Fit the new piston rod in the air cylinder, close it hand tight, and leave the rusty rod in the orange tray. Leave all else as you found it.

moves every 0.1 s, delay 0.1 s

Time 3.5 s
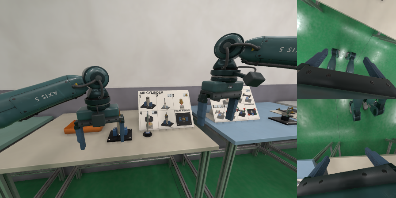C515 R558536323500600501405501469110e610499275 L466557322500600498595501531110e411526278 E482515

hold
R500498500 L500498500
R500492500e500492500 L500492500e500492500
R500483500e500483500 L500483500e500483500
R500477500e500478500 L500476500e500477500
R500473500e498476500 L500473500e501476500
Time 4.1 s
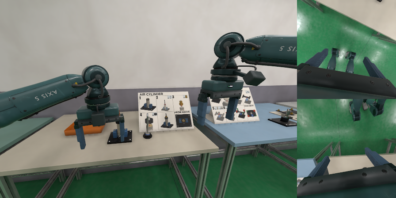C516 R555540330500600501405501468110e607504281 L463562328500600498595501531110e408531283 E482515

R500475500e499477500 L500476500e501477500
R500478500e500478500 L500478500e500478500
R500480500e500479500 L500479500e500479500
R500480500e500479500 L500480500e500480500
R500479500e500479500 L500480500e500479500
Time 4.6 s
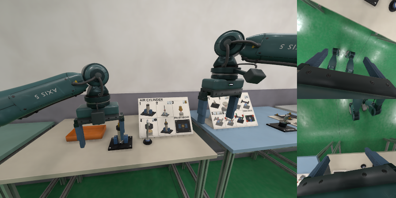C516 R555536327500600501405501469110e606502278 L463557325500600498595501531110e408528281 E482515

R500480500e501480500 L500481500e499479500
R500486500e502482501 L500485500e498482500
R500494500e502490500 L500493500
R500499500
hold
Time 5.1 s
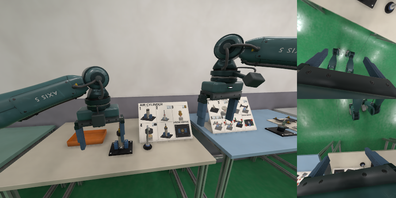C515 R557538325500600501405501469110e608501277 L465559324500600498595501531110e409528280 E482515

hold
hold
hold
B505500500
B514499500
B526498500
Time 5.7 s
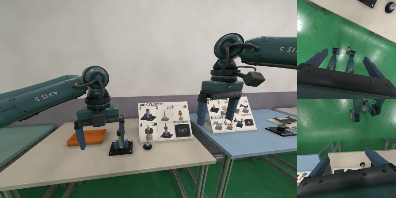C515 R557537325500600502405501469110e608501277 L465559324500600498595501531110e409528281 E482515

B537498500
B547497500
B554497500
B560496500
B564496500
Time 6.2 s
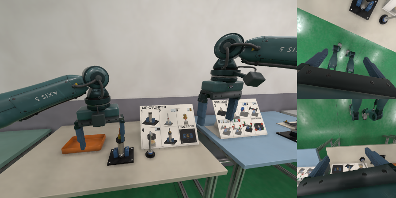C515 R555538325500600502405501469110e606502280 L463559324500600498595501530110e407528284 E482515

B567496499
B567496499
B565496500
B562497500
B556497500
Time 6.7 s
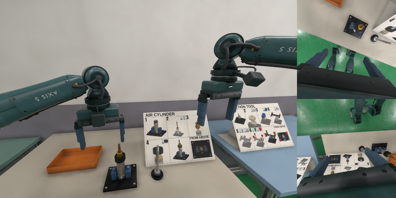C515 R557535329500600501405501468110e609498281 L465556326500600498595501532110e410525282 E482515

B549497500
B540497500
B530498500
B520499500
hold
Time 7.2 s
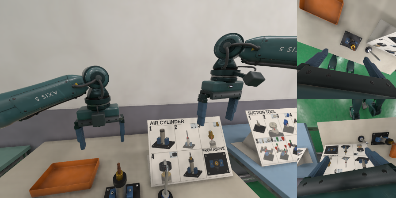C515 R555535327500600501405501468110e606499279 L463556325500600498595501531110e407526280 E482515

hold
hold
hold
hold
hold
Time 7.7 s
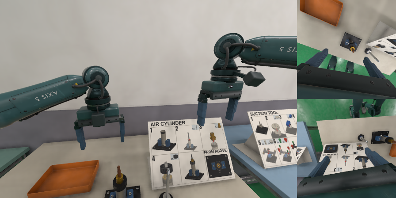C515 R555539325500600501405501469110e607503277 L464560323500600498595501531110e408530280 E482515

hold
E501501
E508517
E521545
E537578
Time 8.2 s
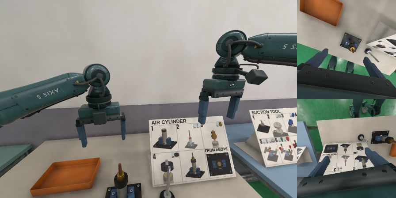C516 R556539324500600501405501470110e607503276 L464560323500600498595501530110e409529280 E483517

E548601
E551607
E543591
E528558
hold
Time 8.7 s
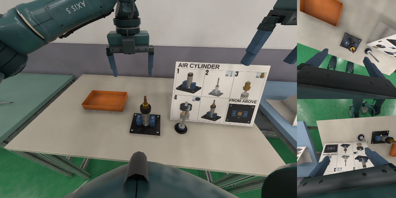C543 R575529313501600501400501492110e614493254 L486550334500600498600501507110e421519304 E497545

hold
hold
hold
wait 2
L501502499500503500500
L503505499500506500494e500497499
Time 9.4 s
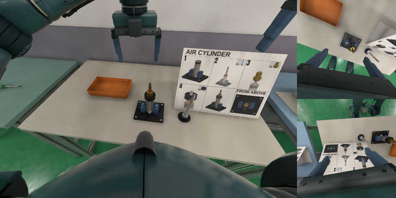C549 R580526309501600501400501497110e616490248 L491547333499600498600501503110e426517306 E498549

L504507498500508500500e500493498
L504508498500510500492e499492497
L505511497500512500500e499493497
L506512497500514500494e500494498
L507513496500515500500e501499500
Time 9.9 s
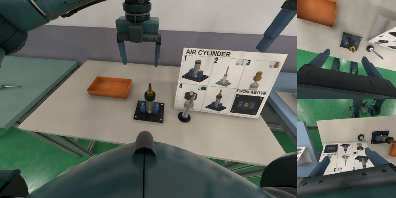C549 R580526309501600501400501497110e616490248 L493551332499600498599501487100e425514305 E498549

L507513496500516500495
L507514496500517500500
L507514496500517500494
L507514496500516500500
L507514496500516500496
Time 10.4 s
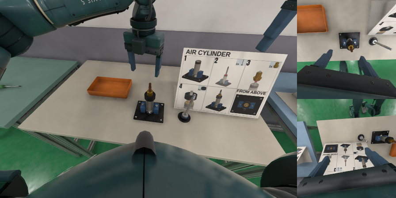C549 R580526309501600501400501497110e616490248 L496559330498600499591501458083e427516306 E498549

L507513496500516500500
L506512496500515500496
L505511497500513500500
L505510498500511500500
L504508498500509500500
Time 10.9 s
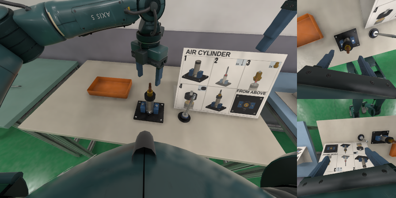C549 R580526309501600501400501497110e616490248 L498566328498600499576501435075e429520308 E498549

L503506498500506500500
L502503499500503500500
L501501500500501500497
hold
hold
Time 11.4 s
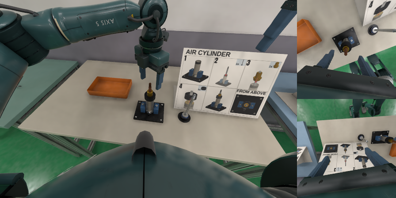C549 R580526309501600501400501497110e616490248 L500568327498600499569501427073e430522308 E498549

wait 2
L500504500500502500500
L500508500500503500500
L500513500500504500500
L500516500500506500497
L500519501500507500500
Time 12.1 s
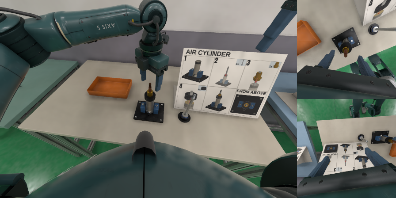C549 R580526309501600501400501497110e616490248 L500571328498600499566501425072e429524309 E498549

L500521501500507499500
L499522500500507500500
L499521500500507500500
L500520500500507500500
L499518501500506500497
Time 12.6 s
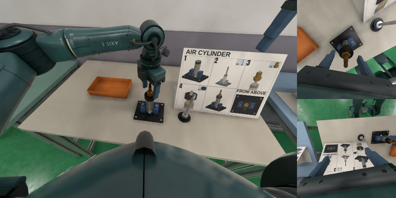C549 R580526309501600501400501497110e616490248 L499582328498600500555501417069e429530309 E498549

L500515500500505500500
L500511501500504500500
hold
L500502500
hold
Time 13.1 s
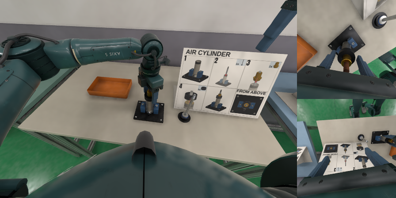C549 R580526309501600501400501497110e616490248 L499589328498600500548501412066e428534310 E498549

hold
L500500500500500500460
L500500500500500500460
L500500500500500500460
L500500500500500500460
L500499499500500500490
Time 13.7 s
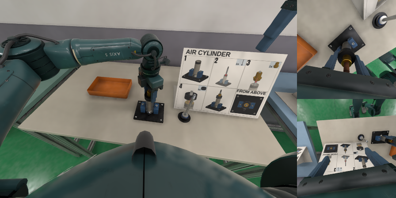C549 R580526309501600501400501497110e616490248 L499589328498600500548501412049e428534310 E498549

L500499499500500500490
L500499499500500500490
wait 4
L500499499500493500500
L500499499500486500500
L500499499500480500500
L500500499500477500500
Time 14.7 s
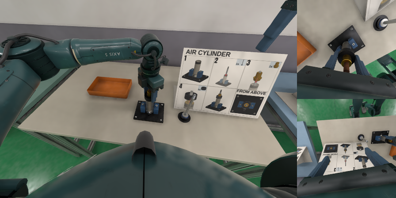C549 R580526309501600501400501497110e616490248 L499589328498600500557501418049e428533310 E498549

L500500499500476500500e501496500
L500500499500476500500
L500500499500479500500
L500500499500483500500
L500500499500489500500
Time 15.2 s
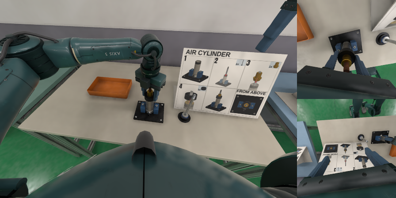C549 R580526309501600501400501497110e616490248 L500590328498600499585501447049e428533310 E498549

hold
hold
L500500499500490500500
L500499499500479500500
L500499499500471500500
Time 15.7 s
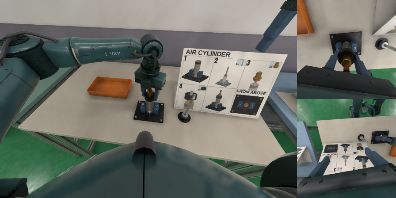C549 R580526309501600501400501497110e616490248 L500589328498600498592501460049e428532309 E498549

L500499499500468500500
L500499499500465500500
L500499499500462500500
L500499499500459500500
L500499499500457500500
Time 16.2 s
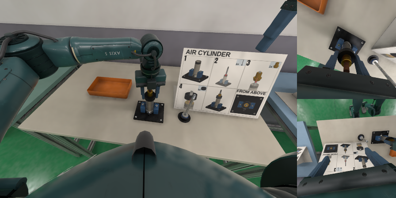C549 R580526309501600501400501497110e616490248 L502589328500600498598501518049e429532309 E498549

L500499499500454500500e499493499
L500499499500452500500
L500499499500450500500
L500499499500449500500
L500499499500448500500
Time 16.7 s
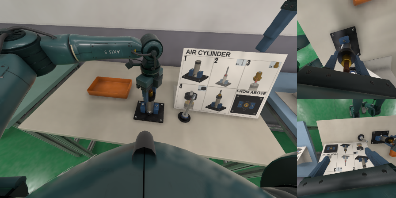C549 R580526309501600501400501497110e616490248 L503589329501600498552501586049e429530309 E498549

L500499499500447500500
L500499500500447500500
L501499500500446500500
L501499499500446500500
L500499499500446500500e501492499
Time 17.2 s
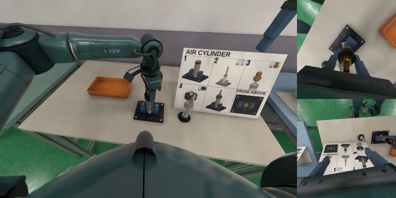C549 R580526309501600501400501497110e616490248 L503589331502600500459501591049e429528309 E498549

L500499499500447500500
L500499499500447500500
L500499499500448500500
L500498499500449500500
L500498499500450500500
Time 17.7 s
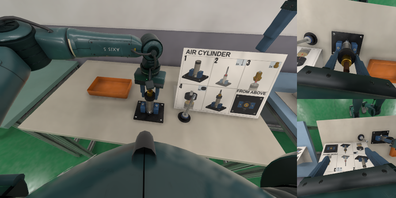C549 R580526309501600501400501497110e616490248 L501589332501600502403501526049e429525309 E498549

L500498499500452500500
L500498499500454500500
L500498499500456500500
L500498499500458500500e502490498
L500498499500461500500
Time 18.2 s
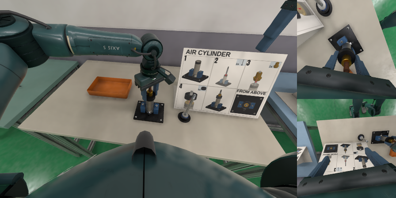C549 R580526309501600501400501497110e616490248 L499589331499600502424501435049e429523308 E498549

L500498499500464500500
L500498499500467500500
L500498499500470500500
L500498499500474500500
L500498499500485500500
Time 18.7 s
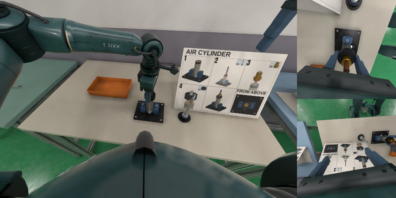C549 R580526309501600501400501497110e616490248 L498589330498600501479501402049e430519307 E498549

L500498499500495500500
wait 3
L500497499
hold
L500496499
hold
hold
L500498499
L500499499500501500514
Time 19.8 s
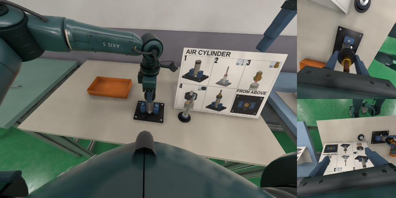C549 R580526309501600501400501497110e616490248 L498589329498600501493501400049e431518307 E498549

hold
L499500500500500500500
hold
L500501500500502500500
L500500500500511500500
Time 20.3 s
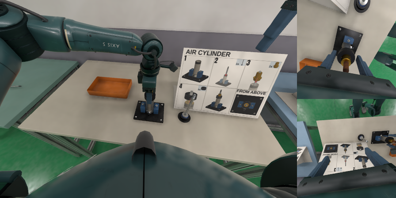C549 R580526309501600501400501497110e616490248 L498589329498600501493501400063e430519307 E498549

L500500500500521500500
L500500501500529500500
L500500500500533500500
L500500500500536500500
L500500500500538500500
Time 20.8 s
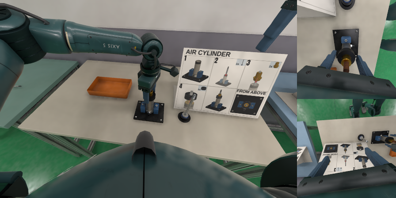C549 R580526309501600501400501497110e616490248 L498589330499600502454501411063e430520308 E498549

L500500500500541500500
L500500500500544500500
L501500500500546500500
L500500500500548500500
L500500500500550500500
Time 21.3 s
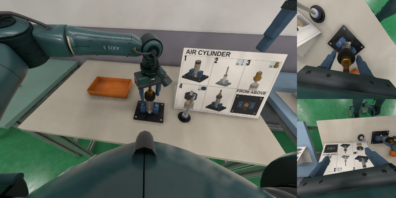C549 R580526309501600501400501497110e616490248 L500589332500600502405501469063e429524309 E498549

L500500500500552500500
L500500500500553500500
L500500500500554500500
L500500500500556500500e499501500
L500500500500556500500
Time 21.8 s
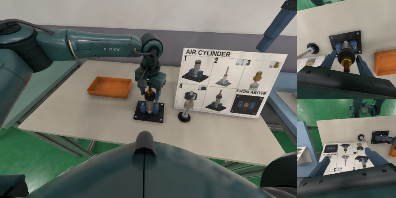C549 R580526309501600501400501497110e616490248 L502589332501600501414501551063e429527309 E498549

L500500500500556500500
L500500500500557500500
L500500500500557500500
L500500500500556500500
L500500500500555500500
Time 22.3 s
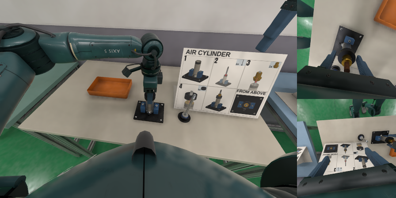C549 R580526309501600501400501497110e616490248 L503589330502600499512501599063e429529309 E498549

L500500500500555500500
L500500500500554500500
L500500500500553500500
L500500500500551500500
L500501500500549500500
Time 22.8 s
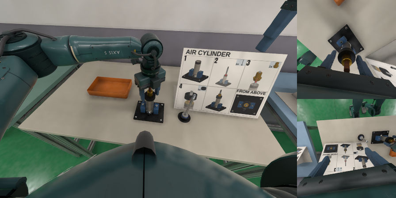C549 R580526309501600501400501497110e616490248 L502589328500600498590500543063e428531309 E498549

L500500500500547500500
L500500500500546500500
L500500500500543500500
L500500500500540501500e501498500
L500500500500537501500
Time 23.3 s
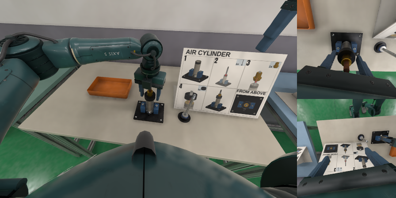C549 R580526309501600501400501497110e616490248 L500589327499600499592500460063e428533310 E498549

L500500500500535500500
L500500500500531500500
L500500500500526500500
L500500500500516500500
hold
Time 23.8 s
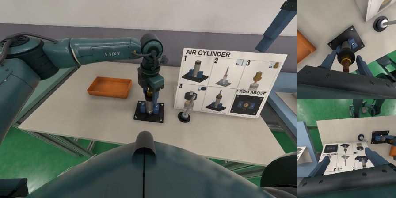C549 R580526309501600501400501497110e616490248 L499589328498600500552501415063e428533310 E498549

hold
L500500500500499500460
L500500500500499500460
L500500500500500500460
L500500499500500500460
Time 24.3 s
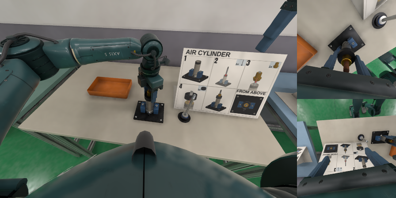C549 R580526309501600501400501497110e616490248 L499589328498600500549501413050e428533310 E498549

L501500499500500500490
L501500499500500500490
L500500499500500500490
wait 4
L501500500500490500500
L501500500500478500500
L501500500500470500500
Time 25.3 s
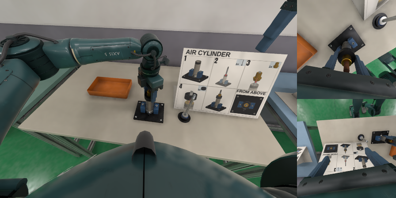C549 R580526309501600501400501497110e616490248 L499589328498600500553501415049e428533310 E498549

L501500500500466500500
L500500500500462500500
L500499500500458500500
L500499500500455500500
L500499500500453500500e499494499
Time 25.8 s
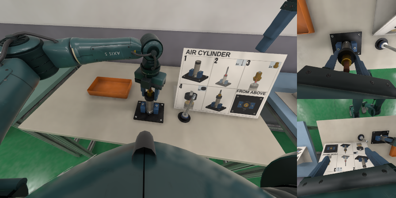C549 R580526309501600501400501497110e616490248 L500589328498600499590501457049e428533310 E498549

L500499500500451500500
L500499500500450500500
L500498500500450500500
L500498500500450500500
L500498500500450500500
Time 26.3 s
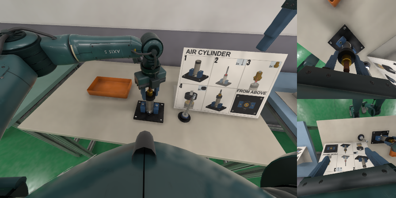C549 R580526309501600501400501497110e615490248 L502589328500600498586501551049e429530309 E498549

L500498500500452500500
L500498500500454500500
L500498500500456500500
L500497500500460500500
L500497499500463500500
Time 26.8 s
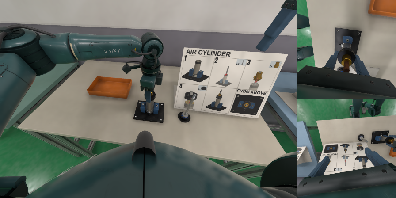C549 R580526309501600501400501497110e615490248 L503589330502600499516501599049e429529309 E498549

L500497499500468500500e500492499
L499497499500474500500
L499497499500484500500
hold
hold
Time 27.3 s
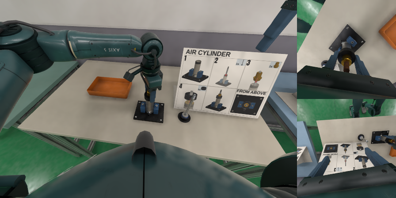C549 R580526309501600501400501497110e615490248 L503589331502600500465501594049e429527309 E498549

hold
L500497499500490500500
L500497499500478500500
L500497499500470500500
L500497499500465500500
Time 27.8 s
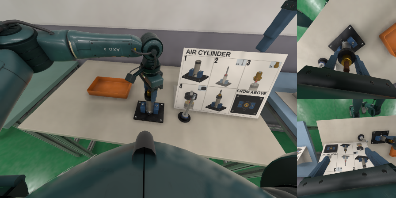C549 R580526309501600501400501497110e616490248 L503589331502600500450501587049e429527309 E498549

L500497499500460500500
L500497499500457500500
L500497499500454500500
L500497499500452500500
L500497499500451500500
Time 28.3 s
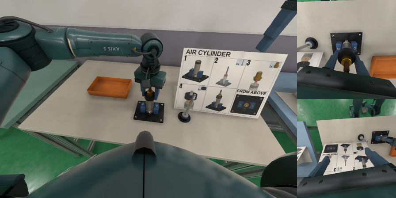C549 R580526309501600501400501497110e616490248 L501589332501600502405501530049e429525309 E498549

L500497499500450500500
L500497499500450500500
L500497499500451500500e502489498
L500497499500452500500
L500497499500454500500
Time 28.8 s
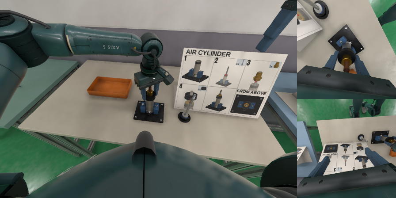C549 R580526309501600501400501497110e616490248 L499589331500600502418501443049e430522308 E498549

L500497499500458500500
L500497499500462500500
L500497499500467500500
L501497499500473500500
L501497499500484500500
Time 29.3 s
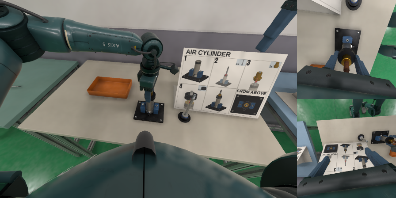C549 R580526309501600501400501497110e616490248 L498589330498600501478501402049e430519307 E498549

hold
hold
L500499499
L500500500500500500514
L500500500500501500513
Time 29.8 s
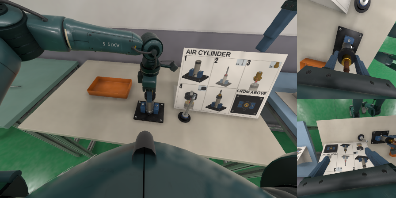C549 R580526309501600501400501497110e616490248 L498589329498600501493501400049e431518307 E498549

L500501500
hold
L500501500500502500500
L500500500500511500500
L499500500500521500500
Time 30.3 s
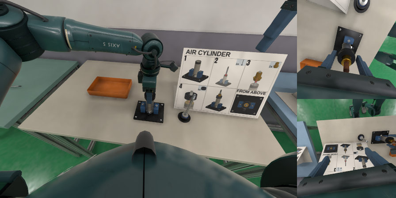C549 R580526309501600501400501497110e616490248 L499589330498600501491501400062e431519307 E498549

L499500500500528500500
L500500500500532500500
L501500499500536500500
L500500500500538500500
L500500500500541500500
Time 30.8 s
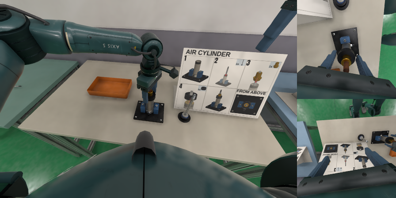C549 R580526309501600501400501497110e616490248 L499589331499600502443501418062e430521308 E498549

L500500500500544500500
L500501500500547500500
L500500500500548500500
L500500500500550500500
L500500500500552500500
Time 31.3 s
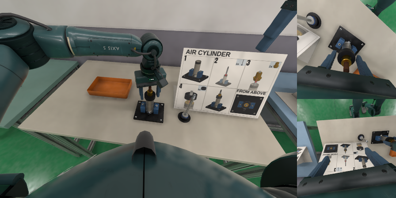C549 R580526309501600501400501497110e616490248 L500589332501600502401501486062e429524309 E498549

L500500500500553500500
L500500500500554500500e500501500
L500500500500555500500
L500500500500556500500
L500500500500557500500
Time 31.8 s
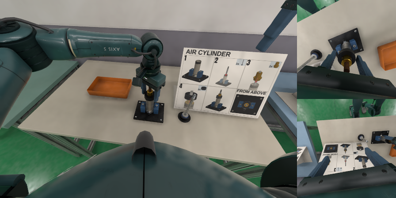C549 R580526309501600501400501497110e616490248 L502589332502600500434501575062e429526309 E498549

L500500500500557500500
L500500500500556500500
L500500500500556500500
L500500500500556500500
L500500500500555500500
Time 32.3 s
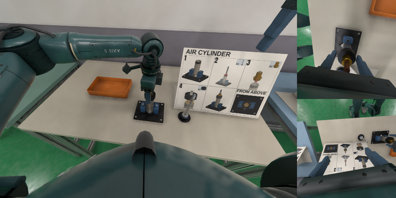C549 R580526309501600501400501497110e616490248 L503589329501600499532501595062e429529309 E498549

L500500501500553500500
L500500500500552500500
L500500500500551500500e499501500
L500500500500550500500
L500500500500548500500
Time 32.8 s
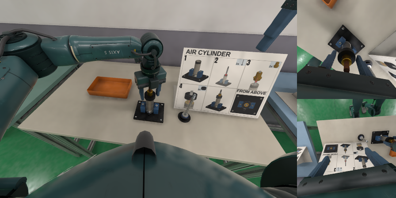C549 R580526309501600501400501497110e616490248 L502589328500600498596501526062e428531309 E498549

L500501500500546500500
L500500500500543500500
L500500500500540500500
L500500500500537500500
L500500500500534501500
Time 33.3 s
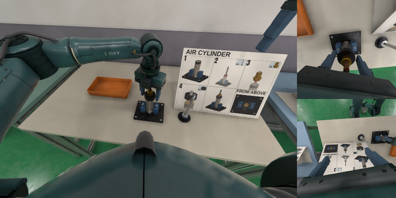C549 R580526309501600501400501497110e616490248 L500589328499600499585500447062e428533310 E498549

L500500500500531501500
L500500500500526500500
L500500500500515500500
L500500500500505500500
L500500500500501500500
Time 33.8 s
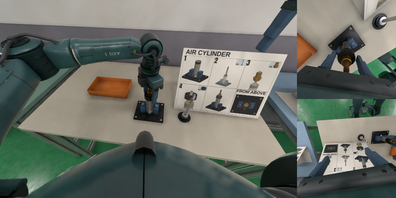C549 R580526309501600501400501497110e616490248 L499589328498600500549501413062e428533310 E498549

L500500500500500500460
L500500500500500500460
L500500500500500500460
L500500500500500500460
L500500500500500500490
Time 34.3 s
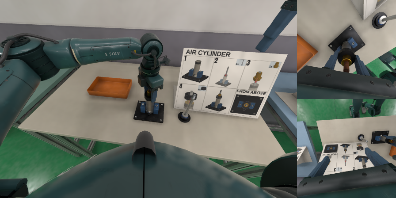C549 R580526309501600501400501497110e616490248 L499589328498600500548501412049e428533310 E498549

L500500500500500500490
L500500500500500500490
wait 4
L500500499500488500500
L500500499500475500500
L500499499500465500500e501496500
L500499500500459500500
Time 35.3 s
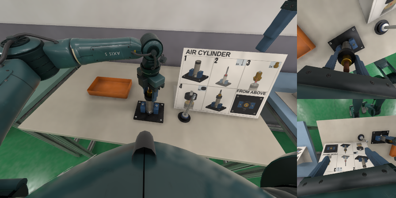C549 R580526309501600501400501497110e616490248 L499589328498600500563501422049e428533310 E498549

L500499500500455500500
L500498500500452500500
L500498500500451500500
L500498500500451500500e499493499
L500498500500453500500
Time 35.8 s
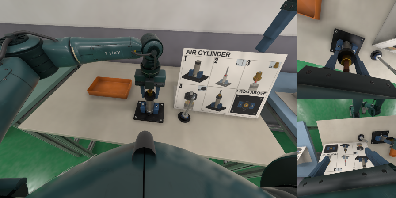C549 R580527309501600501400501497110e616490248 L501589328499600498600501503049e429532309 E498549

L500497500500456500500
L500497500500462500500
L500497500500470500500
L500497500500482500500
hold
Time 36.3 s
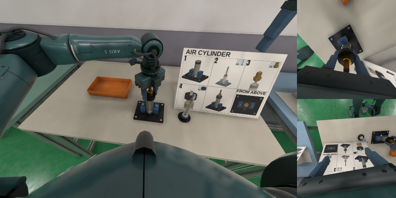C549 R580526309501600501400501497110e616490248 L503589328500600498578501563049e429530309 E498549

hold
hold
L500497500500490500500
L500497500500479500500
L500497500500472500500
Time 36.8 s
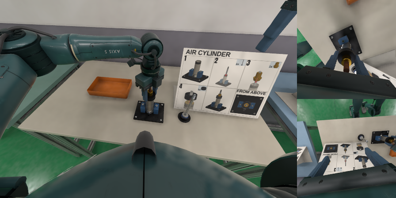C549 R580526309501600501400501497110e616490248 L503589329501600498567501574049e429530309 E498549

L500497500500469500500
L500497500500465500500
L500497499500462500500
L500497499500459500500
L500497499500457500500
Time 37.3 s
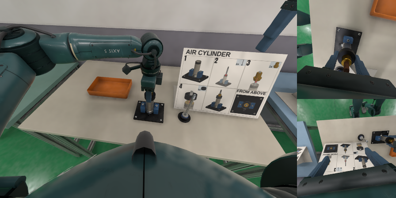C549 R580526309501600501400501497110e616490248 L503589330502600499511501599049e429529309 E498549

L500497499500455500500
L500497499500453500500e501492499
L500497499500451500500
L500497499500450500500
L500497499500450500500
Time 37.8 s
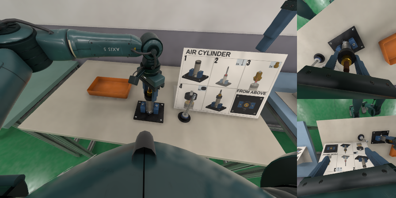C549 R580526309501600501400501497110e616490248 L502589332502600501431501573049e429526309 E498549

L500497499500450500500
L500497499500450500500
L500497499500450500500
L500497499500451500500
L500497499500452500500e502489498
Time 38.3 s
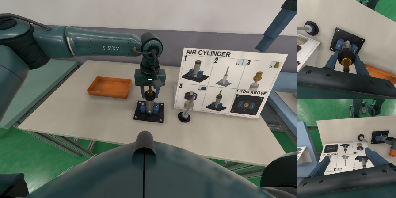C549 R580526309501600501400501497110e616490248 L500589332501600502401501489049e429524308 E498549

L500497499500453500500
L500497499500455500500
L500497499500458500500
L500497499500460500500
L500497499500463500500
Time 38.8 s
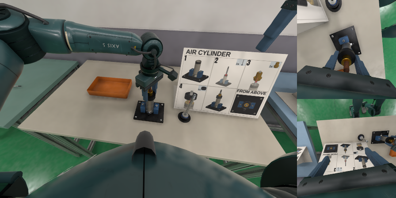C549 R580526309501600501400501497110e616490248 L499588331499600502440501420049e430520308 E498549

L501497499500467500500
L501497499500471500500
L500497499500475500500
L500497499500485500500
hold
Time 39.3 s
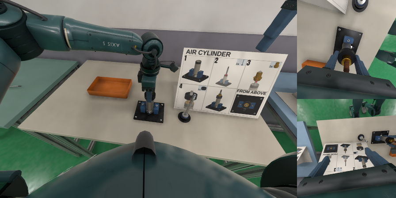C549 R580526309501600501400501497110e616490248 L498588330498600501490501400049e431518307 E498549

hold
L501499499
L501500499500500500514
hold
hold
hold
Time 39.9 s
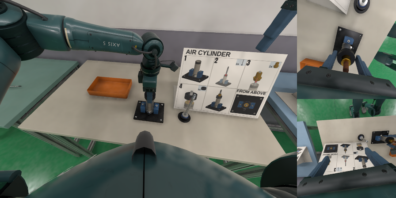C549 R580526309501600501400501497110e616490248 L499588329498600501492501400058e431518307 E498549

L499501501500502500500
L499501501500511500500
L499500500500521500500
L500500500500528500500
L500500500500533500500
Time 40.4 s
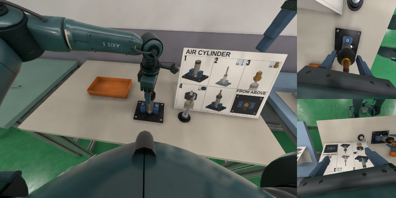C549 R580526309501600501400501497110e616490248 L498589330498600501477501403063e430519308 E498549

L500500500500536500500
L500500500500538500500
L500500500500541500500
L500500500500544500500
L500500500500547500500
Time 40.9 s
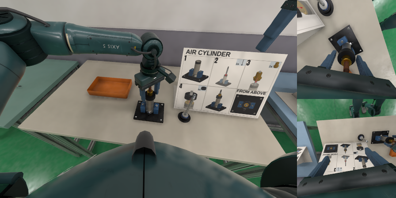C549 R580526309501600501400501497110e616490248 L499588331500600502421501439063e430522308 E498549

L500500500500548500500
L499500500500550500500
L500500500500552500500
L500500500500553500500
L500500500501554500500e499501500
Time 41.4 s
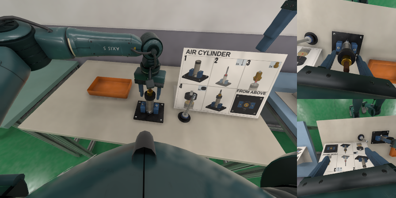C549 R580526309501600501400501497110e616490248 L501588332501600501406501534063e429525309 E498549

L500500500501555500500
L500500500500556500500
L500500500499557500500
L500500500500557500500
L500500500500556500500
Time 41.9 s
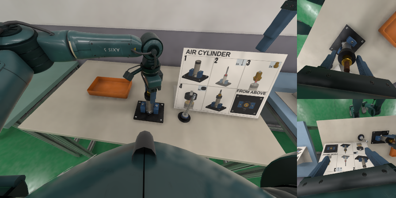C549 R580526309501600501400501497110e616490248 L503589331502600499480501598063e429527309 E498549

L500500500500556500500
L500500500500556500500
L500500500500555500500
L500500500500554500500
L500500500500553500500
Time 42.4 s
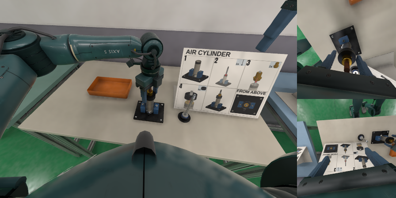C549 R580526309501600501400501497110e616490248 L503588328501600498574501568063e429530309 E498549

L500500500500551500500e500500500
L500500500500549500500
L500500500500547500500
L500501500500545500500
L500500500500543500500
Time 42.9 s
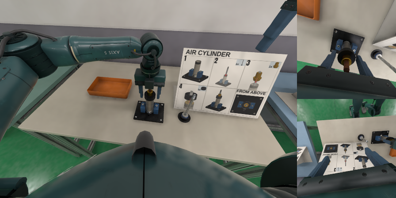C549 R580526309501600501400501497110e616490248 L501589327499600498599501483063e428531309 E498549

L500500500500541500500
L500500500500537500500
L500500500500534500500
L500500500500531500500
L500500500500526500500
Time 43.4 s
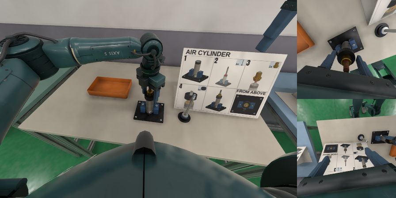C549 R580526309501600501400501497110e616490248 L499589328498600499564500423063e428533310 E498549

L500500500500516500500
hold
hold
L500500500500499500460
L500500500500500500460
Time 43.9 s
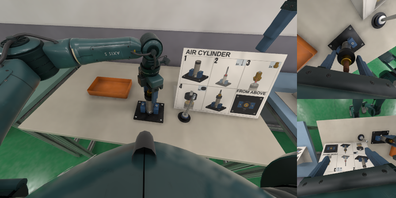C549 R580526309501600501400501497110e616490248 L499589328498600499548500412063e428533310 E498549

L500500500500500500460
L500500500500500500460
L500500500500500500490
L500500500500500500490
L500500500500500500490
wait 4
L500500500500489500500
L500500500500478500500
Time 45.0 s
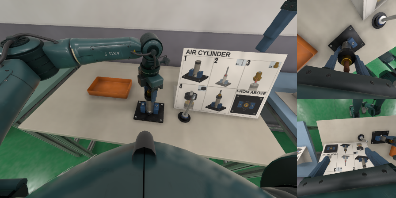C549 R580526309501600501400501497110e616490248 L499589328498600500548501412049e428533310 E498549

L500500500500469500500
L500500500500465500500
L500500500500461500500e502494500
L500499500500457500500
L500499500500454500500
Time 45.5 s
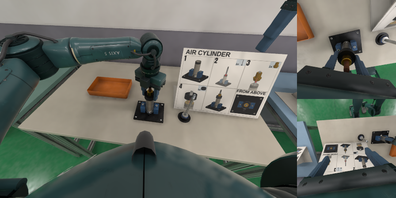C549 R580526309501600501400501497110e616490248 L500589328498600499583501445049e428532310 E498549

L500499500500453500500
L500499500500452500500
L500498500500452500500
L500498500500453500500
L500498500500455500500
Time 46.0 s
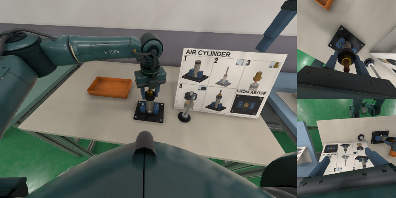C549 R580526309501600501400501497110e616490248 L502589328500600498594501535049e428531309 E498549

L500498499500458500500
L500498499500462500500
L500499500500468500500
L500499500500474500500
L500500500500484500500
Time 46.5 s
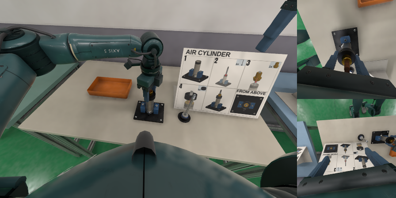C549 R580526309501600501400501497110e616490248 L503588329501600499546501589049e429530309 E498549

L500500500
hold
hold
L500497500
L500494500
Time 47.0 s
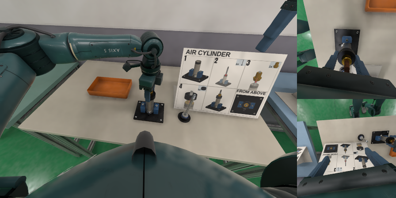C549 R580526309501600501400501497110e616490248 L503588329502600499533501594049e429529309 E498549

L500492500
L500491500e501492499
L500490501
L500490501
R497502500499502501500 L500492500
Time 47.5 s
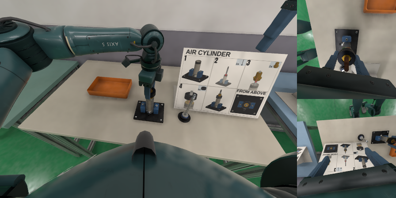C549 R580526309501600501400501497110e616490248 L503584330501600499533501594049e429526309 E498549

R494504501499504502497 L500493500
R492506501498506503500 L500491501
R490507501498507503494 L500488500
R489508501497508503500 L500486500
R487508502497509504500 L500484499
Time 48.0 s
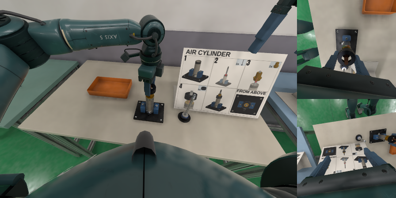C549 R576528309497600499400497505104e615489249 L503579330502600499533501594049e429524308 E498549

R486509502497511505500 L500481500
R485510502497511506494 L500478500
R484511502496512506500 L500476500
R482512502496512506496 L498476500
R481513503496513506500 L493481499500499500500
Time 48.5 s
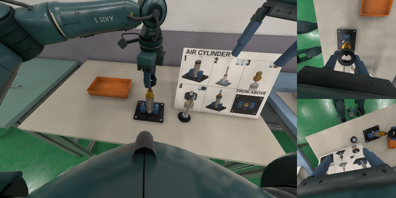C549 R568533310487599494404489525098e613489252 L503568330502600499533501594049e429519307 E498549

R481513503496514506496 L488487497500498500500
R480514503496515507500 L480495496500496500500
R479514503496515507496 L473503496500495500500
R478515504495515507500 L468508495500495500500
R478515504495516508496 L466510495499495500500
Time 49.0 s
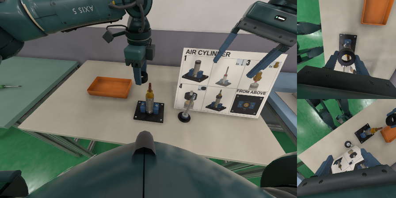C549 R557541312474596492415481550086e612488256 L495563328502600499528500596049e421517305 E498549

R477515504495516508500 L465510495499495500500
R477514504495516508496 L465510494500494501500
R477514504495516507500 L464509494500494501500e468502484
R477515505495517508495 L464509494500494500500
R477515505495517508500 L464509494500494500500
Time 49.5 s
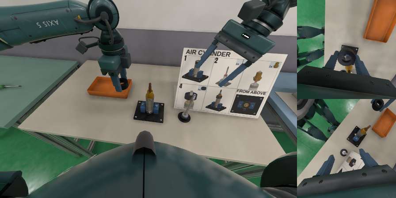C549 R544549315457590493439477576074e611489260 L474569325502600499517500599049e404520299 E498549

R477515505496517508496 L464511494499494500500
R478514505496517508500 L464510494499495500500
R478514505495516508496 L465510494500495501500
R478514505495516507500 L469513495500495501500
R479515505495516507496 L475518497500496500500
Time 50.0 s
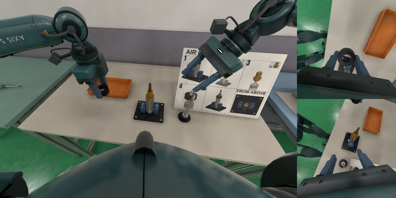C549 R531557319443582500469479593065e609490265 L455574322502600499507501600049e388525288 E498549

R480514505495516507500 L485525498500497500500
R480513506496515507496 L494530499
R481513506496514507500 L499533499
R481512505496514507497 L500533500e501510502
R482512505496514507500 L500531500
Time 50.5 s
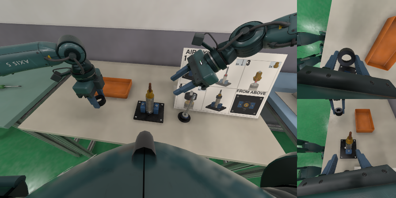C549 R520564322435575511499485599054e606490271 L450589322502600499503501600049e383532283 E498549

R483511505496513506497 L500530500
R485510505496512506500 L500529500
R486509505497511505497 L500527500
R487509504497511505500 L501524500
R487509504497510505500 L501522500
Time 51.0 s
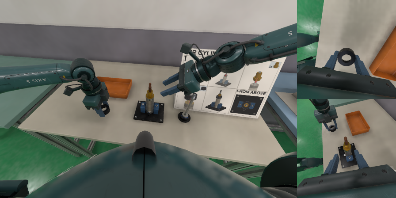C549 R512570325431569521523493597048e602492278 L450605322502600499503501600049e383538284 E498549

R489508503497509504500 L500520499
R491506503498507503497 L500518499
R492505502499506503500 L500515500
R493505501498505503500 L500511500
L500506500
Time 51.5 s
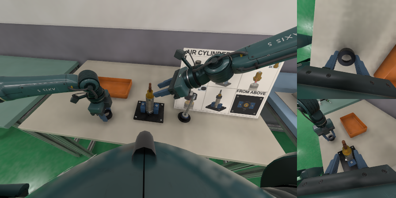C549 R507573327430566528537499593045e598494284 L450615322502600499503501600049e384542285 E498549

R499501500500501500500 L500502500
hold
hold
R498501501 L500500500
R496503502 L500501500
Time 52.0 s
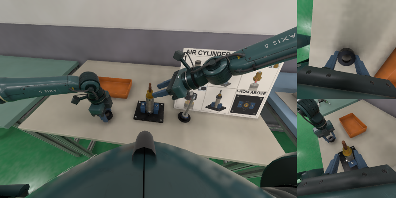C549 R506574327430565529539500592045e597494285 L450616322502600499503501600049e384543285 E498549

R494506503
R492508504500500500497 L500502500
R491508504 L500503500
R491508505e498513511 L499503500
R491509504e501517511 L499502500
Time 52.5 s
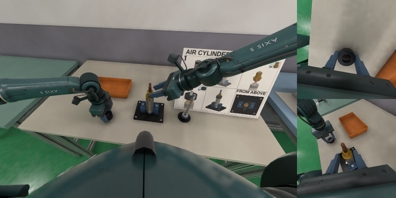C549 R503577329430565529539500592042e594496289 L450617322502600499503501600049e384543285 E498549

R491509504e502518511 L500502500
R493507503 L500502500
R495505502 L500502500
hold
hold
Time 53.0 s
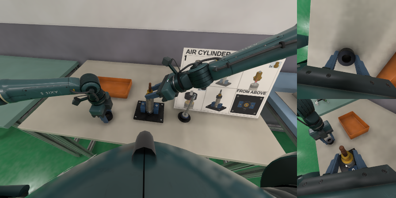C549 R499581331430565529539500592042e594503294 L450618322502600499503501600049e384544285 E498549

hold
R500500500500500500460
R499500499500500500460
R499500499500500500460
hold
L500501501
hold
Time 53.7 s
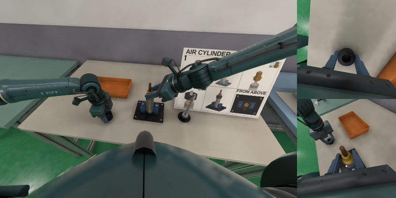C549 R498581330430565529539500592035e594503294 L450618322502600499503501600049e384544285 E498549

L500502500
hold
hold
L500503500
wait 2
R500500500500500500515 L500501500
R500500500500500500507 L500500500500500500517
Le501497501
hold
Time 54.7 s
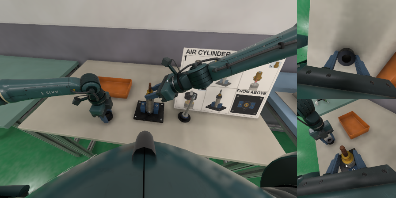C549 R498581330430565529539500592042e594503294 L450618322502600499503501600055e384544285 E498549

hold
R500500500
R500497500
R500496500500500500460
R500497500500500500460
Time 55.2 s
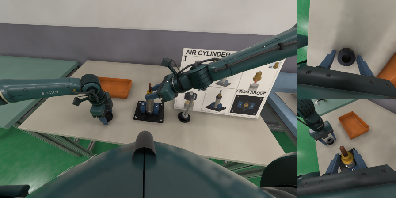C549 R499581330430565529539500592042e594503294 L450618322502600499503501600066e384544286 E498549

R500499500500500500462
hold
hold
hold
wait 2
R500499500e502502499 L500497500
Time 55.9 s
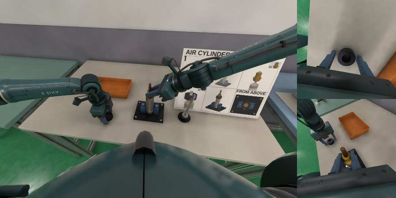C549 R499580330430565529539500592024e594502294 L450618322502600499503501600066e384544286 E498549

R500497500e502501498 L500493499
R500495500e501498497 L500489499
R500494499e501496497 L500487500
R500494499e500496497 L500487500
R500494500e500496497 L499486500
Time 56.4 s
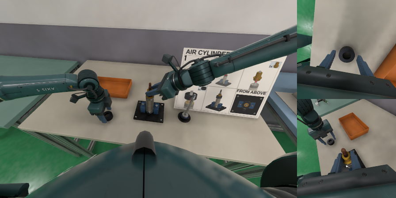C549 R499578330430565529539500592024e594501293 L450613322502600499503501600066e384542285 E498549

R500494500e500496497 L500486499
R500494500e500496498 L500487500
R500494500e500497498 L500488500
R500495500 L501491500
L501495500
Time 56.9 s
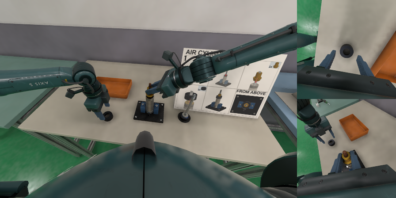C549 R499575330430565529539500592024e594500292 L450606321502600499503501600066e383539284 E498549

hold
hold
hold
R500497499
R500494499e501497497
R499491500e501496496
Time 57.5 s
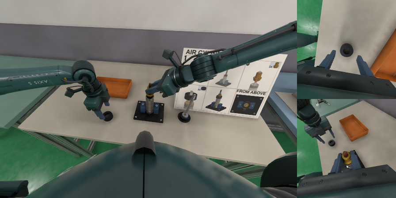C549 R499574330430565529539500592024e594499291 L450605322502600499503501600066e383538284 E498549

R500490500e500495495
R500489500e500493494
R500489500e500493494
R500488501e502495494
R500488501e505498495
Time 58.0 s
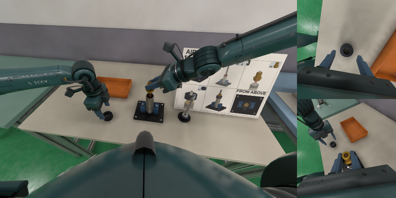C549 R498568330430565529539500592024e595495288 L450605322502600499503501600066e383538284 E498549

R500487500e509504496
R500487500e512509498
R500488500
R500488500
R500489499e510510499
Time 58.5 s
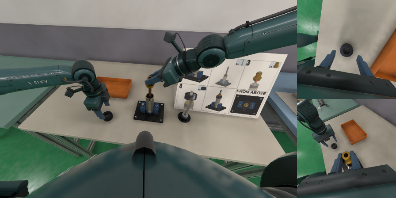C549 R498562330430566529539500592024e599497286 L450605322502600499503501600066e383538284 E498549

R501489500
R501491500
R500493500e505507500
R499495500e504506501
Re502503500
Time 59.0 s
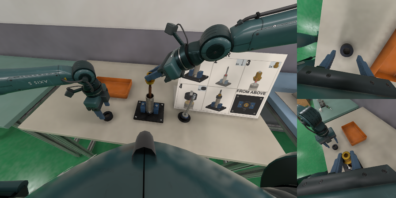C549 R498557330430566529539500592024e603501286 L450605322502600499503501600066e383538284 E498549

hold
hold
R502495500 L502498500500500498500
R504491499500501500500 L505497500501499496497
R511491497499503499500 L508496500501498494500
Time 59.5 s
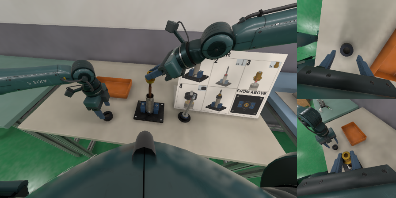C549 R499556330430565530539500592024e604502286 L450605322504600499503500600066e383538284 E498549

R519495495498505499500 L510495501502497493500
R527498494497507498500 L512494501502497492500
R531499494496509497500 L514494501502497491497
R534500492496510497500 L515493502502496490500
R537500491496511496500 L515492502502496489497
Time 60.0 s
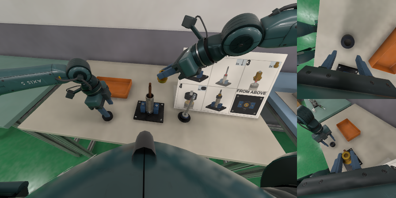C549 R511554328437569534550503586024e611502277 L456602322518598503498497600060e381539282 E498549

R540500490496511496500 L516491502503495488500
R542500490495512496500 L518490502503495487500
R543500490495513496500 L519490501503495486500e495500493
R544500490495513495500 L519489502503495486495
R545500490495513495500 L520488502503495486500
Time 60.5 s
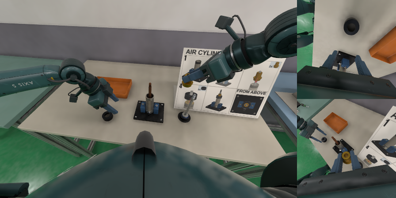C549 R533554323450576541568505573024e624509260 L465596323540591511487494599053e379540279 E498549

R546500490495513495500 L520488502503495486497
R546500490495513495500 L520488502503495486500
R545500490495513496500 L520488502504495485497
R544500490495513496500 L519488502504495485500
R543500490495512495500 L519487503503495485497
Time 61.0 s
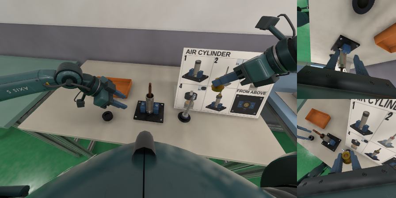C549 R557554318466583544584506555024e632527246 L476589325560577521476493597046e377543276 E498549

R541500491495512495500 L519487503503495486500
R540500491495512496500 L518488502503495486500
R537499492495511496500 L517488502503495486500
R534499492496510496500 L517488502503495487495
R530499493497508496500 L516489502503496488500
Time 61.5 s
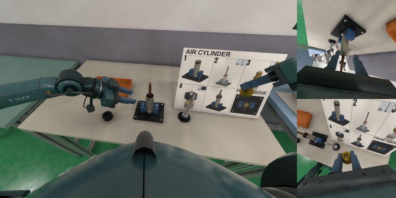C549 R578554313481589542593503536024e633546241 L485582326575558531466495594039e376546274 E498549

R527499494497507497500 L515490501502496488500
R523499495497506498500 L513491502502496489500
R517499496498505498500 L512491502502496490497
R509500498 L511492502502497492500
R503499499 L509493501502497493500
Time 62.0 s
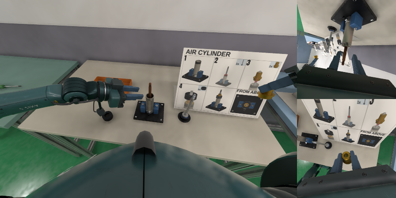C549 R589554311489591540597501525024e632554239 L492576327583541539458499591035e377552275 E498549

R501499500500501500500 L507494501502498493500
L505495501501498495500e502507500
L503497501501499497500
hold
hold
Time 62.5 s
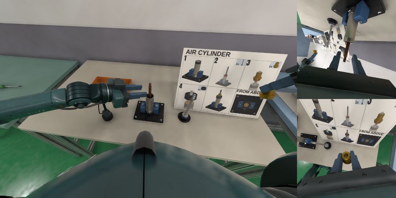C549 R590554311489591540597501524024e632554239 L495574327585532542455501590035e379557275 E498549

hold
L503502501
L506503503500500500497
L510504505
L511505506500500500497
L512505506
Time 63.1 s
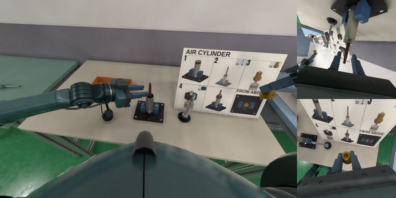C549 R590554311489591540597501524024e632554239 L497575329585532542456500590032e381559277 E498549

L512505506
L510504505
L508503504
hold
hold
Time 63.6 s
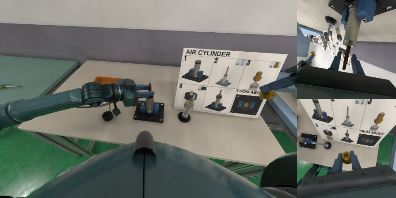C549 R590554311489591540597501524024e632554239 L503577331585532542456500590031e386563281 E498549

hold
L500500500500500500469
hold
hold
hold
hold
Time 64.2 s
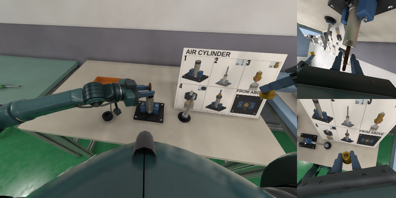C549 R590554311489591540597501524024e632554239 L503578332585532542456500590022e386563282 E498549

hold
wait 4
L500498500
L500496500
L500494500
L500493500
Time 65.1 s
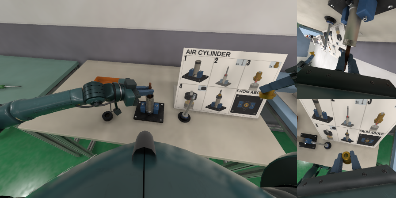C549 R590554311489591540597501524024e632554239 L503577332585532542456501590011e386563282 E498549

L500492500
L500492500
L500493500e499493502
L499495499
L499497499
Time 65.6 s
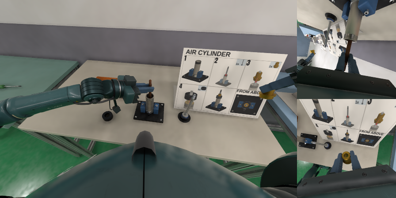C549 R590554311489591540597501524024e632554239 L503573332585532542456500590011e386561283 E498549

hold
L500499500
hold
L500499500
L500496500
L500492500
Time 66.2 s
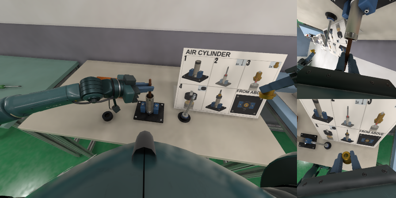C549 R590554311489591540597501524024e632554239 L503573332585532542456501590011e386560283 E498549

L500489499
L500488499
L500487500
L500486500
L500485500
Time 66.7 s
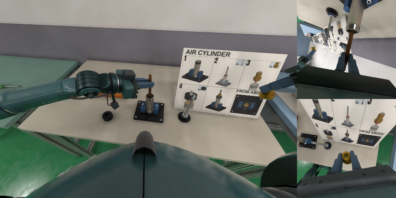C549 R590554311489591540597501524024e632554239 L503567332585532542456501590011e386557284 E498549

L500484500
L500483500
L500483500
L500484499e500488503
L500485499
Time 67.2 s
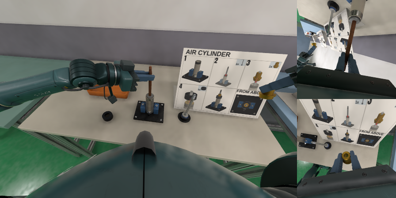C549 R590554311489591540597501524024e632554239 L503558332585532542456500590011e386553285 E498549

L500486500
L500487500
L500489500
L499491500
hold
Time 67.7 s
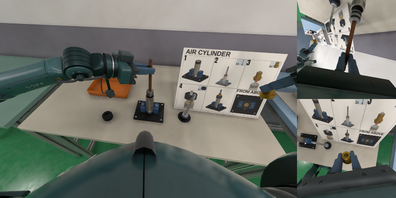C549 R590554311489591540597501524024e632554239 L503551331585532542456501590011e386548286 E498549

hold
L500500500
hold
L500499500
L498497501500500501500
L496496503
L494499505499501503500
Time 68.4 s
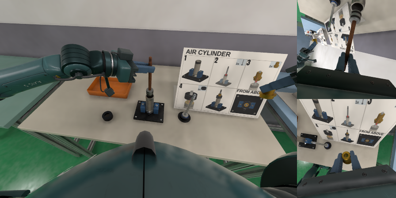C549 R590554311489591540597501524024e632554239 L503550332585533542456500590011e386547286 E498549

L493504506499502505500
L492506507499502507500
L491508507499502508500
L490509507499503509500
L489510508499503510500e502490502
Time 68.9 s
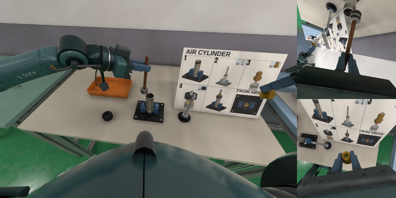C549 R590554311489591540597501524024e632554239 L499552335582542539458498591011e385543286 E498549

L488512509498503512500e502490503
L487513509498504512500e502492503
L486514510498504513500
L485515511498504514500
L484514512498504514500
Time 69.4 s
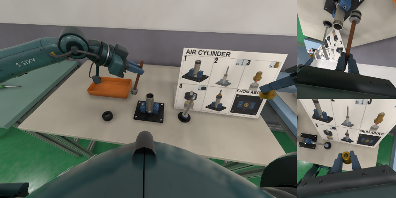C549 R590554311489591540597501524024e632554239 L493559340574560532466492594011e386539288 E498549

L483514512498504514500
L483515512497504515500
L483516512497504515500
L482515512498505515500
L481516513498505516500
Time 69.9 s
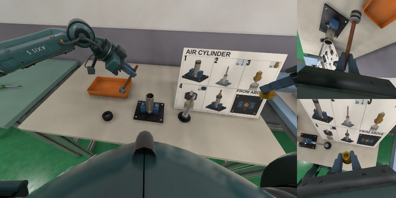C549 R590554311489591540597501524024e632554239 L485568346557579523476489596011e391536292 E498549

L481516513497504517500
L481516513497504517500
L481516514498505516500
L480516514498505516500
L480515513498505517500
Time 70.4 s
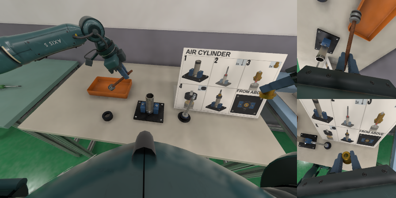C549 R590554311489591540597501524024e632554239 L475577353533593515488488599011e398533297 E498549

L480515513497505517500
L481515513497505516500
L481514513498505516500
L481514513498505516500
L481513513498504516500
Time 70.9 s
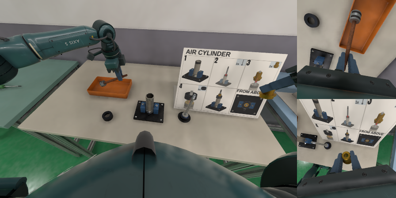C549 R590554311489591540597501524024e632554239 L465587360505600508501492600011e407532302 E498549

L482513512498504516500
L483512511498504515500
L484512511498504514500
L486513510498504512500
L489516508499503509500
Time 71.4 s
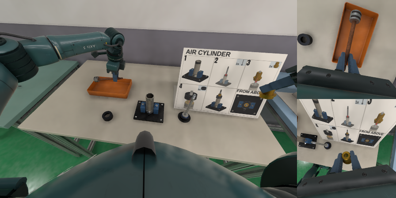C549 R590554311489591540597501524024e632554239 L455594367478597505510498599011e417533307 E498549

L492518505500502507500
L496520503500501504500
L499521502500500502500
L500520500
L500519500
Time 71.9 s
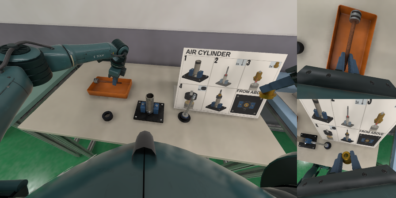C549 R590554311489591540597501524024e632554239 L452605369468595504514500599011e422538308 E498549

L500517500
L500516499
L500513500
L499510500500500501500
L499505500
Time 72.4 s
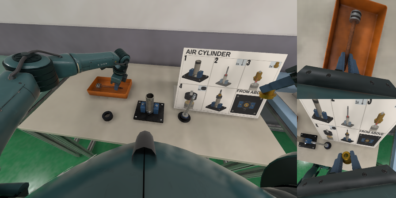C549 R590554311489591540597501524024e632554239 L452614369468595504514500599011e424542309 E498549

L500501500
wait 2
L500500500
L500501500
L500503500
L500503500
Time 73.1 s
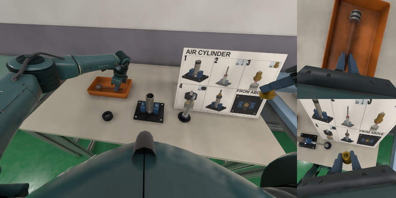C549 R590554311489591540597501524024e632554239 L452616369468595504514500599011e424543309 E498549

L500503500
L500503499
hold
hold
hold
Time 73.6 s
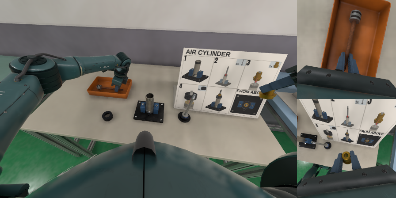C549 R590554311489591540597501524024e632554239 L452617369466594505514500599011e425544309 E498549

L500502500499500498515
L500502500499500498509
hold
hold
hold
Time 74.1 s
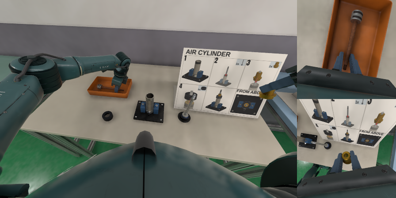C549 R590554311489591540597501524024e632554239 L452617369468595504514501599020e425544309 E498549

hold
L500496499
L500491499
L500485501
L499482501500500500503
L499479500
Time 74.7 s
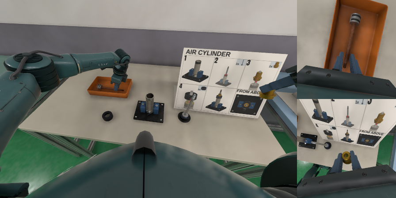C549 R590554311489591540597501524024e632554239 L452613369468595504514501599021e424542309 E498549

L500478499
L501476499
L503475498500499499503
L506475496
L510477494500499498500
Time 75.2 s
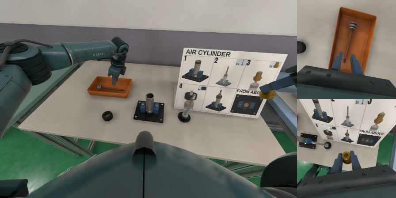C549 R590554311489591540597501524024e632554239 L452600369469595504513500599026e422536308 E498549

L515479492500499497500
L519481489500498496500
L524483485499497495500e502487499
L529486482499497495503e504491500
L532486480500497494500e504494501
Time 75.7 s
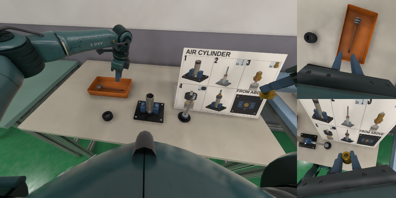C549 R590554311489591540597501524024e632554239 L461590364474597503510500599026e422530308 E498549

L533487480499497493500e503496500
L533486480499497493500e505493500
L533486480499497494500e506494500
L534485479500497493500
L534486478500497493503
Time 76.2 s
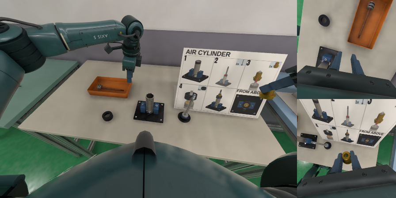C549 R590554311489591540597501524024e632554239 L480582352486599501504500600029e424527308 E498549

L534485479499496493500
L534485479499496493500
L534487480499497494500
L535489480500498495500
L536492482500498496500
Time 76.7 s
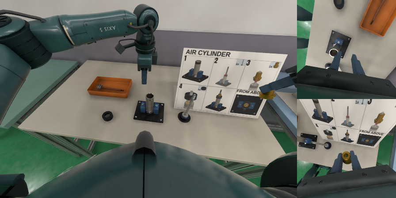C549 R590554311489591540597501524024e632554239 L499574341498600500498500600032e429524309 E498549

L536495483500499497500
L536498485
L535500486
L534501487
L533502488
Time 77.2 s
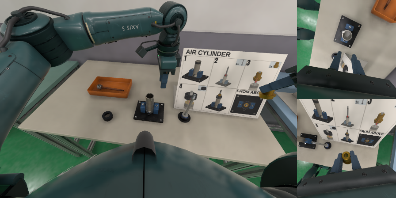C549 R590554311489591540597501524024e632554239 L518572332501600500497500600032e443523309 E498549

L532502489
L530501489
L528501489
L526501490
L524501491
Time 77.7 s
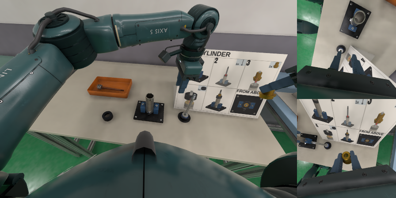C549 R590554311489591540597501524024e632554239 L534573326501600500497501600032e458523308 E498549

L522500492
L520500493
L518500493
L515500494
L512500496
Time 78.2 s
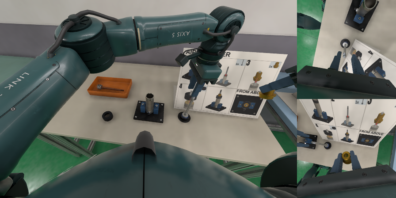C549 R590554311489591540597501524024e632554239 L544573323501600500497501600032e469523304 E498549

L506500498
L502500499
hold
hold
L500505500
L499510500500500500497
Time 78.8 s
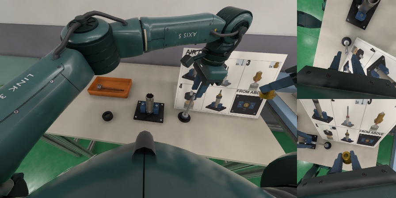C549 R590554311489591540597501524024e632554239 L547573321502600500497500600032e472523303 E498549

L500515500
L500518501
L500521500
L500522500
L500522500
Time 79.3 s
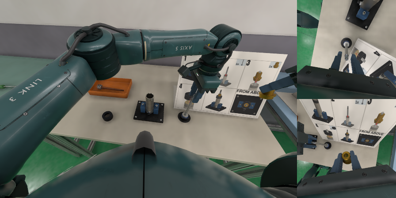C549 R590554311489591540597501524024e632554239 L547583321502600500497500600029e472528304 E498549

L500520500500500500497
L500516500
L500511499
L500506499
L500502500
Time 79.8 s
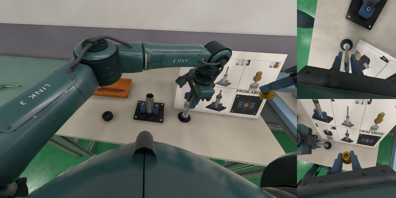C549 R590554311489591540597501524024e632554239 L547591321502600500497500600026e472532304 E498549

hold
L500500500500500500474
hold
hold
hold
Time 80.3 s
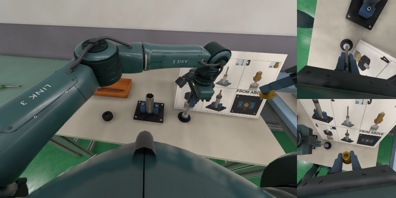C549 R590554311489591540597501524024e632554239 L547592321502600500497500600012e472533304 E498549

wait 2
L500497500
L500494500
L500490501
L500489501
L501489500
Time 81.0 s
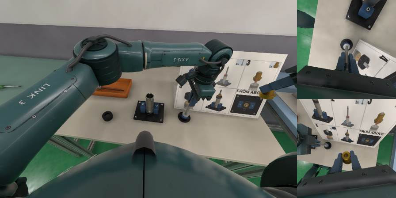C549 R590554311489591540597501524024e632554239 L547589321502600500497500600012e472532304 E498549

L500489499
L500490499
L500492500
hold
hold
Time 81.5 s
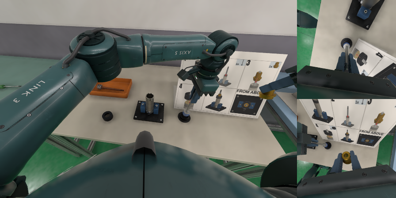C549 R590554311489591540597501524024e632554239 L548584321502600500497500600012e472529304 E498549

hold
L496496500
L493491501
L490487502
L489486502
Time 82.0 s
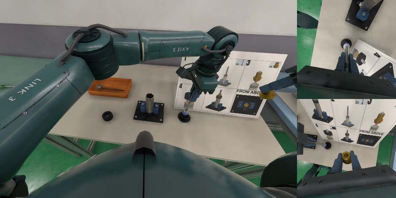C549 R590554311489591540597501524024e632554239 L546582322502600500497500600012e471528304 E498549

L487484502
L486482503
L484480504
L482478503
L481477503
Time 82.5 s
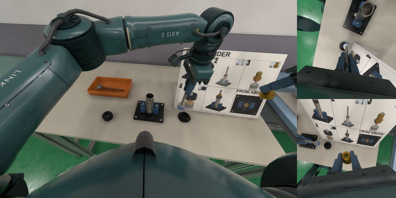C549 R590554311489591540597501524024e632554239 L539574323502600500497500600012e464523306 E498549

L480477503
L480476504
L479475504
L478477504
L477479505
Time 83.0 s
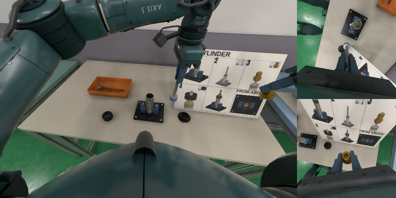C549 R590554311489591540597501524024e632554239 L527560325502600500497500600012e454517307 E498549

L475486505
L472492505
L471497506
L472499506
L475501505
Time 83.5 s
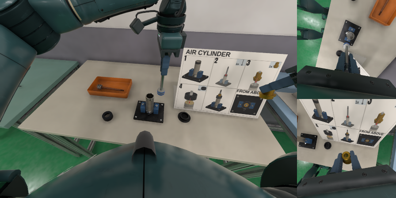C549 R590554311489591540597501524024e632554239 L513555328502600500497500600012e441515307 E498549

L478501504
L482503503
L486506503
L492508502
L497508501
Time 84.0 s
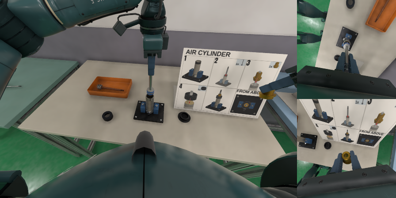C549 R590554311489591540597501524024e632554239 L503557330502600500497500600012e431516307 E498549

L500505500
hold
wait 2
L501500500
L501501500
L501502500
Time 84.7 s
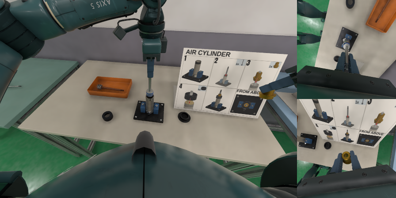C549 R590554311489591540597501524024e632554239 L503559330502600500497500600012e431518307 E498549

L500502500
L500502500
L500502500
L500503500
L500503500
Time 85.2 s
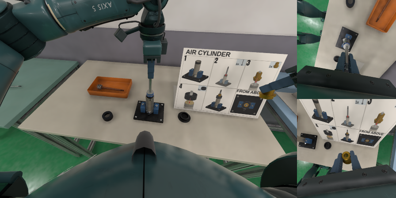C549 R590554311489591540597501524024e632554239 L503560330502600500497500600012e431518307 E498549

L499503500
L500503500
L500503500
L500503500
hold
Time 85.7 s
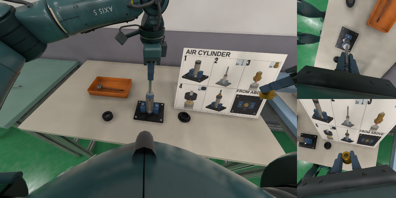C549 R590554311489591540597501524024e632554239 L503562330501600499497501600012e431519308 E498549

hold
hold
L501501500
L500504500
L500507500
L500508499500500499500
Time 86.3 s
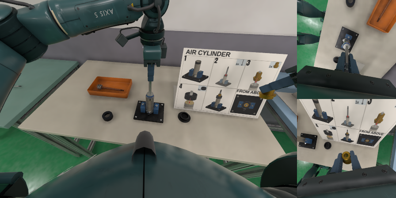C549 R590554311489591540597501524024e632554239 L503564330501600500497501600012e430520308 E498549

L500509499
L500511500
L500512500
L500512500
L500512500
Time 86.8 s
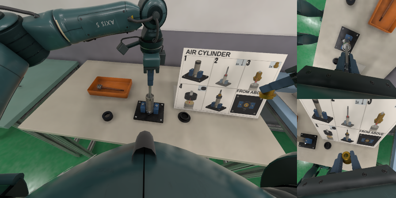C549 R590554311489591540597501524024e632554239 L503569330502600500497501600012e429523308 E498549

L500513500
L500513500
L500513500
L500512500
L500511500
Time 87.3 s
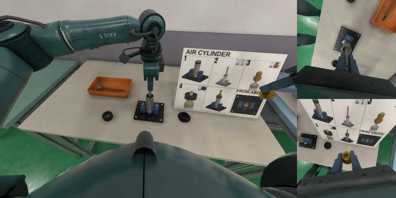C549 R590554311489591540597501524024e632554239 L503577330502600499497501600012e429527309 E498549

L500510500
L500509500
L500507500
L500505500
hold
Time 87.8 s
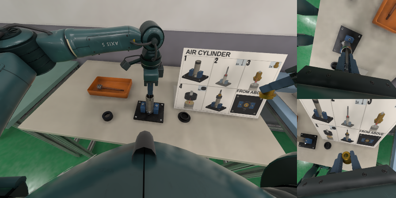C549 R590554311489591540597501524024e632554239 L503582330502600499497501600012e429529309 E498549

hold
hold
L500500500
L500501500e501497500
L500502500
L500502500
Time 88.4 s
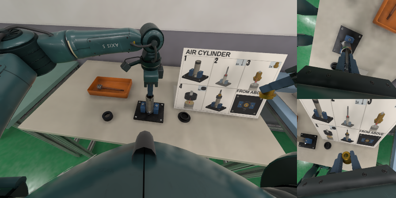C549 R590554311489591540597501524024e632554239 L503583330502600499497501600012e429529309 E498549

L500503500
L500503500
L500502500
L500501500
hold
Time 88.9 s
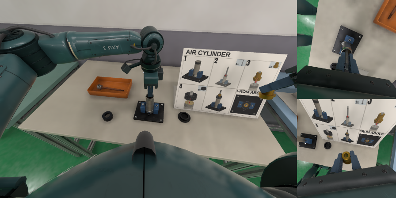C549 R590555311489591540597501524024e632554239 L503585330502600499497501600012e429530309 E498549

hold
L500501500
L500502500
L500503500
L500504500
R500500500
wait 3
L500502500
L500501500500500500525
hold
L500500500
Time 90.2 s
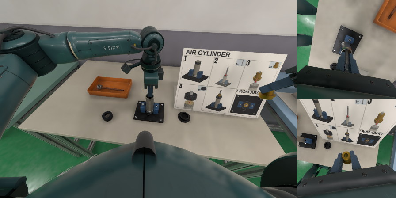C549 R590555311489591540597501524024e632554239 L503585331502600499497501600016e429530309 E498549

hold
hold
hold
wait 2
L496496500500500500503
L492491499500500500508
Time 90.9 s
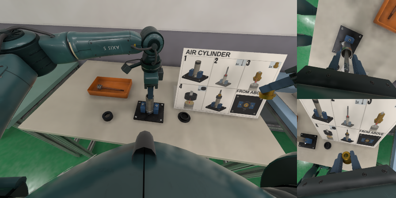C549 R590555311489591540597501524024e632554239 L503585330502600499497501600037e429530309 E498549

L489487499
L488486499500500500506
L487486499500498500500
R499499500 L486488499500497500500
R494499501501498500500 L485493499500494500500
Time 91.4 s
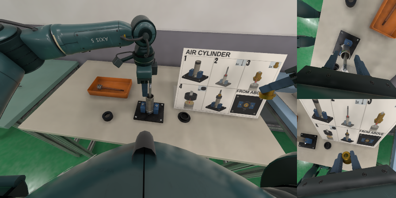C549 R590555311489591540597501524024e632554239 L497578330502600500495500600051e423527308 E498549

R489500503501497501500 L485499498500491500500
R484500504501495501500 L484504497499489500500
R481499505502494502500 L483506497499488500503
R477499505503494502500 L483508497500487500500
R475500506503493503500 L482508497500485500500
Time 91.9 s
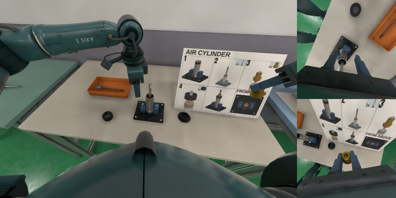C549 R583555312485590541595502531024e633551240 L489578329502600500479501598053e415527305 E498549

R472500507503492503500 L481508496500485500500
R469499508503491503500 L481508496500485500503
R467499508504490503500 L481508497500484500500
R466500508504490504500 L480508497500484500500
R464500508504490504500 L480508496500484501500
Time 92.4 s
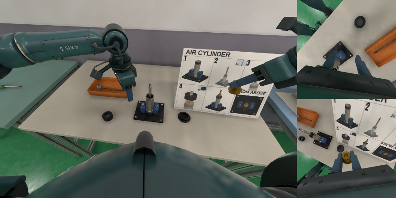C549 R568555316475587543589504545024e633538243 L479583328502600501453501588057e406529302 E498549

R462499508505489504500e494465512 L480508496500484501503
R461499508505489504500e492466515 L479508496500484500500
R460499509504489504500e489464519 L479508496500484500500
R460499509504488504500e486465522 L480508496500484500500e483500488
R460499509505488504500e485470523 L480508496499484500503
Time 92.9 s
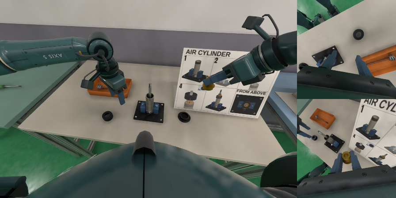C549 R546554320460581542577506563024e630518250 L466587326502600501427500568060e397531296 E498549

R460498510505488504500e483474526 L480508497500484500500
R460498510505489504500e481477527 L480508497500484500500
R461498510505489504500 L481508497500485500500
R463498509505489504500 L482508496500486500503
R464498508504489504500 L483507497500486500500
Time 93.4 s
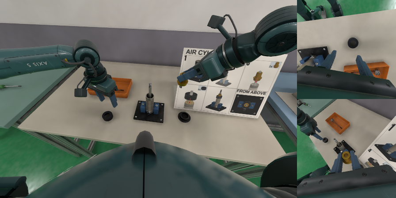C549 R527554325447575539564504577024e620504263 L456591325502600502411501546063e388532289 E498549

R465499507504490504500 L484507497500487500500
R467499507504490504500 L487509498500488500500
R469499507504491504500 L491512498500488500500
R471498507503492503500 L495516499500489500500
R474498506503492503500 L498517499500490500500
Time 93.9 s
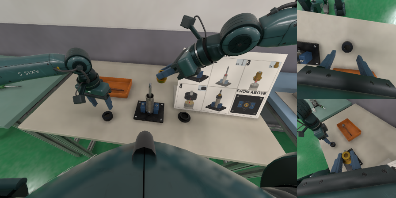C549 R507554328435568533547502588024e610500277 L448597324501600502402501522066e383535284 E498549

R479500505503494502500e490507518 L499516500500491500500
R484504504502496502500e493510516 L500515500500492500500
R491508502501497501500 L500513500500494500500
R497509501 L500510500500495500500
R499506500 L501505500
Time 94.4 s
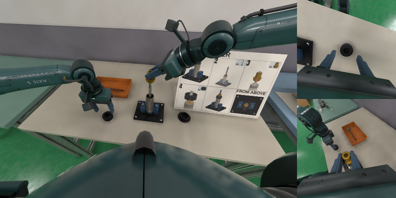C549 R499556330430566529538500592024e604503286 L447605324501600502400501507066e383538284 E498549

hold
hold
R501499500
hold
hold
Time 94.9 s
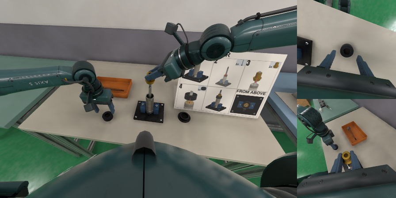C549 R499557330430566529539500592024e604503286 L447606324501600502400501506066e383539284 E498549

R500501500
R500502500
R500503500
R500503500
R500504500
R500505500
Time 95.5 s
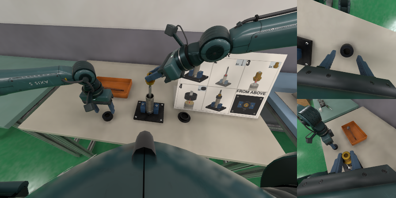C549 R499559330430566529539500592024e604504287 L447606324501600502400501506066e383539284 E498549

R500505500
R500505499
R500505499
R500505500
R500505500
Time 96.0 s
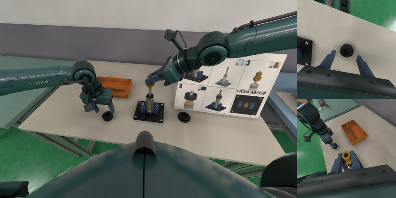C549 R499561330430566529539500592024e603504288 L447606324501600502400501506066e383539284 E498549

R500506500
R500506499
R500505499
hold
R500501500
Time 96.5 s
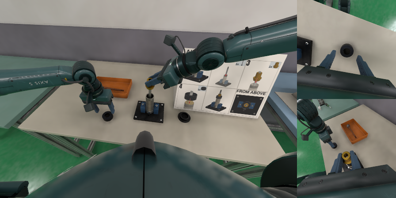C549 R499565330430566529539500592024e602504288 L447606324501600502400501506066e383539284 E498549

hold
hold
R500502500 L500501500
R500505500 L500502500
R500508500 L500504500
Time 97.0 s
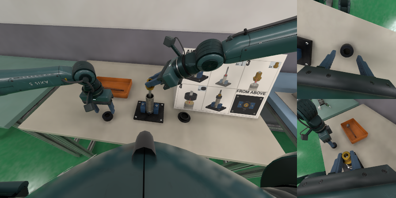C549 R498566330430566529539500592024e602504289 L447606324501600502400501506066e383539284 E498549

R500510499 L500505500
R500511499 L499505500
R500511500 L499506500
R500511500 L500507500
R500510500 L501507500
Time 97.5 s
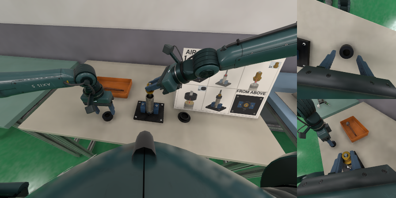C549 R498571330430566529539500592024e601505291 L447609324501600502400501506066e383540284 E498549

R501509500 L500507500
R501508500 L500507500500500500497
R500507500 L500508500
R500505500 L500508500
R500504500 L500507500
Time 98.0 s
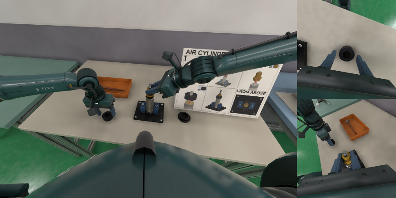C549 R499576330430566529539500592024e601510293 L447613324501600502400501506063e384542285 E498549

R500504500e500502501 L500507500
R500505500e499500501 L500507500
R500505500e498501502 L499506500
R500504500e500502501 L499505500
R500503500e501504501 L500505500e501499502
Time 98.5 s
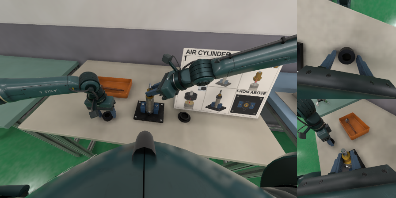C549 R499578330430566529539500592024e601511294 L447616324501600502400501506063e384544285 E498549

R500503500e501504501 L500504500
R500503500e501503501 L500502500
Re501502501
hold
hold
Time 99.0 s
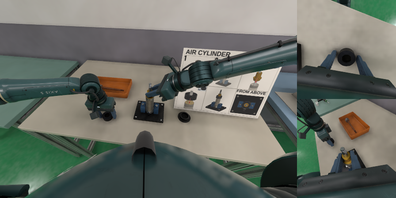C549 R499580330430565529539500592024e601513294 L447618324501600502400501506063e384543285 E498549

hold
hold
R500501500 L500500501500500500460
R500502499 L500500501500500500460
R500503499500500500500 L500500500500500500460
L500500500500500500460
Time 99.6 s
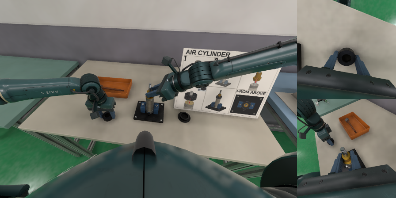C549 R499580330430565529539500592024e601513294 L447618324501600502400501506050e384544285 E498549

L500500500500500500490
L500500500500500500490
L500500500500500500490
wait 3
R500501500
R500501500500500500522
R500500500500500500500
hold
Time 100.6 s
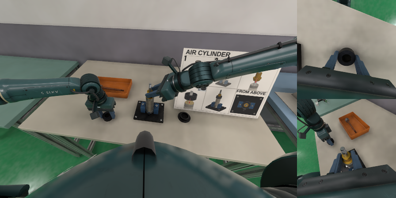C549 R499580330430565529539500592032e602514294 L447618324501600502400501506049e384544285 E498549

hold
hold
hold
R503496498 L500496500
R507492497 L500491500
R510488496 L500487500
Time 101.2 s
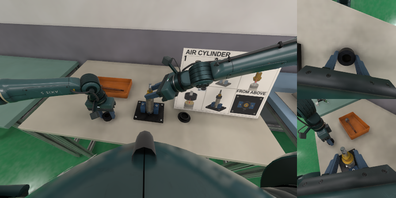C549 R499579330430565529539500592046e602513294 L447618324501600502400501506049e384543285 E498549

R512486495 L500486500
R514485493 L501485500
R517484493499501499504e499467476 L502484500500499500500
R522485494498504498500e512485475 L503484501500496500500
R526487494498506498509e528507474 L504484501500494500500
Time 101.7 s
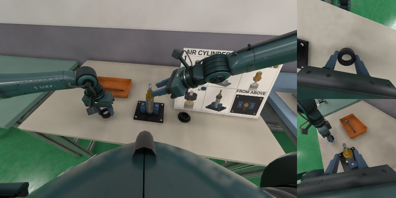C549 R506572327430566529539500592047e603499284 L447610324501600502400501505049e384540285 E498549

R531491493497508498500e532513472 L508485501500493500500
R534493493496510497506 L509486501500492501500
R536493494495512496500 L509485501499490501500
R538494493495512495507 L510484502500489500500
R539494493495513495500 L511483502500489500500
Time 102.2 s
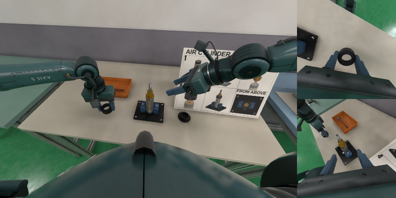C549 R523566324439571536554503584062e617502268 L451601324500600502400500491049e386537287 E498549

R540493493495513496506 L511482502500489500500
R541493492495513496500 L511482501500489500500
R541494491495513495507 L511482501500488500500
R541493491495513495500 L512480502500487500500
R541493492495513495506 L512480503500487500500
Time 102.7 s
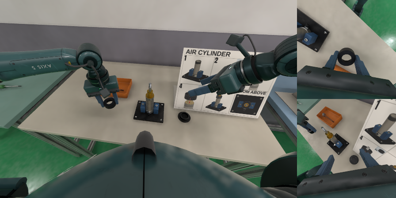C549 R544562320454578542572506569082e629515250 L456592325500600502405500470049e389533291 E498549

R540493492495513495500 L513480502500487500500
R540493492495513495506 L512480502500487500500e510485506
R539494492495513496500 L513480502500487500500e510486506
R538494492495513496506 L514479502500486500500
R537494493495512495500 L514479502500486500500
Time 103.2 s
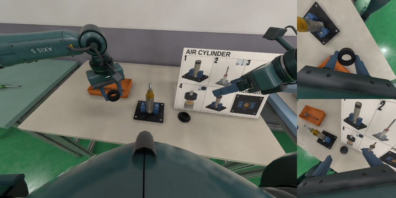C549 R564559316469584544586505551094e633546244 L462581326499600502415501448049e395527294 E498549

R535494494495511495504 L513479502500486499500
R532495494496511496500 L512479502500486500500
R530496494497510497503 L513479502500486500500
R526496495497509497500 L514479502500487500500
R522496496497508497500 L514480502500487500500
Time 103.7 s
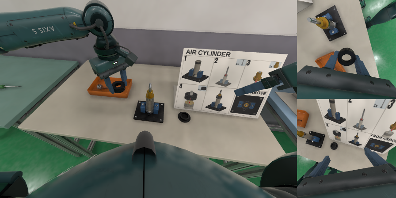C549 R581556312482589542594503534107e631558244 L469570326499600502432501427049e401521297 E498549

R518496496497506497500e502496495 L515483502500486500500
R515498497498505498500e502495493 L517488503500486500500
R509499498e501497496 L520493503500487500500
L522498503500487500500
L522500504500487500500
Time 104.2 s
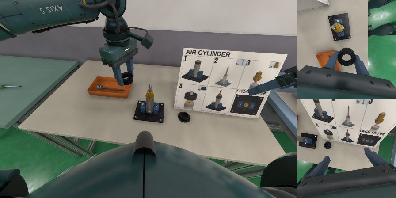C549 R590555311489591540597501525107e631557242 L478562327498600502452501412049e410516300 E498549

L522500504500487499500
L522499504500487499500
L522499504500488500500
L521500504501488500500
L520500503501489500500
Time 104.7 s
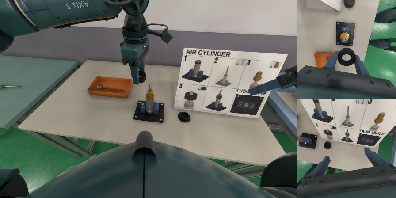C549 R590554311490591540597500525107e631557242 L489562329498600501474500403049e421514304 E498549

L518502503500490500500
L515505503500491500500
L510512502500494500500
L505517501500497499500
L501520500
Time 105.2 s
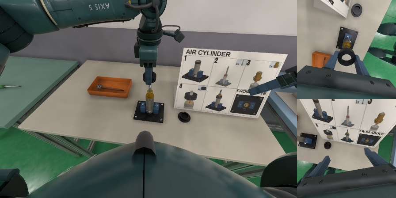C549 R590554311490591540597500525107e631557242 L498564330498600501491501400049e429514306 E498549

L500521500
L500521500
L500519500
L500517500
L500515500
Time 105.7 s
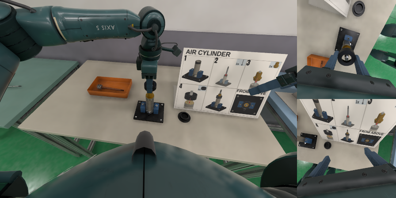C549 R590554311489591540597500525107e631557242 L498574330499600501492500400049e429519307 E498549

L500513499
L500510500
L500505500
hold
hold
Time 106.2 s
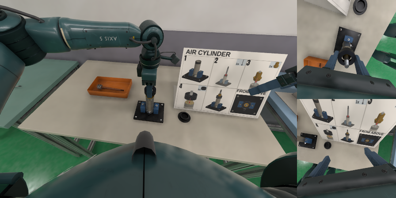C549 R590554311489591540597500525107e631557242 L498581330499600501492501400049e429522308 E498549

L500500500
hold
L500501500
L499502500
L499503500
L500503500
L500504500
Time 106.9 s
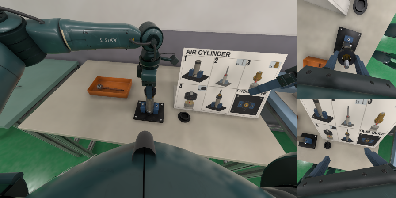C549 R590554311489591540597500525107e631557242 L498582330499600501492501400049e429522308 E498549

L500505500
L500505500
L500504500
hold
hold
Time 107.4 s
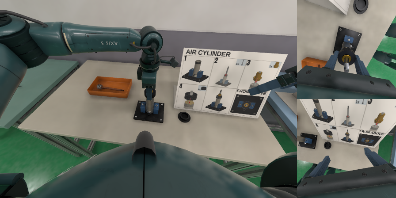C549 R590554311489591540597500525107e631557242 L498585330499600501492501400049e429523308 E498549

hold
L500502500
L500504500
L500505500
L500504500
L500504499
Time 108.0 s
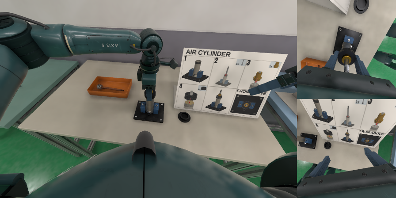C549 R590554311489591540597500525107e631557242 L498586330499600501492501400049e429524308 E498549

L500505499
L500505500
L500504500
L500502500
L500502500
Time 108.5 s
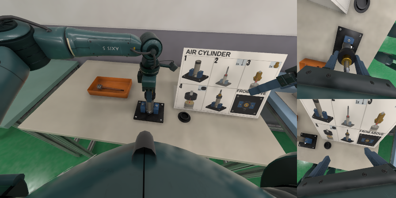C549 R590554310489591540597500525107e631557242 L498588330499600501492501400049e429525309 E498549

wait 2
L500502500500509500500
L500502500500519501500
L500503500500526500500
L500503500500529500500
L500503500500532500500
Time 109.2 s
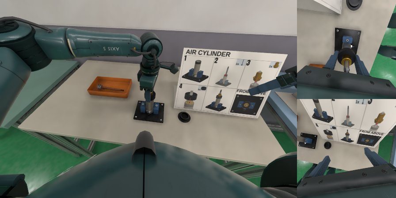C549 R590554311489591540597500525107e631557242 L498588330499600501470501405049e429526309 E498549

L500503500500534500500
L500503500500536500500
L500503500500538500500
L500502500500540500500e500500500
L500502500500542500500
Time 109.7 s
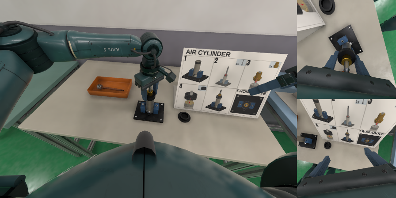C549 R590554311489591540597500525107e631557242 L499589332500600502419501441049e429528309 E498549

L500502500500544500500
L500503500500546500500
L500503500500547500500
L500503500500548500500
L500503500500549500500
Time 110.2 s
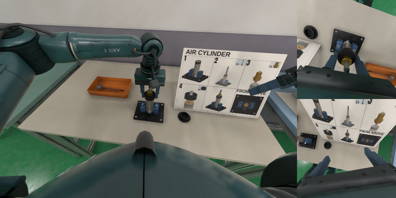C549 R590554311489591540597500525107e631557242 L501589333501600502402501518049e429529309 E498549

L500503500500550500500
L500503500500550500500
L500503500500551500500
L500502500500551500500
L500502499500551500500
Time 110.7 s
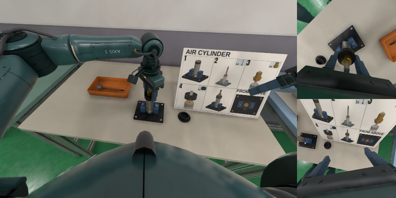C549 R590554311489591540597500525107e631557242 L503589332502600500453501588049e429531310 E498549

L500502500500551500500
L500502500500551500500
L500502500500551500500
L500502499500551500500
L500502500500550500500
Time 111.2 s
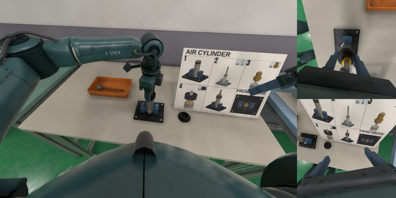C549 R590554311489591540597500525107e631557242 L503589329501600499543501590049e429532310 E498549

L500502500500548500500
L500502500500547500500
L500502500500546500500
L500502500500545500500
L500502500500544500500e500499500
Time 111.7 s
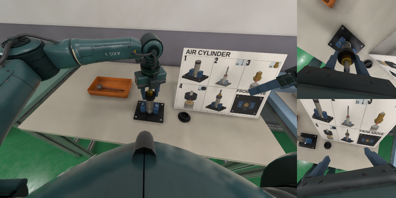C549 R590554311489591540597500525107e631557242 L502589328500600498597501525049e428534310 E498549

L500502500500542500500
L500502500500540500500
L500502500500537500500
L500502500500535500500
L500502500500533500500
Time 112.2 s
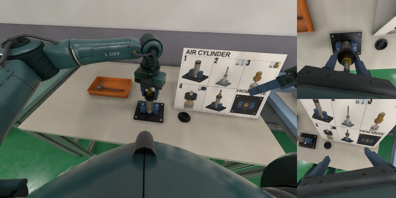C549 R590555311489591540597500525107e631557242 L500589328499600499588501453049e428534310 E498549

L500502500500531500500
L500502500500528500500
L500502500500524500500
L500502500500514500500
hold
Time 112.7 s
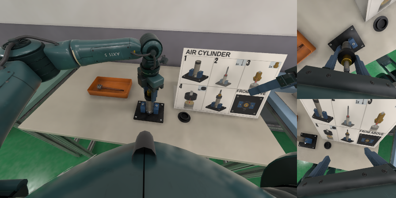C549 R590555311489591540597500525107e631557242 L499589328498600500552501415049e428535310 E498549

L500502500500501500500
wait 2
L500501500
L501500500500500500514
L501500501500500500513
hold
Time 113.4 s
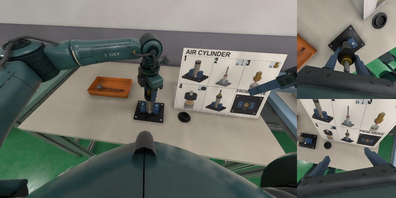C549 R590555311489591540597500525107e631557242 L499589328498600500549501413049e428535310 E498549

hold
L499500500500499500500
L500500500500490500500
L500500500500479500500
L500500500500471500500
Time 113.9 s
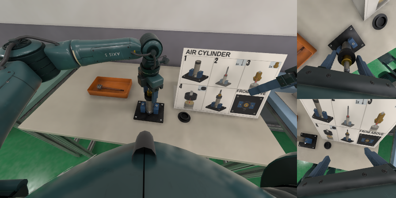C549 R590555311489591540597500525107e631557242 L499589328498600500554501416062e428535310 E498549

L500500500500467500500
L500500500500464500500
L500500500500462500500
L500500500500459500500
L500500500500456500500
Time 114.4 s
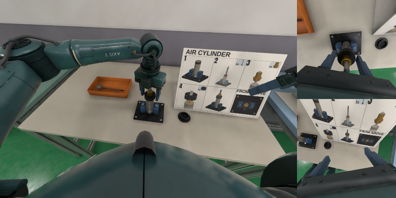C549 R590555311489591540597500525107e631557242 L500589328499600499590501456062e428534310 E498549

L500500500500454500500e501496500
L500500500500452500500
L500500500500450500500
L500501499500448500500
L500500499500446500500
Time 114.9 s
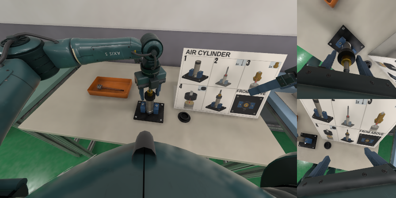C549 R590555311489591540597500525107e631557242 L502589328500600498593501537062e429533310 E498549

L500500500500445499500
L500500500500445499500
L500500500500444500500e499494499
L500500500500444500500
L500499500500444500500
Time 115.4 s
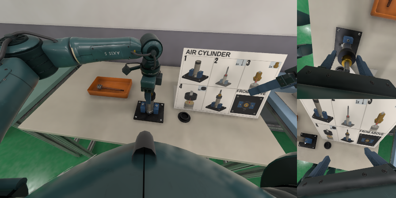C549 R590555311489591540597500525107e631557242 L503589330502600499508501600062e428532309 E498549

L500500500500444500500
L500500500500444500500
L500500500500444500500
L500500500500445500500
L500500500500446500500
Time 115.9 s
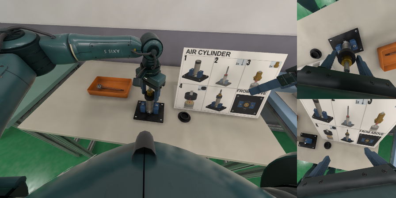C549 R590554311489591540597500525107e631557242 L502589332502600501419501558062e428529309 E498549

L500500500500447500500
L500500500500449500500
L500500500500450500500
L500500500500452500500e500493499
L500500500500455500500
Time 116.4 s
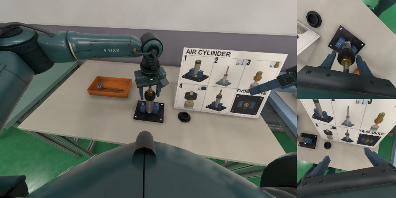C549 R590554311489591540597500525107e631557242 L500589332500600502406501466062e429528309 E498549

L500500500500458500500
L501500500500460500500
L500500500500462500500
L500500500500465500500
L500500500500469500500
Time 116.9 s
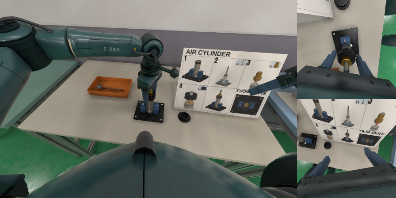C549 R590554311489591540597500525107e631557242 L499589330498600502457501410062e429525309 E498549

L500500500500474500500
L500500500500485500500
hold
hold
L500500500500500500460
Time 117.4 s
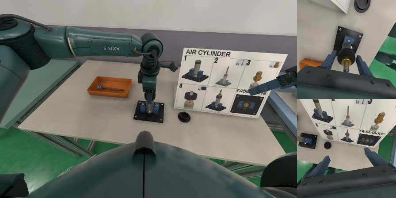C549 R590554311489591540597500525107e631557242 L498589330498600501492501400062e429524309 E498549

L500500500500500500460
L500500500500500500460
L500500500500500500460
L500500500500500500490
L500500500500500500490
L500500500500500500490
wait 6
L500500500500510500500
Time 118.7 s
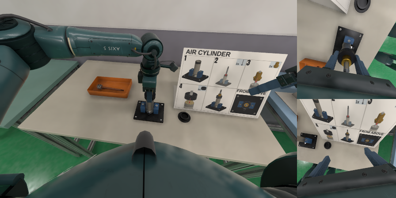C549 R590554311489591540597500525107e631557242 L498589330498600501492501400049e429524309 E498549

L500500500499521500500
L500500500499528500500
L500500500500530500500
L500500500500533500500
L500500500499536500500
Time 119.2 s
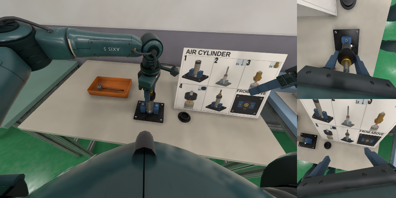C549 R590554311489591540597500525107e631557242 L499589331498600502457501410049e429526309 E498549

L500500500499538500500
L500500500500540500500
L500500500500543500500
L500500500500545500500
L500500500500547500500
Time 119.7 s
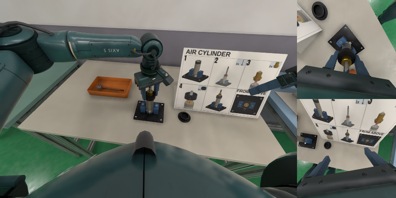C549 R590554311489591540597500525107e631557242 L499589332500600502408501461049e429528309 E498549

L500500500500548500500
L500500500500550500500
L500500500500551501500
L500500500500551501500e501499500
L500500500500552500500
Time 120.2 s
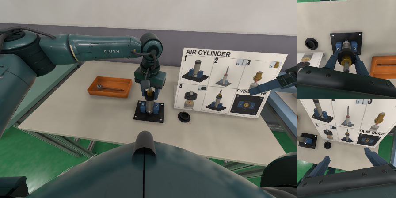C549 R590554311489591540597500525107e631557242 L501589332502600501412501547049e428530309 E498549

L500500500500553500500
L500500500500554500500
L500500500500554500500
L500500500500553500500
L500500500500553500500
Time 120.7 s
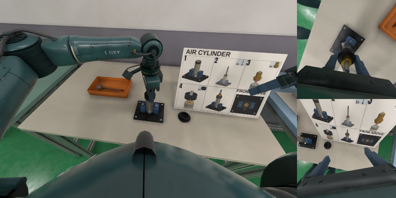C549 R590554311489591540597500525107e631557242 L503589331502600499490501599049e428531309 E498549

L500500500501553500500
L500500500501552500500
L500501500500551500500
L500501500500550500500
L500501500500549500500
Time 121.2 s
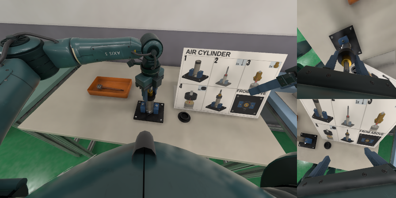C549 R590554310489591540597500525107e631557242 L503589328501600498576501565049e428533310 E498549

L500501500500548500500
L500501500500546500500
L500501500500544500500
L500501500500542500500
L500501500500540500500
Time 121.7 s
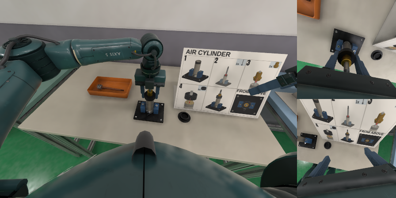C549 R590554311489591540597500525107e631557242 L501589328499600498599501484049e429534310 E498549

L500501500500538499500
L500501500500535499500e500497500
L500501500500532500500
L500501500500529500500
L500501500500524500500
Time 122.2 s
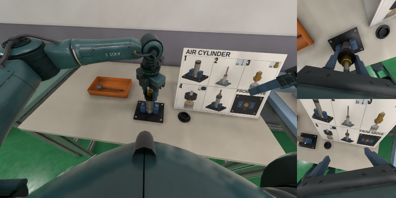C549 R590554311489591540597500525107e631557242 L499589328498600499567501426049e429534310 E498549

L500501500500515500500
hold
hold
hold
L500501500500499500514
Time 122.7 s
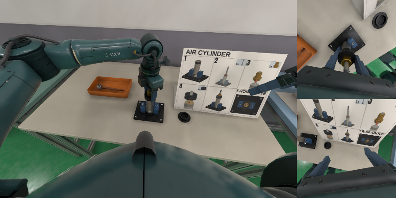C549 R590554311489591540597500525107e631557242 L499589329498600500548501412049e428534310 E498549

hold
hold
hold
L500499500500494500500
L500499500500484500500
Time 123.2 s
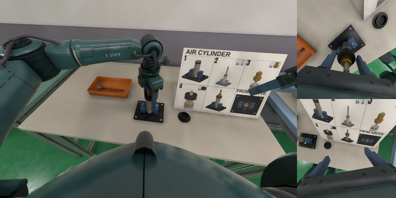C549 R590554311489591540597500525107e631557242 L499590328498600500549501413063e429534310 E498549

L500500500500475499500
L500500500500469499500
L500500500500466500500
L500500500500463500500
L500500500500460500500
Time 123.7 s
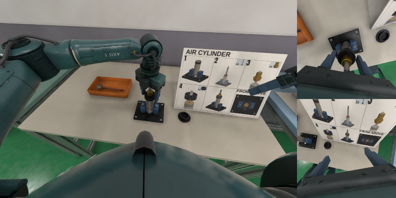C549 R590554311489591540597500525107e631557242 L500589328499600499579500438063e428534310 E498549

L500500500500457500500
L500500500500455500500
L500500500500453500500
L500500500500451500500
L500500500500449500500
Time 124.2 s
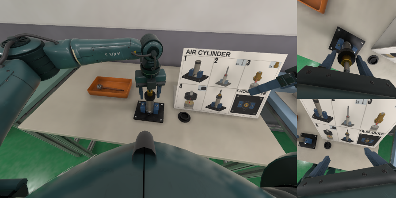C549 R590554311489591540597500525107e631557242 L502589328500600498598501520063e428533310 E498549

L500500500500447500500
L500499500500446500500
L500500500500445499500
L500500500500445499500e498494499
L500500500500444500500
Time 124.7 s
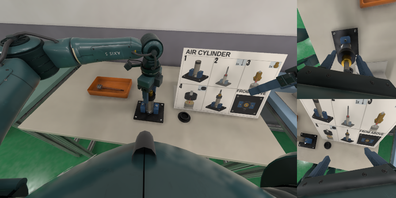C549 R590554311489591540597500525107e631557242 L503589329502600499538500592063e428533310 E498549

L500499500500443500500
L500500500500443500500
L499500500500444500500
L500500500500444500500
L500500500500445500500
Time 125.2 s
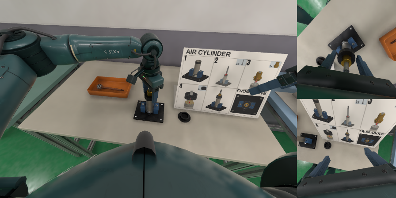C549 R590554311489591540597500525107e631557242 L502589332502600501440501580063e428530309 E498549

L500500500500446500500
L500500500500447500500
L500500500500448500500
L501500500500449500500
L501500500500451500500
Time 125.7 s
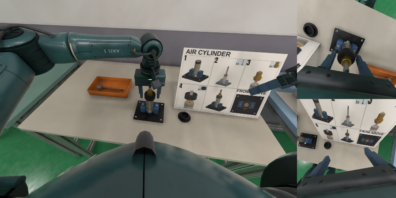C549 R590554311489591540597500525107e631557242 L500589332501600502400501503063e429529309 E498549

L500499500500454500500
L500499500500456500500
L500500500500458500500e500493499
L500500500500461500500
L500500500500464500500
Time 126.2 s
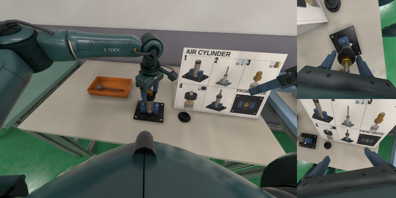C549 R590554311489591540597500525107e631557242 L499589331499600502433501426063e429526309 E498549

L500500500500468500500
L500500500500471500500
L500500500500479500500
L500500500500490500500
hold
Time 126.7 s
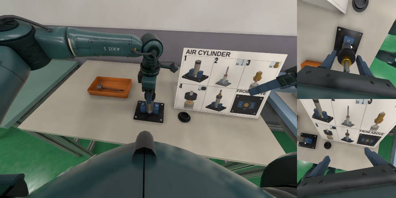C549 R590555311489591540597500525107e631557242 L498589330498600501490501400063e429525309 E498549

hold
L500500500500500500460
L500500500500500500460
L500500500500501500460
L500500500500501500460
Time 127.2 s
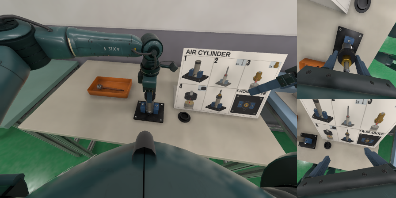C549 R590554311489591540597500525107e631557242 L498589330498600501493501400050e429525309 E498549

L500500500500500500490
L500500500500500500490
L500500500500500500490
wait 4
L500500500500510500500
L500500500500521500500
L500500500500527500500
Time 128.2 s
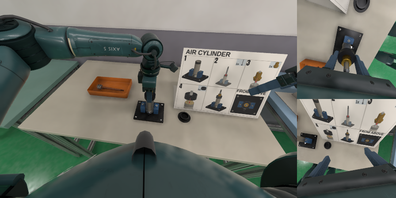C549 R590554311489591540597500525107e631557242 L498589330498600501487501401049e429525309 E498549

L500500500500530500500
L500500500500533500500
L500500500500536500500
L500500500500538500500
L500500500500541500500
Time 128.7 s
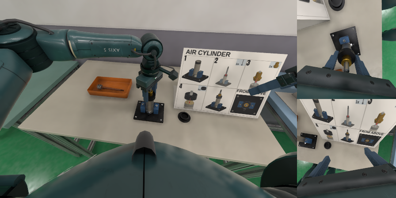C549 R590554311489591540597500525107e631557242 L499589331499600502435501424049e429527309 E498549

L500500500500543500500
L500500500500545500500
L500500500500547500500
L500500500500548500500
L500500500500549500500
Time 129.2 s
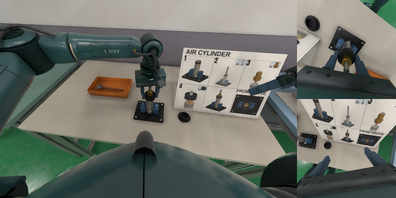C549 R590554311489591540597500525107e631557242 L500589332501600502400501494049e429529309 E498549

L500500500500551500500
L500500500500552500500
L500500500500552500500
L500500500500553500500
L500501500500553500500
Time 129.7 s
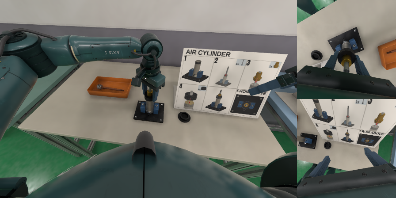C549 R590554311489591540597500525107e631557242 L502589332502600501436501577049e428531309 E498549

L500500500500553500500e500500500
L500500500500554500500
L500500500500554500500
L500500500500553500500
L500500500500552500500
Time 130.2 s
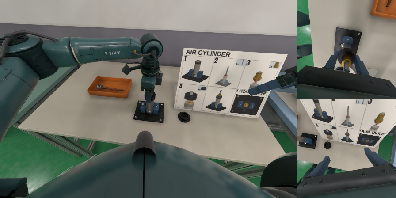C549 R590555311489591540597500525107e631557242 L503589330502600499529501596049e428532310 E498549

L500500500500551500500
L500500500500550500500
L500500500500549500500
L500500500500548500500
L500500500500546500500
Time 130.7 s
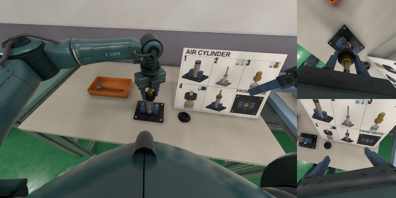C549 R590555311489591540597500525107e631557242 L502589328500600498594501534049e428534310 E498549

L500500500500544500500
L500500500500542500500
L500500500500540500500
L500500500500538500500
L500500500500535500500
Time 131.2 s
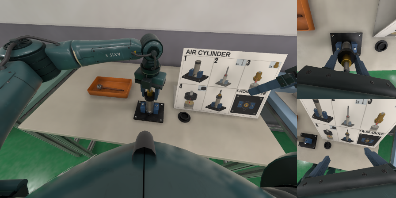C549 R590555311489591540597500525107e631557242 L500589328498600499590501456049e428535310 E498549

L500500500500532500500
L500500500500528500500
L500500500500524500500
L500500500500515500500
hold
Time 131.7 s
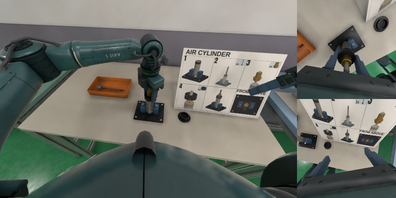C549 R590555311489591540597500525107e631557242 L499589328498600500556501417049e428535310 E498549

hold
L500500500500500500514
L500500500500500500513
hold
hold
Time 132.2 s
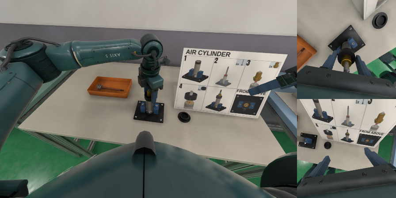C549 R590555311489591540597500525107e631557242 L499589328498600500548501412061e428535310 E498549

L500500500500498500500
L500500500500489500500
L500500500500479500500e501495500
L500500500500471500500
L500500500500466500500
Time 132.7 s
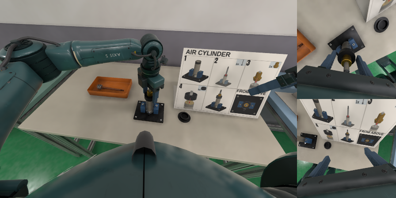C549 R590555311489591540597500525107e631557242 L499589328498600499561501421062e428535310 E498549

L500500500500462500500
L500500500500459500500
L500500500500455500500
L500500500500453500500
L500500500500452500500
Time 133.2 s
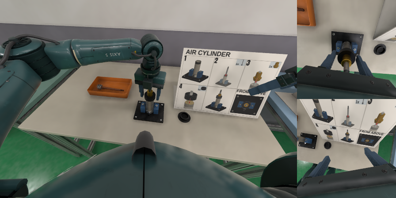C549 R590555311489591540597500525107e631557242 L501589328499600498598501481062e429534310 E498549

L500500500500450500500
L500500500500449500500
L500500500500450500500
L500500500500451500500
L500500500500452500500
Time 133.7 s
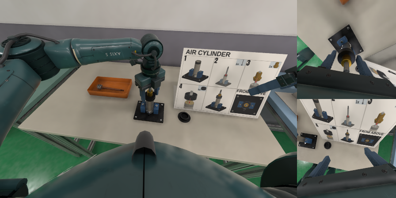C549 R590555311489591540597500525107e631557242 L503589329500600498575501567062e429533310 E498549

L500500500501454500500
L500500500501457500500
L500500500500460500500e498495499
L500500500500463500500
L500499500500468500500
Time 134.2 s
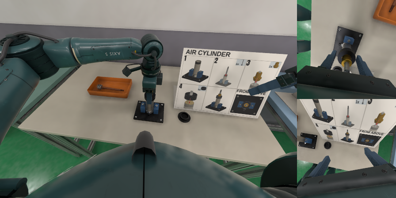C549 R590555311489591540597500525107e631557242 L503590330502600499502501600062e429532310 E498549

L500500500500474500500
L500500500500485500500
hold
L500500500500499500500
L500500500500500500460
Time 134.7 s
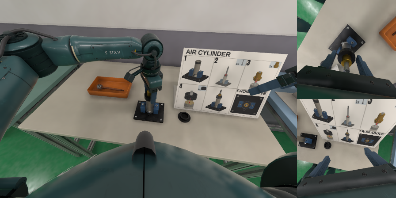C549 R590554311489591540597500525107e631557242 L503589331502600500465501593062e429531309 E498549

L500500500500500500460
L500500500500500500460
L500500500500500500460
L500500500500500500490
L500500500500500500490
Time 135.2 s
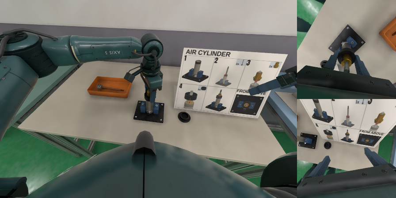C549 R590554311489591540597500525107e631557242 L503589331502600500464501593049e429531310 E498549

L500500500500500500490
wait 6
L500500500500507500500
L500500500500515500500
L500500500500520500500
L500500500500523500500
L500500500500526500500
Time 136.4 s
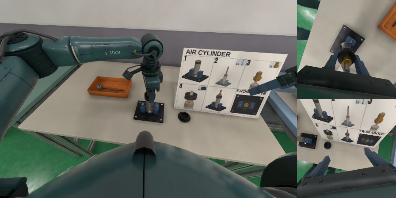C549 R590554311489591540597500525107e631557242 L503589331502600500486501599049e429531310 E498549

L500500500500528500500
L500500500500529500500
L500500500500531500500
L500500500500531500500
L500500500500531500500
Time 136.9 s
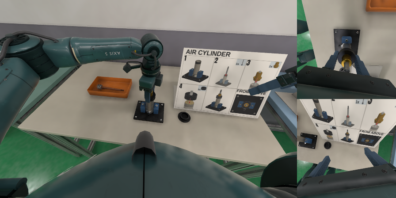C549 R590554311489591540597500525107e631557242 L503589329501600499539501592049e429532310 E498549

L500500500500530500500
L500500500500529500500
L500500500500527500500
L500500500500525500500
L500500500500521500500
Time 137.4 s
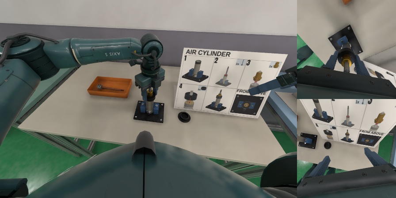C549 R590554311489591540597500525107e631557242 L502589328500600498580501560049e428533310 E498549

L500500500500517500500
L500500500500510500500
L500500500500504500500
hold
hold
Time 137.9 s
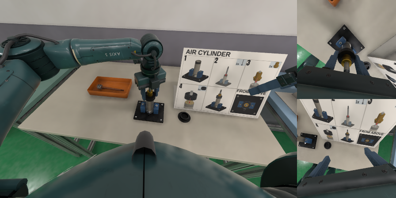C549 R590554311489591540597500525107e631557242 L502589328500600498591501542049e428534310 E498549

L500500500500505500500
L500500500500511500500
L500500500500514500500
L500500500500513500500
L500500500500508500500
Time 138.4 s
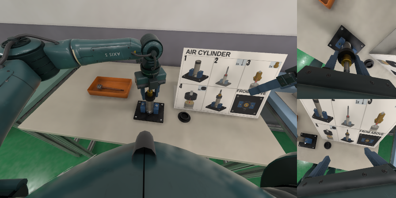C549 R590554311489591540597500525107e631557242 L502589328500600498596501528049e428534310 E498549

hold
hold
L500500500500505500500
L500500500500511500500
L500500500500514500500
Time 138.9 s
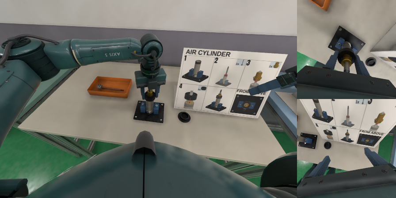C549 R590554311489591540597500525107e631557242 L502589328500600498598501518049e428534310 E498549

L500500500500513500500
L500500500500508500500
L500500500500504500500
hold
hold
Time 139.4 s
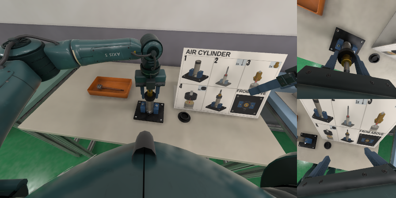C549 R590554311489591540597500525107e631557242 L501589328499600498600501504049e428534310 E498549

L500500500500503500500
L500500500500505500500
L500500500500506500500
L500500500500506500500
L500500500500505500500
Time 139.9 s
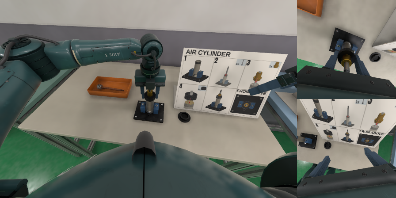C549 R590554311489591540597500525107e631557242 L501589328499600498600501500049e428534310 E498549

hold
hold
L500500500500504500500
L500500500500506500500
L500500500500507500500
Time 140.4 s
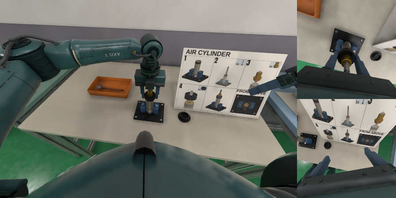C549 R590554311489591540597500525107e631557242 L501589328499600498600501495049e428534310 E498549

L500500500500506500500
L500500500500504500500
hold
hold
L500500500500504500500
L500500500500507500500
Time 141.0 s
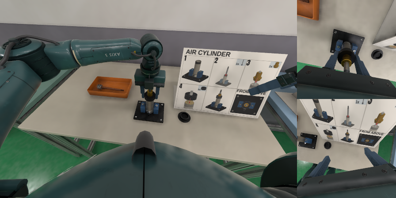C549 R590554311489591540597500525107e631557242 L501589328499600498599501489049e428534310 E498549

L500500500500508500500
L500500500500507500500
hold
hold
L500500500500506500500
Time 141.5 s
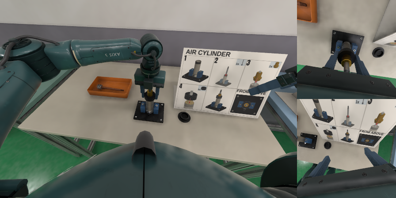C549 R590554311489591540597500525107e631557242 L501589328499600498598501482049e428534310 E498549

L500500500500509500500
L500500500500510500500
L500500499500510500500
hold
hold
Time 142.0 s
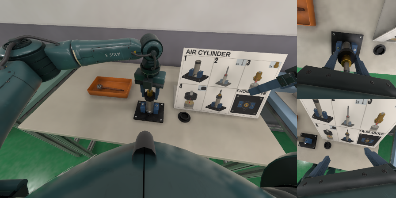C549 R590554311489591540597500525107e631557242 L501589328499600499596501472049e428535310 E498549

hold
L500500500500505500500
L500500500500508500500
L500500500500509500500
L500500500500510500500
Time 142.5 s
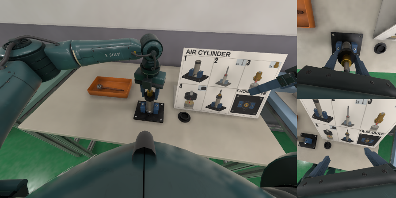C549 R590554311489591540597500525107e631557242 L500589328499600499595501468049e428535310 E498549

L500500499500510500500
L500500500500510500500
L500500500500509500500
L500500500500507500500
L500500500500505500500
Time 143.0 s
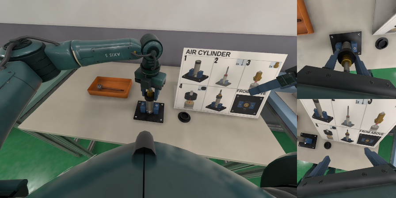C549 R590554311489591540597500525107e631557242 L500589328499600499589501455049e428535310 E498549

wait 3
L500499500
L500498500
L500497500
hold
hold
L500497500500502500521
hold
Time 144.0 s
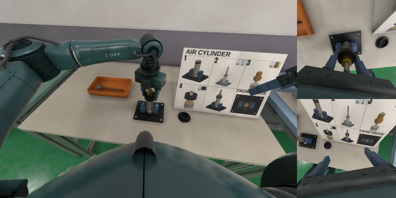C549 R590554310489591540597500525107e631557242 L500589328499600499588501452049e428535310 E498549

hold
hold
hold
hold
L500498500500500500504
L500493500
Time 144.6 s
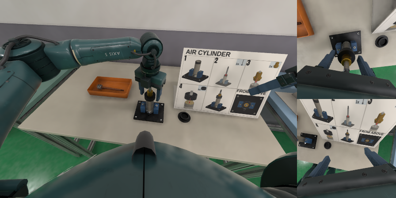C549 R590554311489591540597500525107e631557242 L500588328499600499587501451070e428534310 E498549

L500487499500500500508
L500483499
L500480500500500500508
L500478500
L500475500500500500510
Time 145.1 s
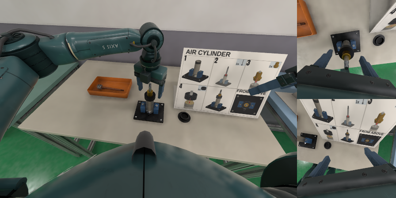C549 R590554311489591540597500525107e631557242 L500581328499600499587501451088e428531309 E498549

L500472500
L499471500500499500511e501481497
L498471499
L493475497499497500504
L485482493499495500500
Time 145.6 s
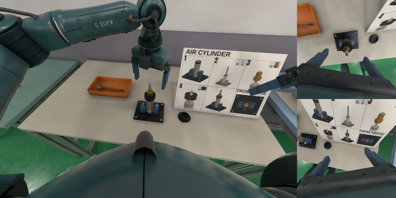C549 R590554311489591540597500525107e631557242 L500567327499600499587501451108e429523308 E498549

L477488490500492500500
L472492487500489500500
L469495486500488500500
L468496486500488500500
L468497486500488501500
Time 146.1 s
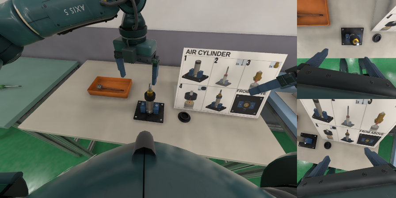C549 R590554311489591540597500525107e631557242 L488560322499600499594500466110e417520304 E498549

L470497487499489501500
L471497487499490500500
L472497488500490500500
L474497489500490500500
L477497490499491500500
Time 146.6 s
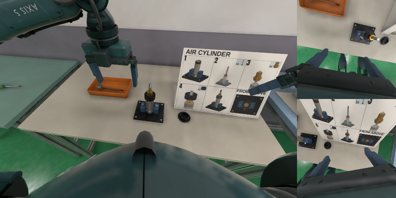C549 R590554311489591540597500525107e631557242 L472559315499600499599500486110e401520297 E498549

L479497491499492500500
L481497492500493501500e483497486
L484498493500494501500
L487498494500495500500
L491499496500496500500
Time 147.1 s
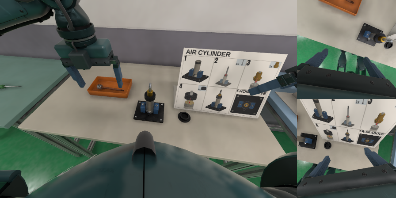C549 R590554310489591540597500525107e631557242 L462557310499600498600501500110e392520290 E498549

hold
hold
hold
hold
hold
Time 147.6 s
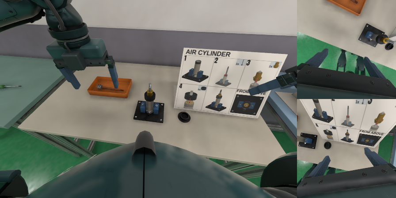C549 R590554311489591540597500525107e631557242 L459557309499600498600501504110e390520288 E498549

hold
hold
hold
hold
hold
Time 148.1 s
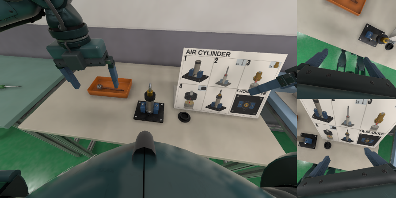C549 R590554311489591540597500525107e631557242 L459557309499600498600501504110e390520288 E498549

done
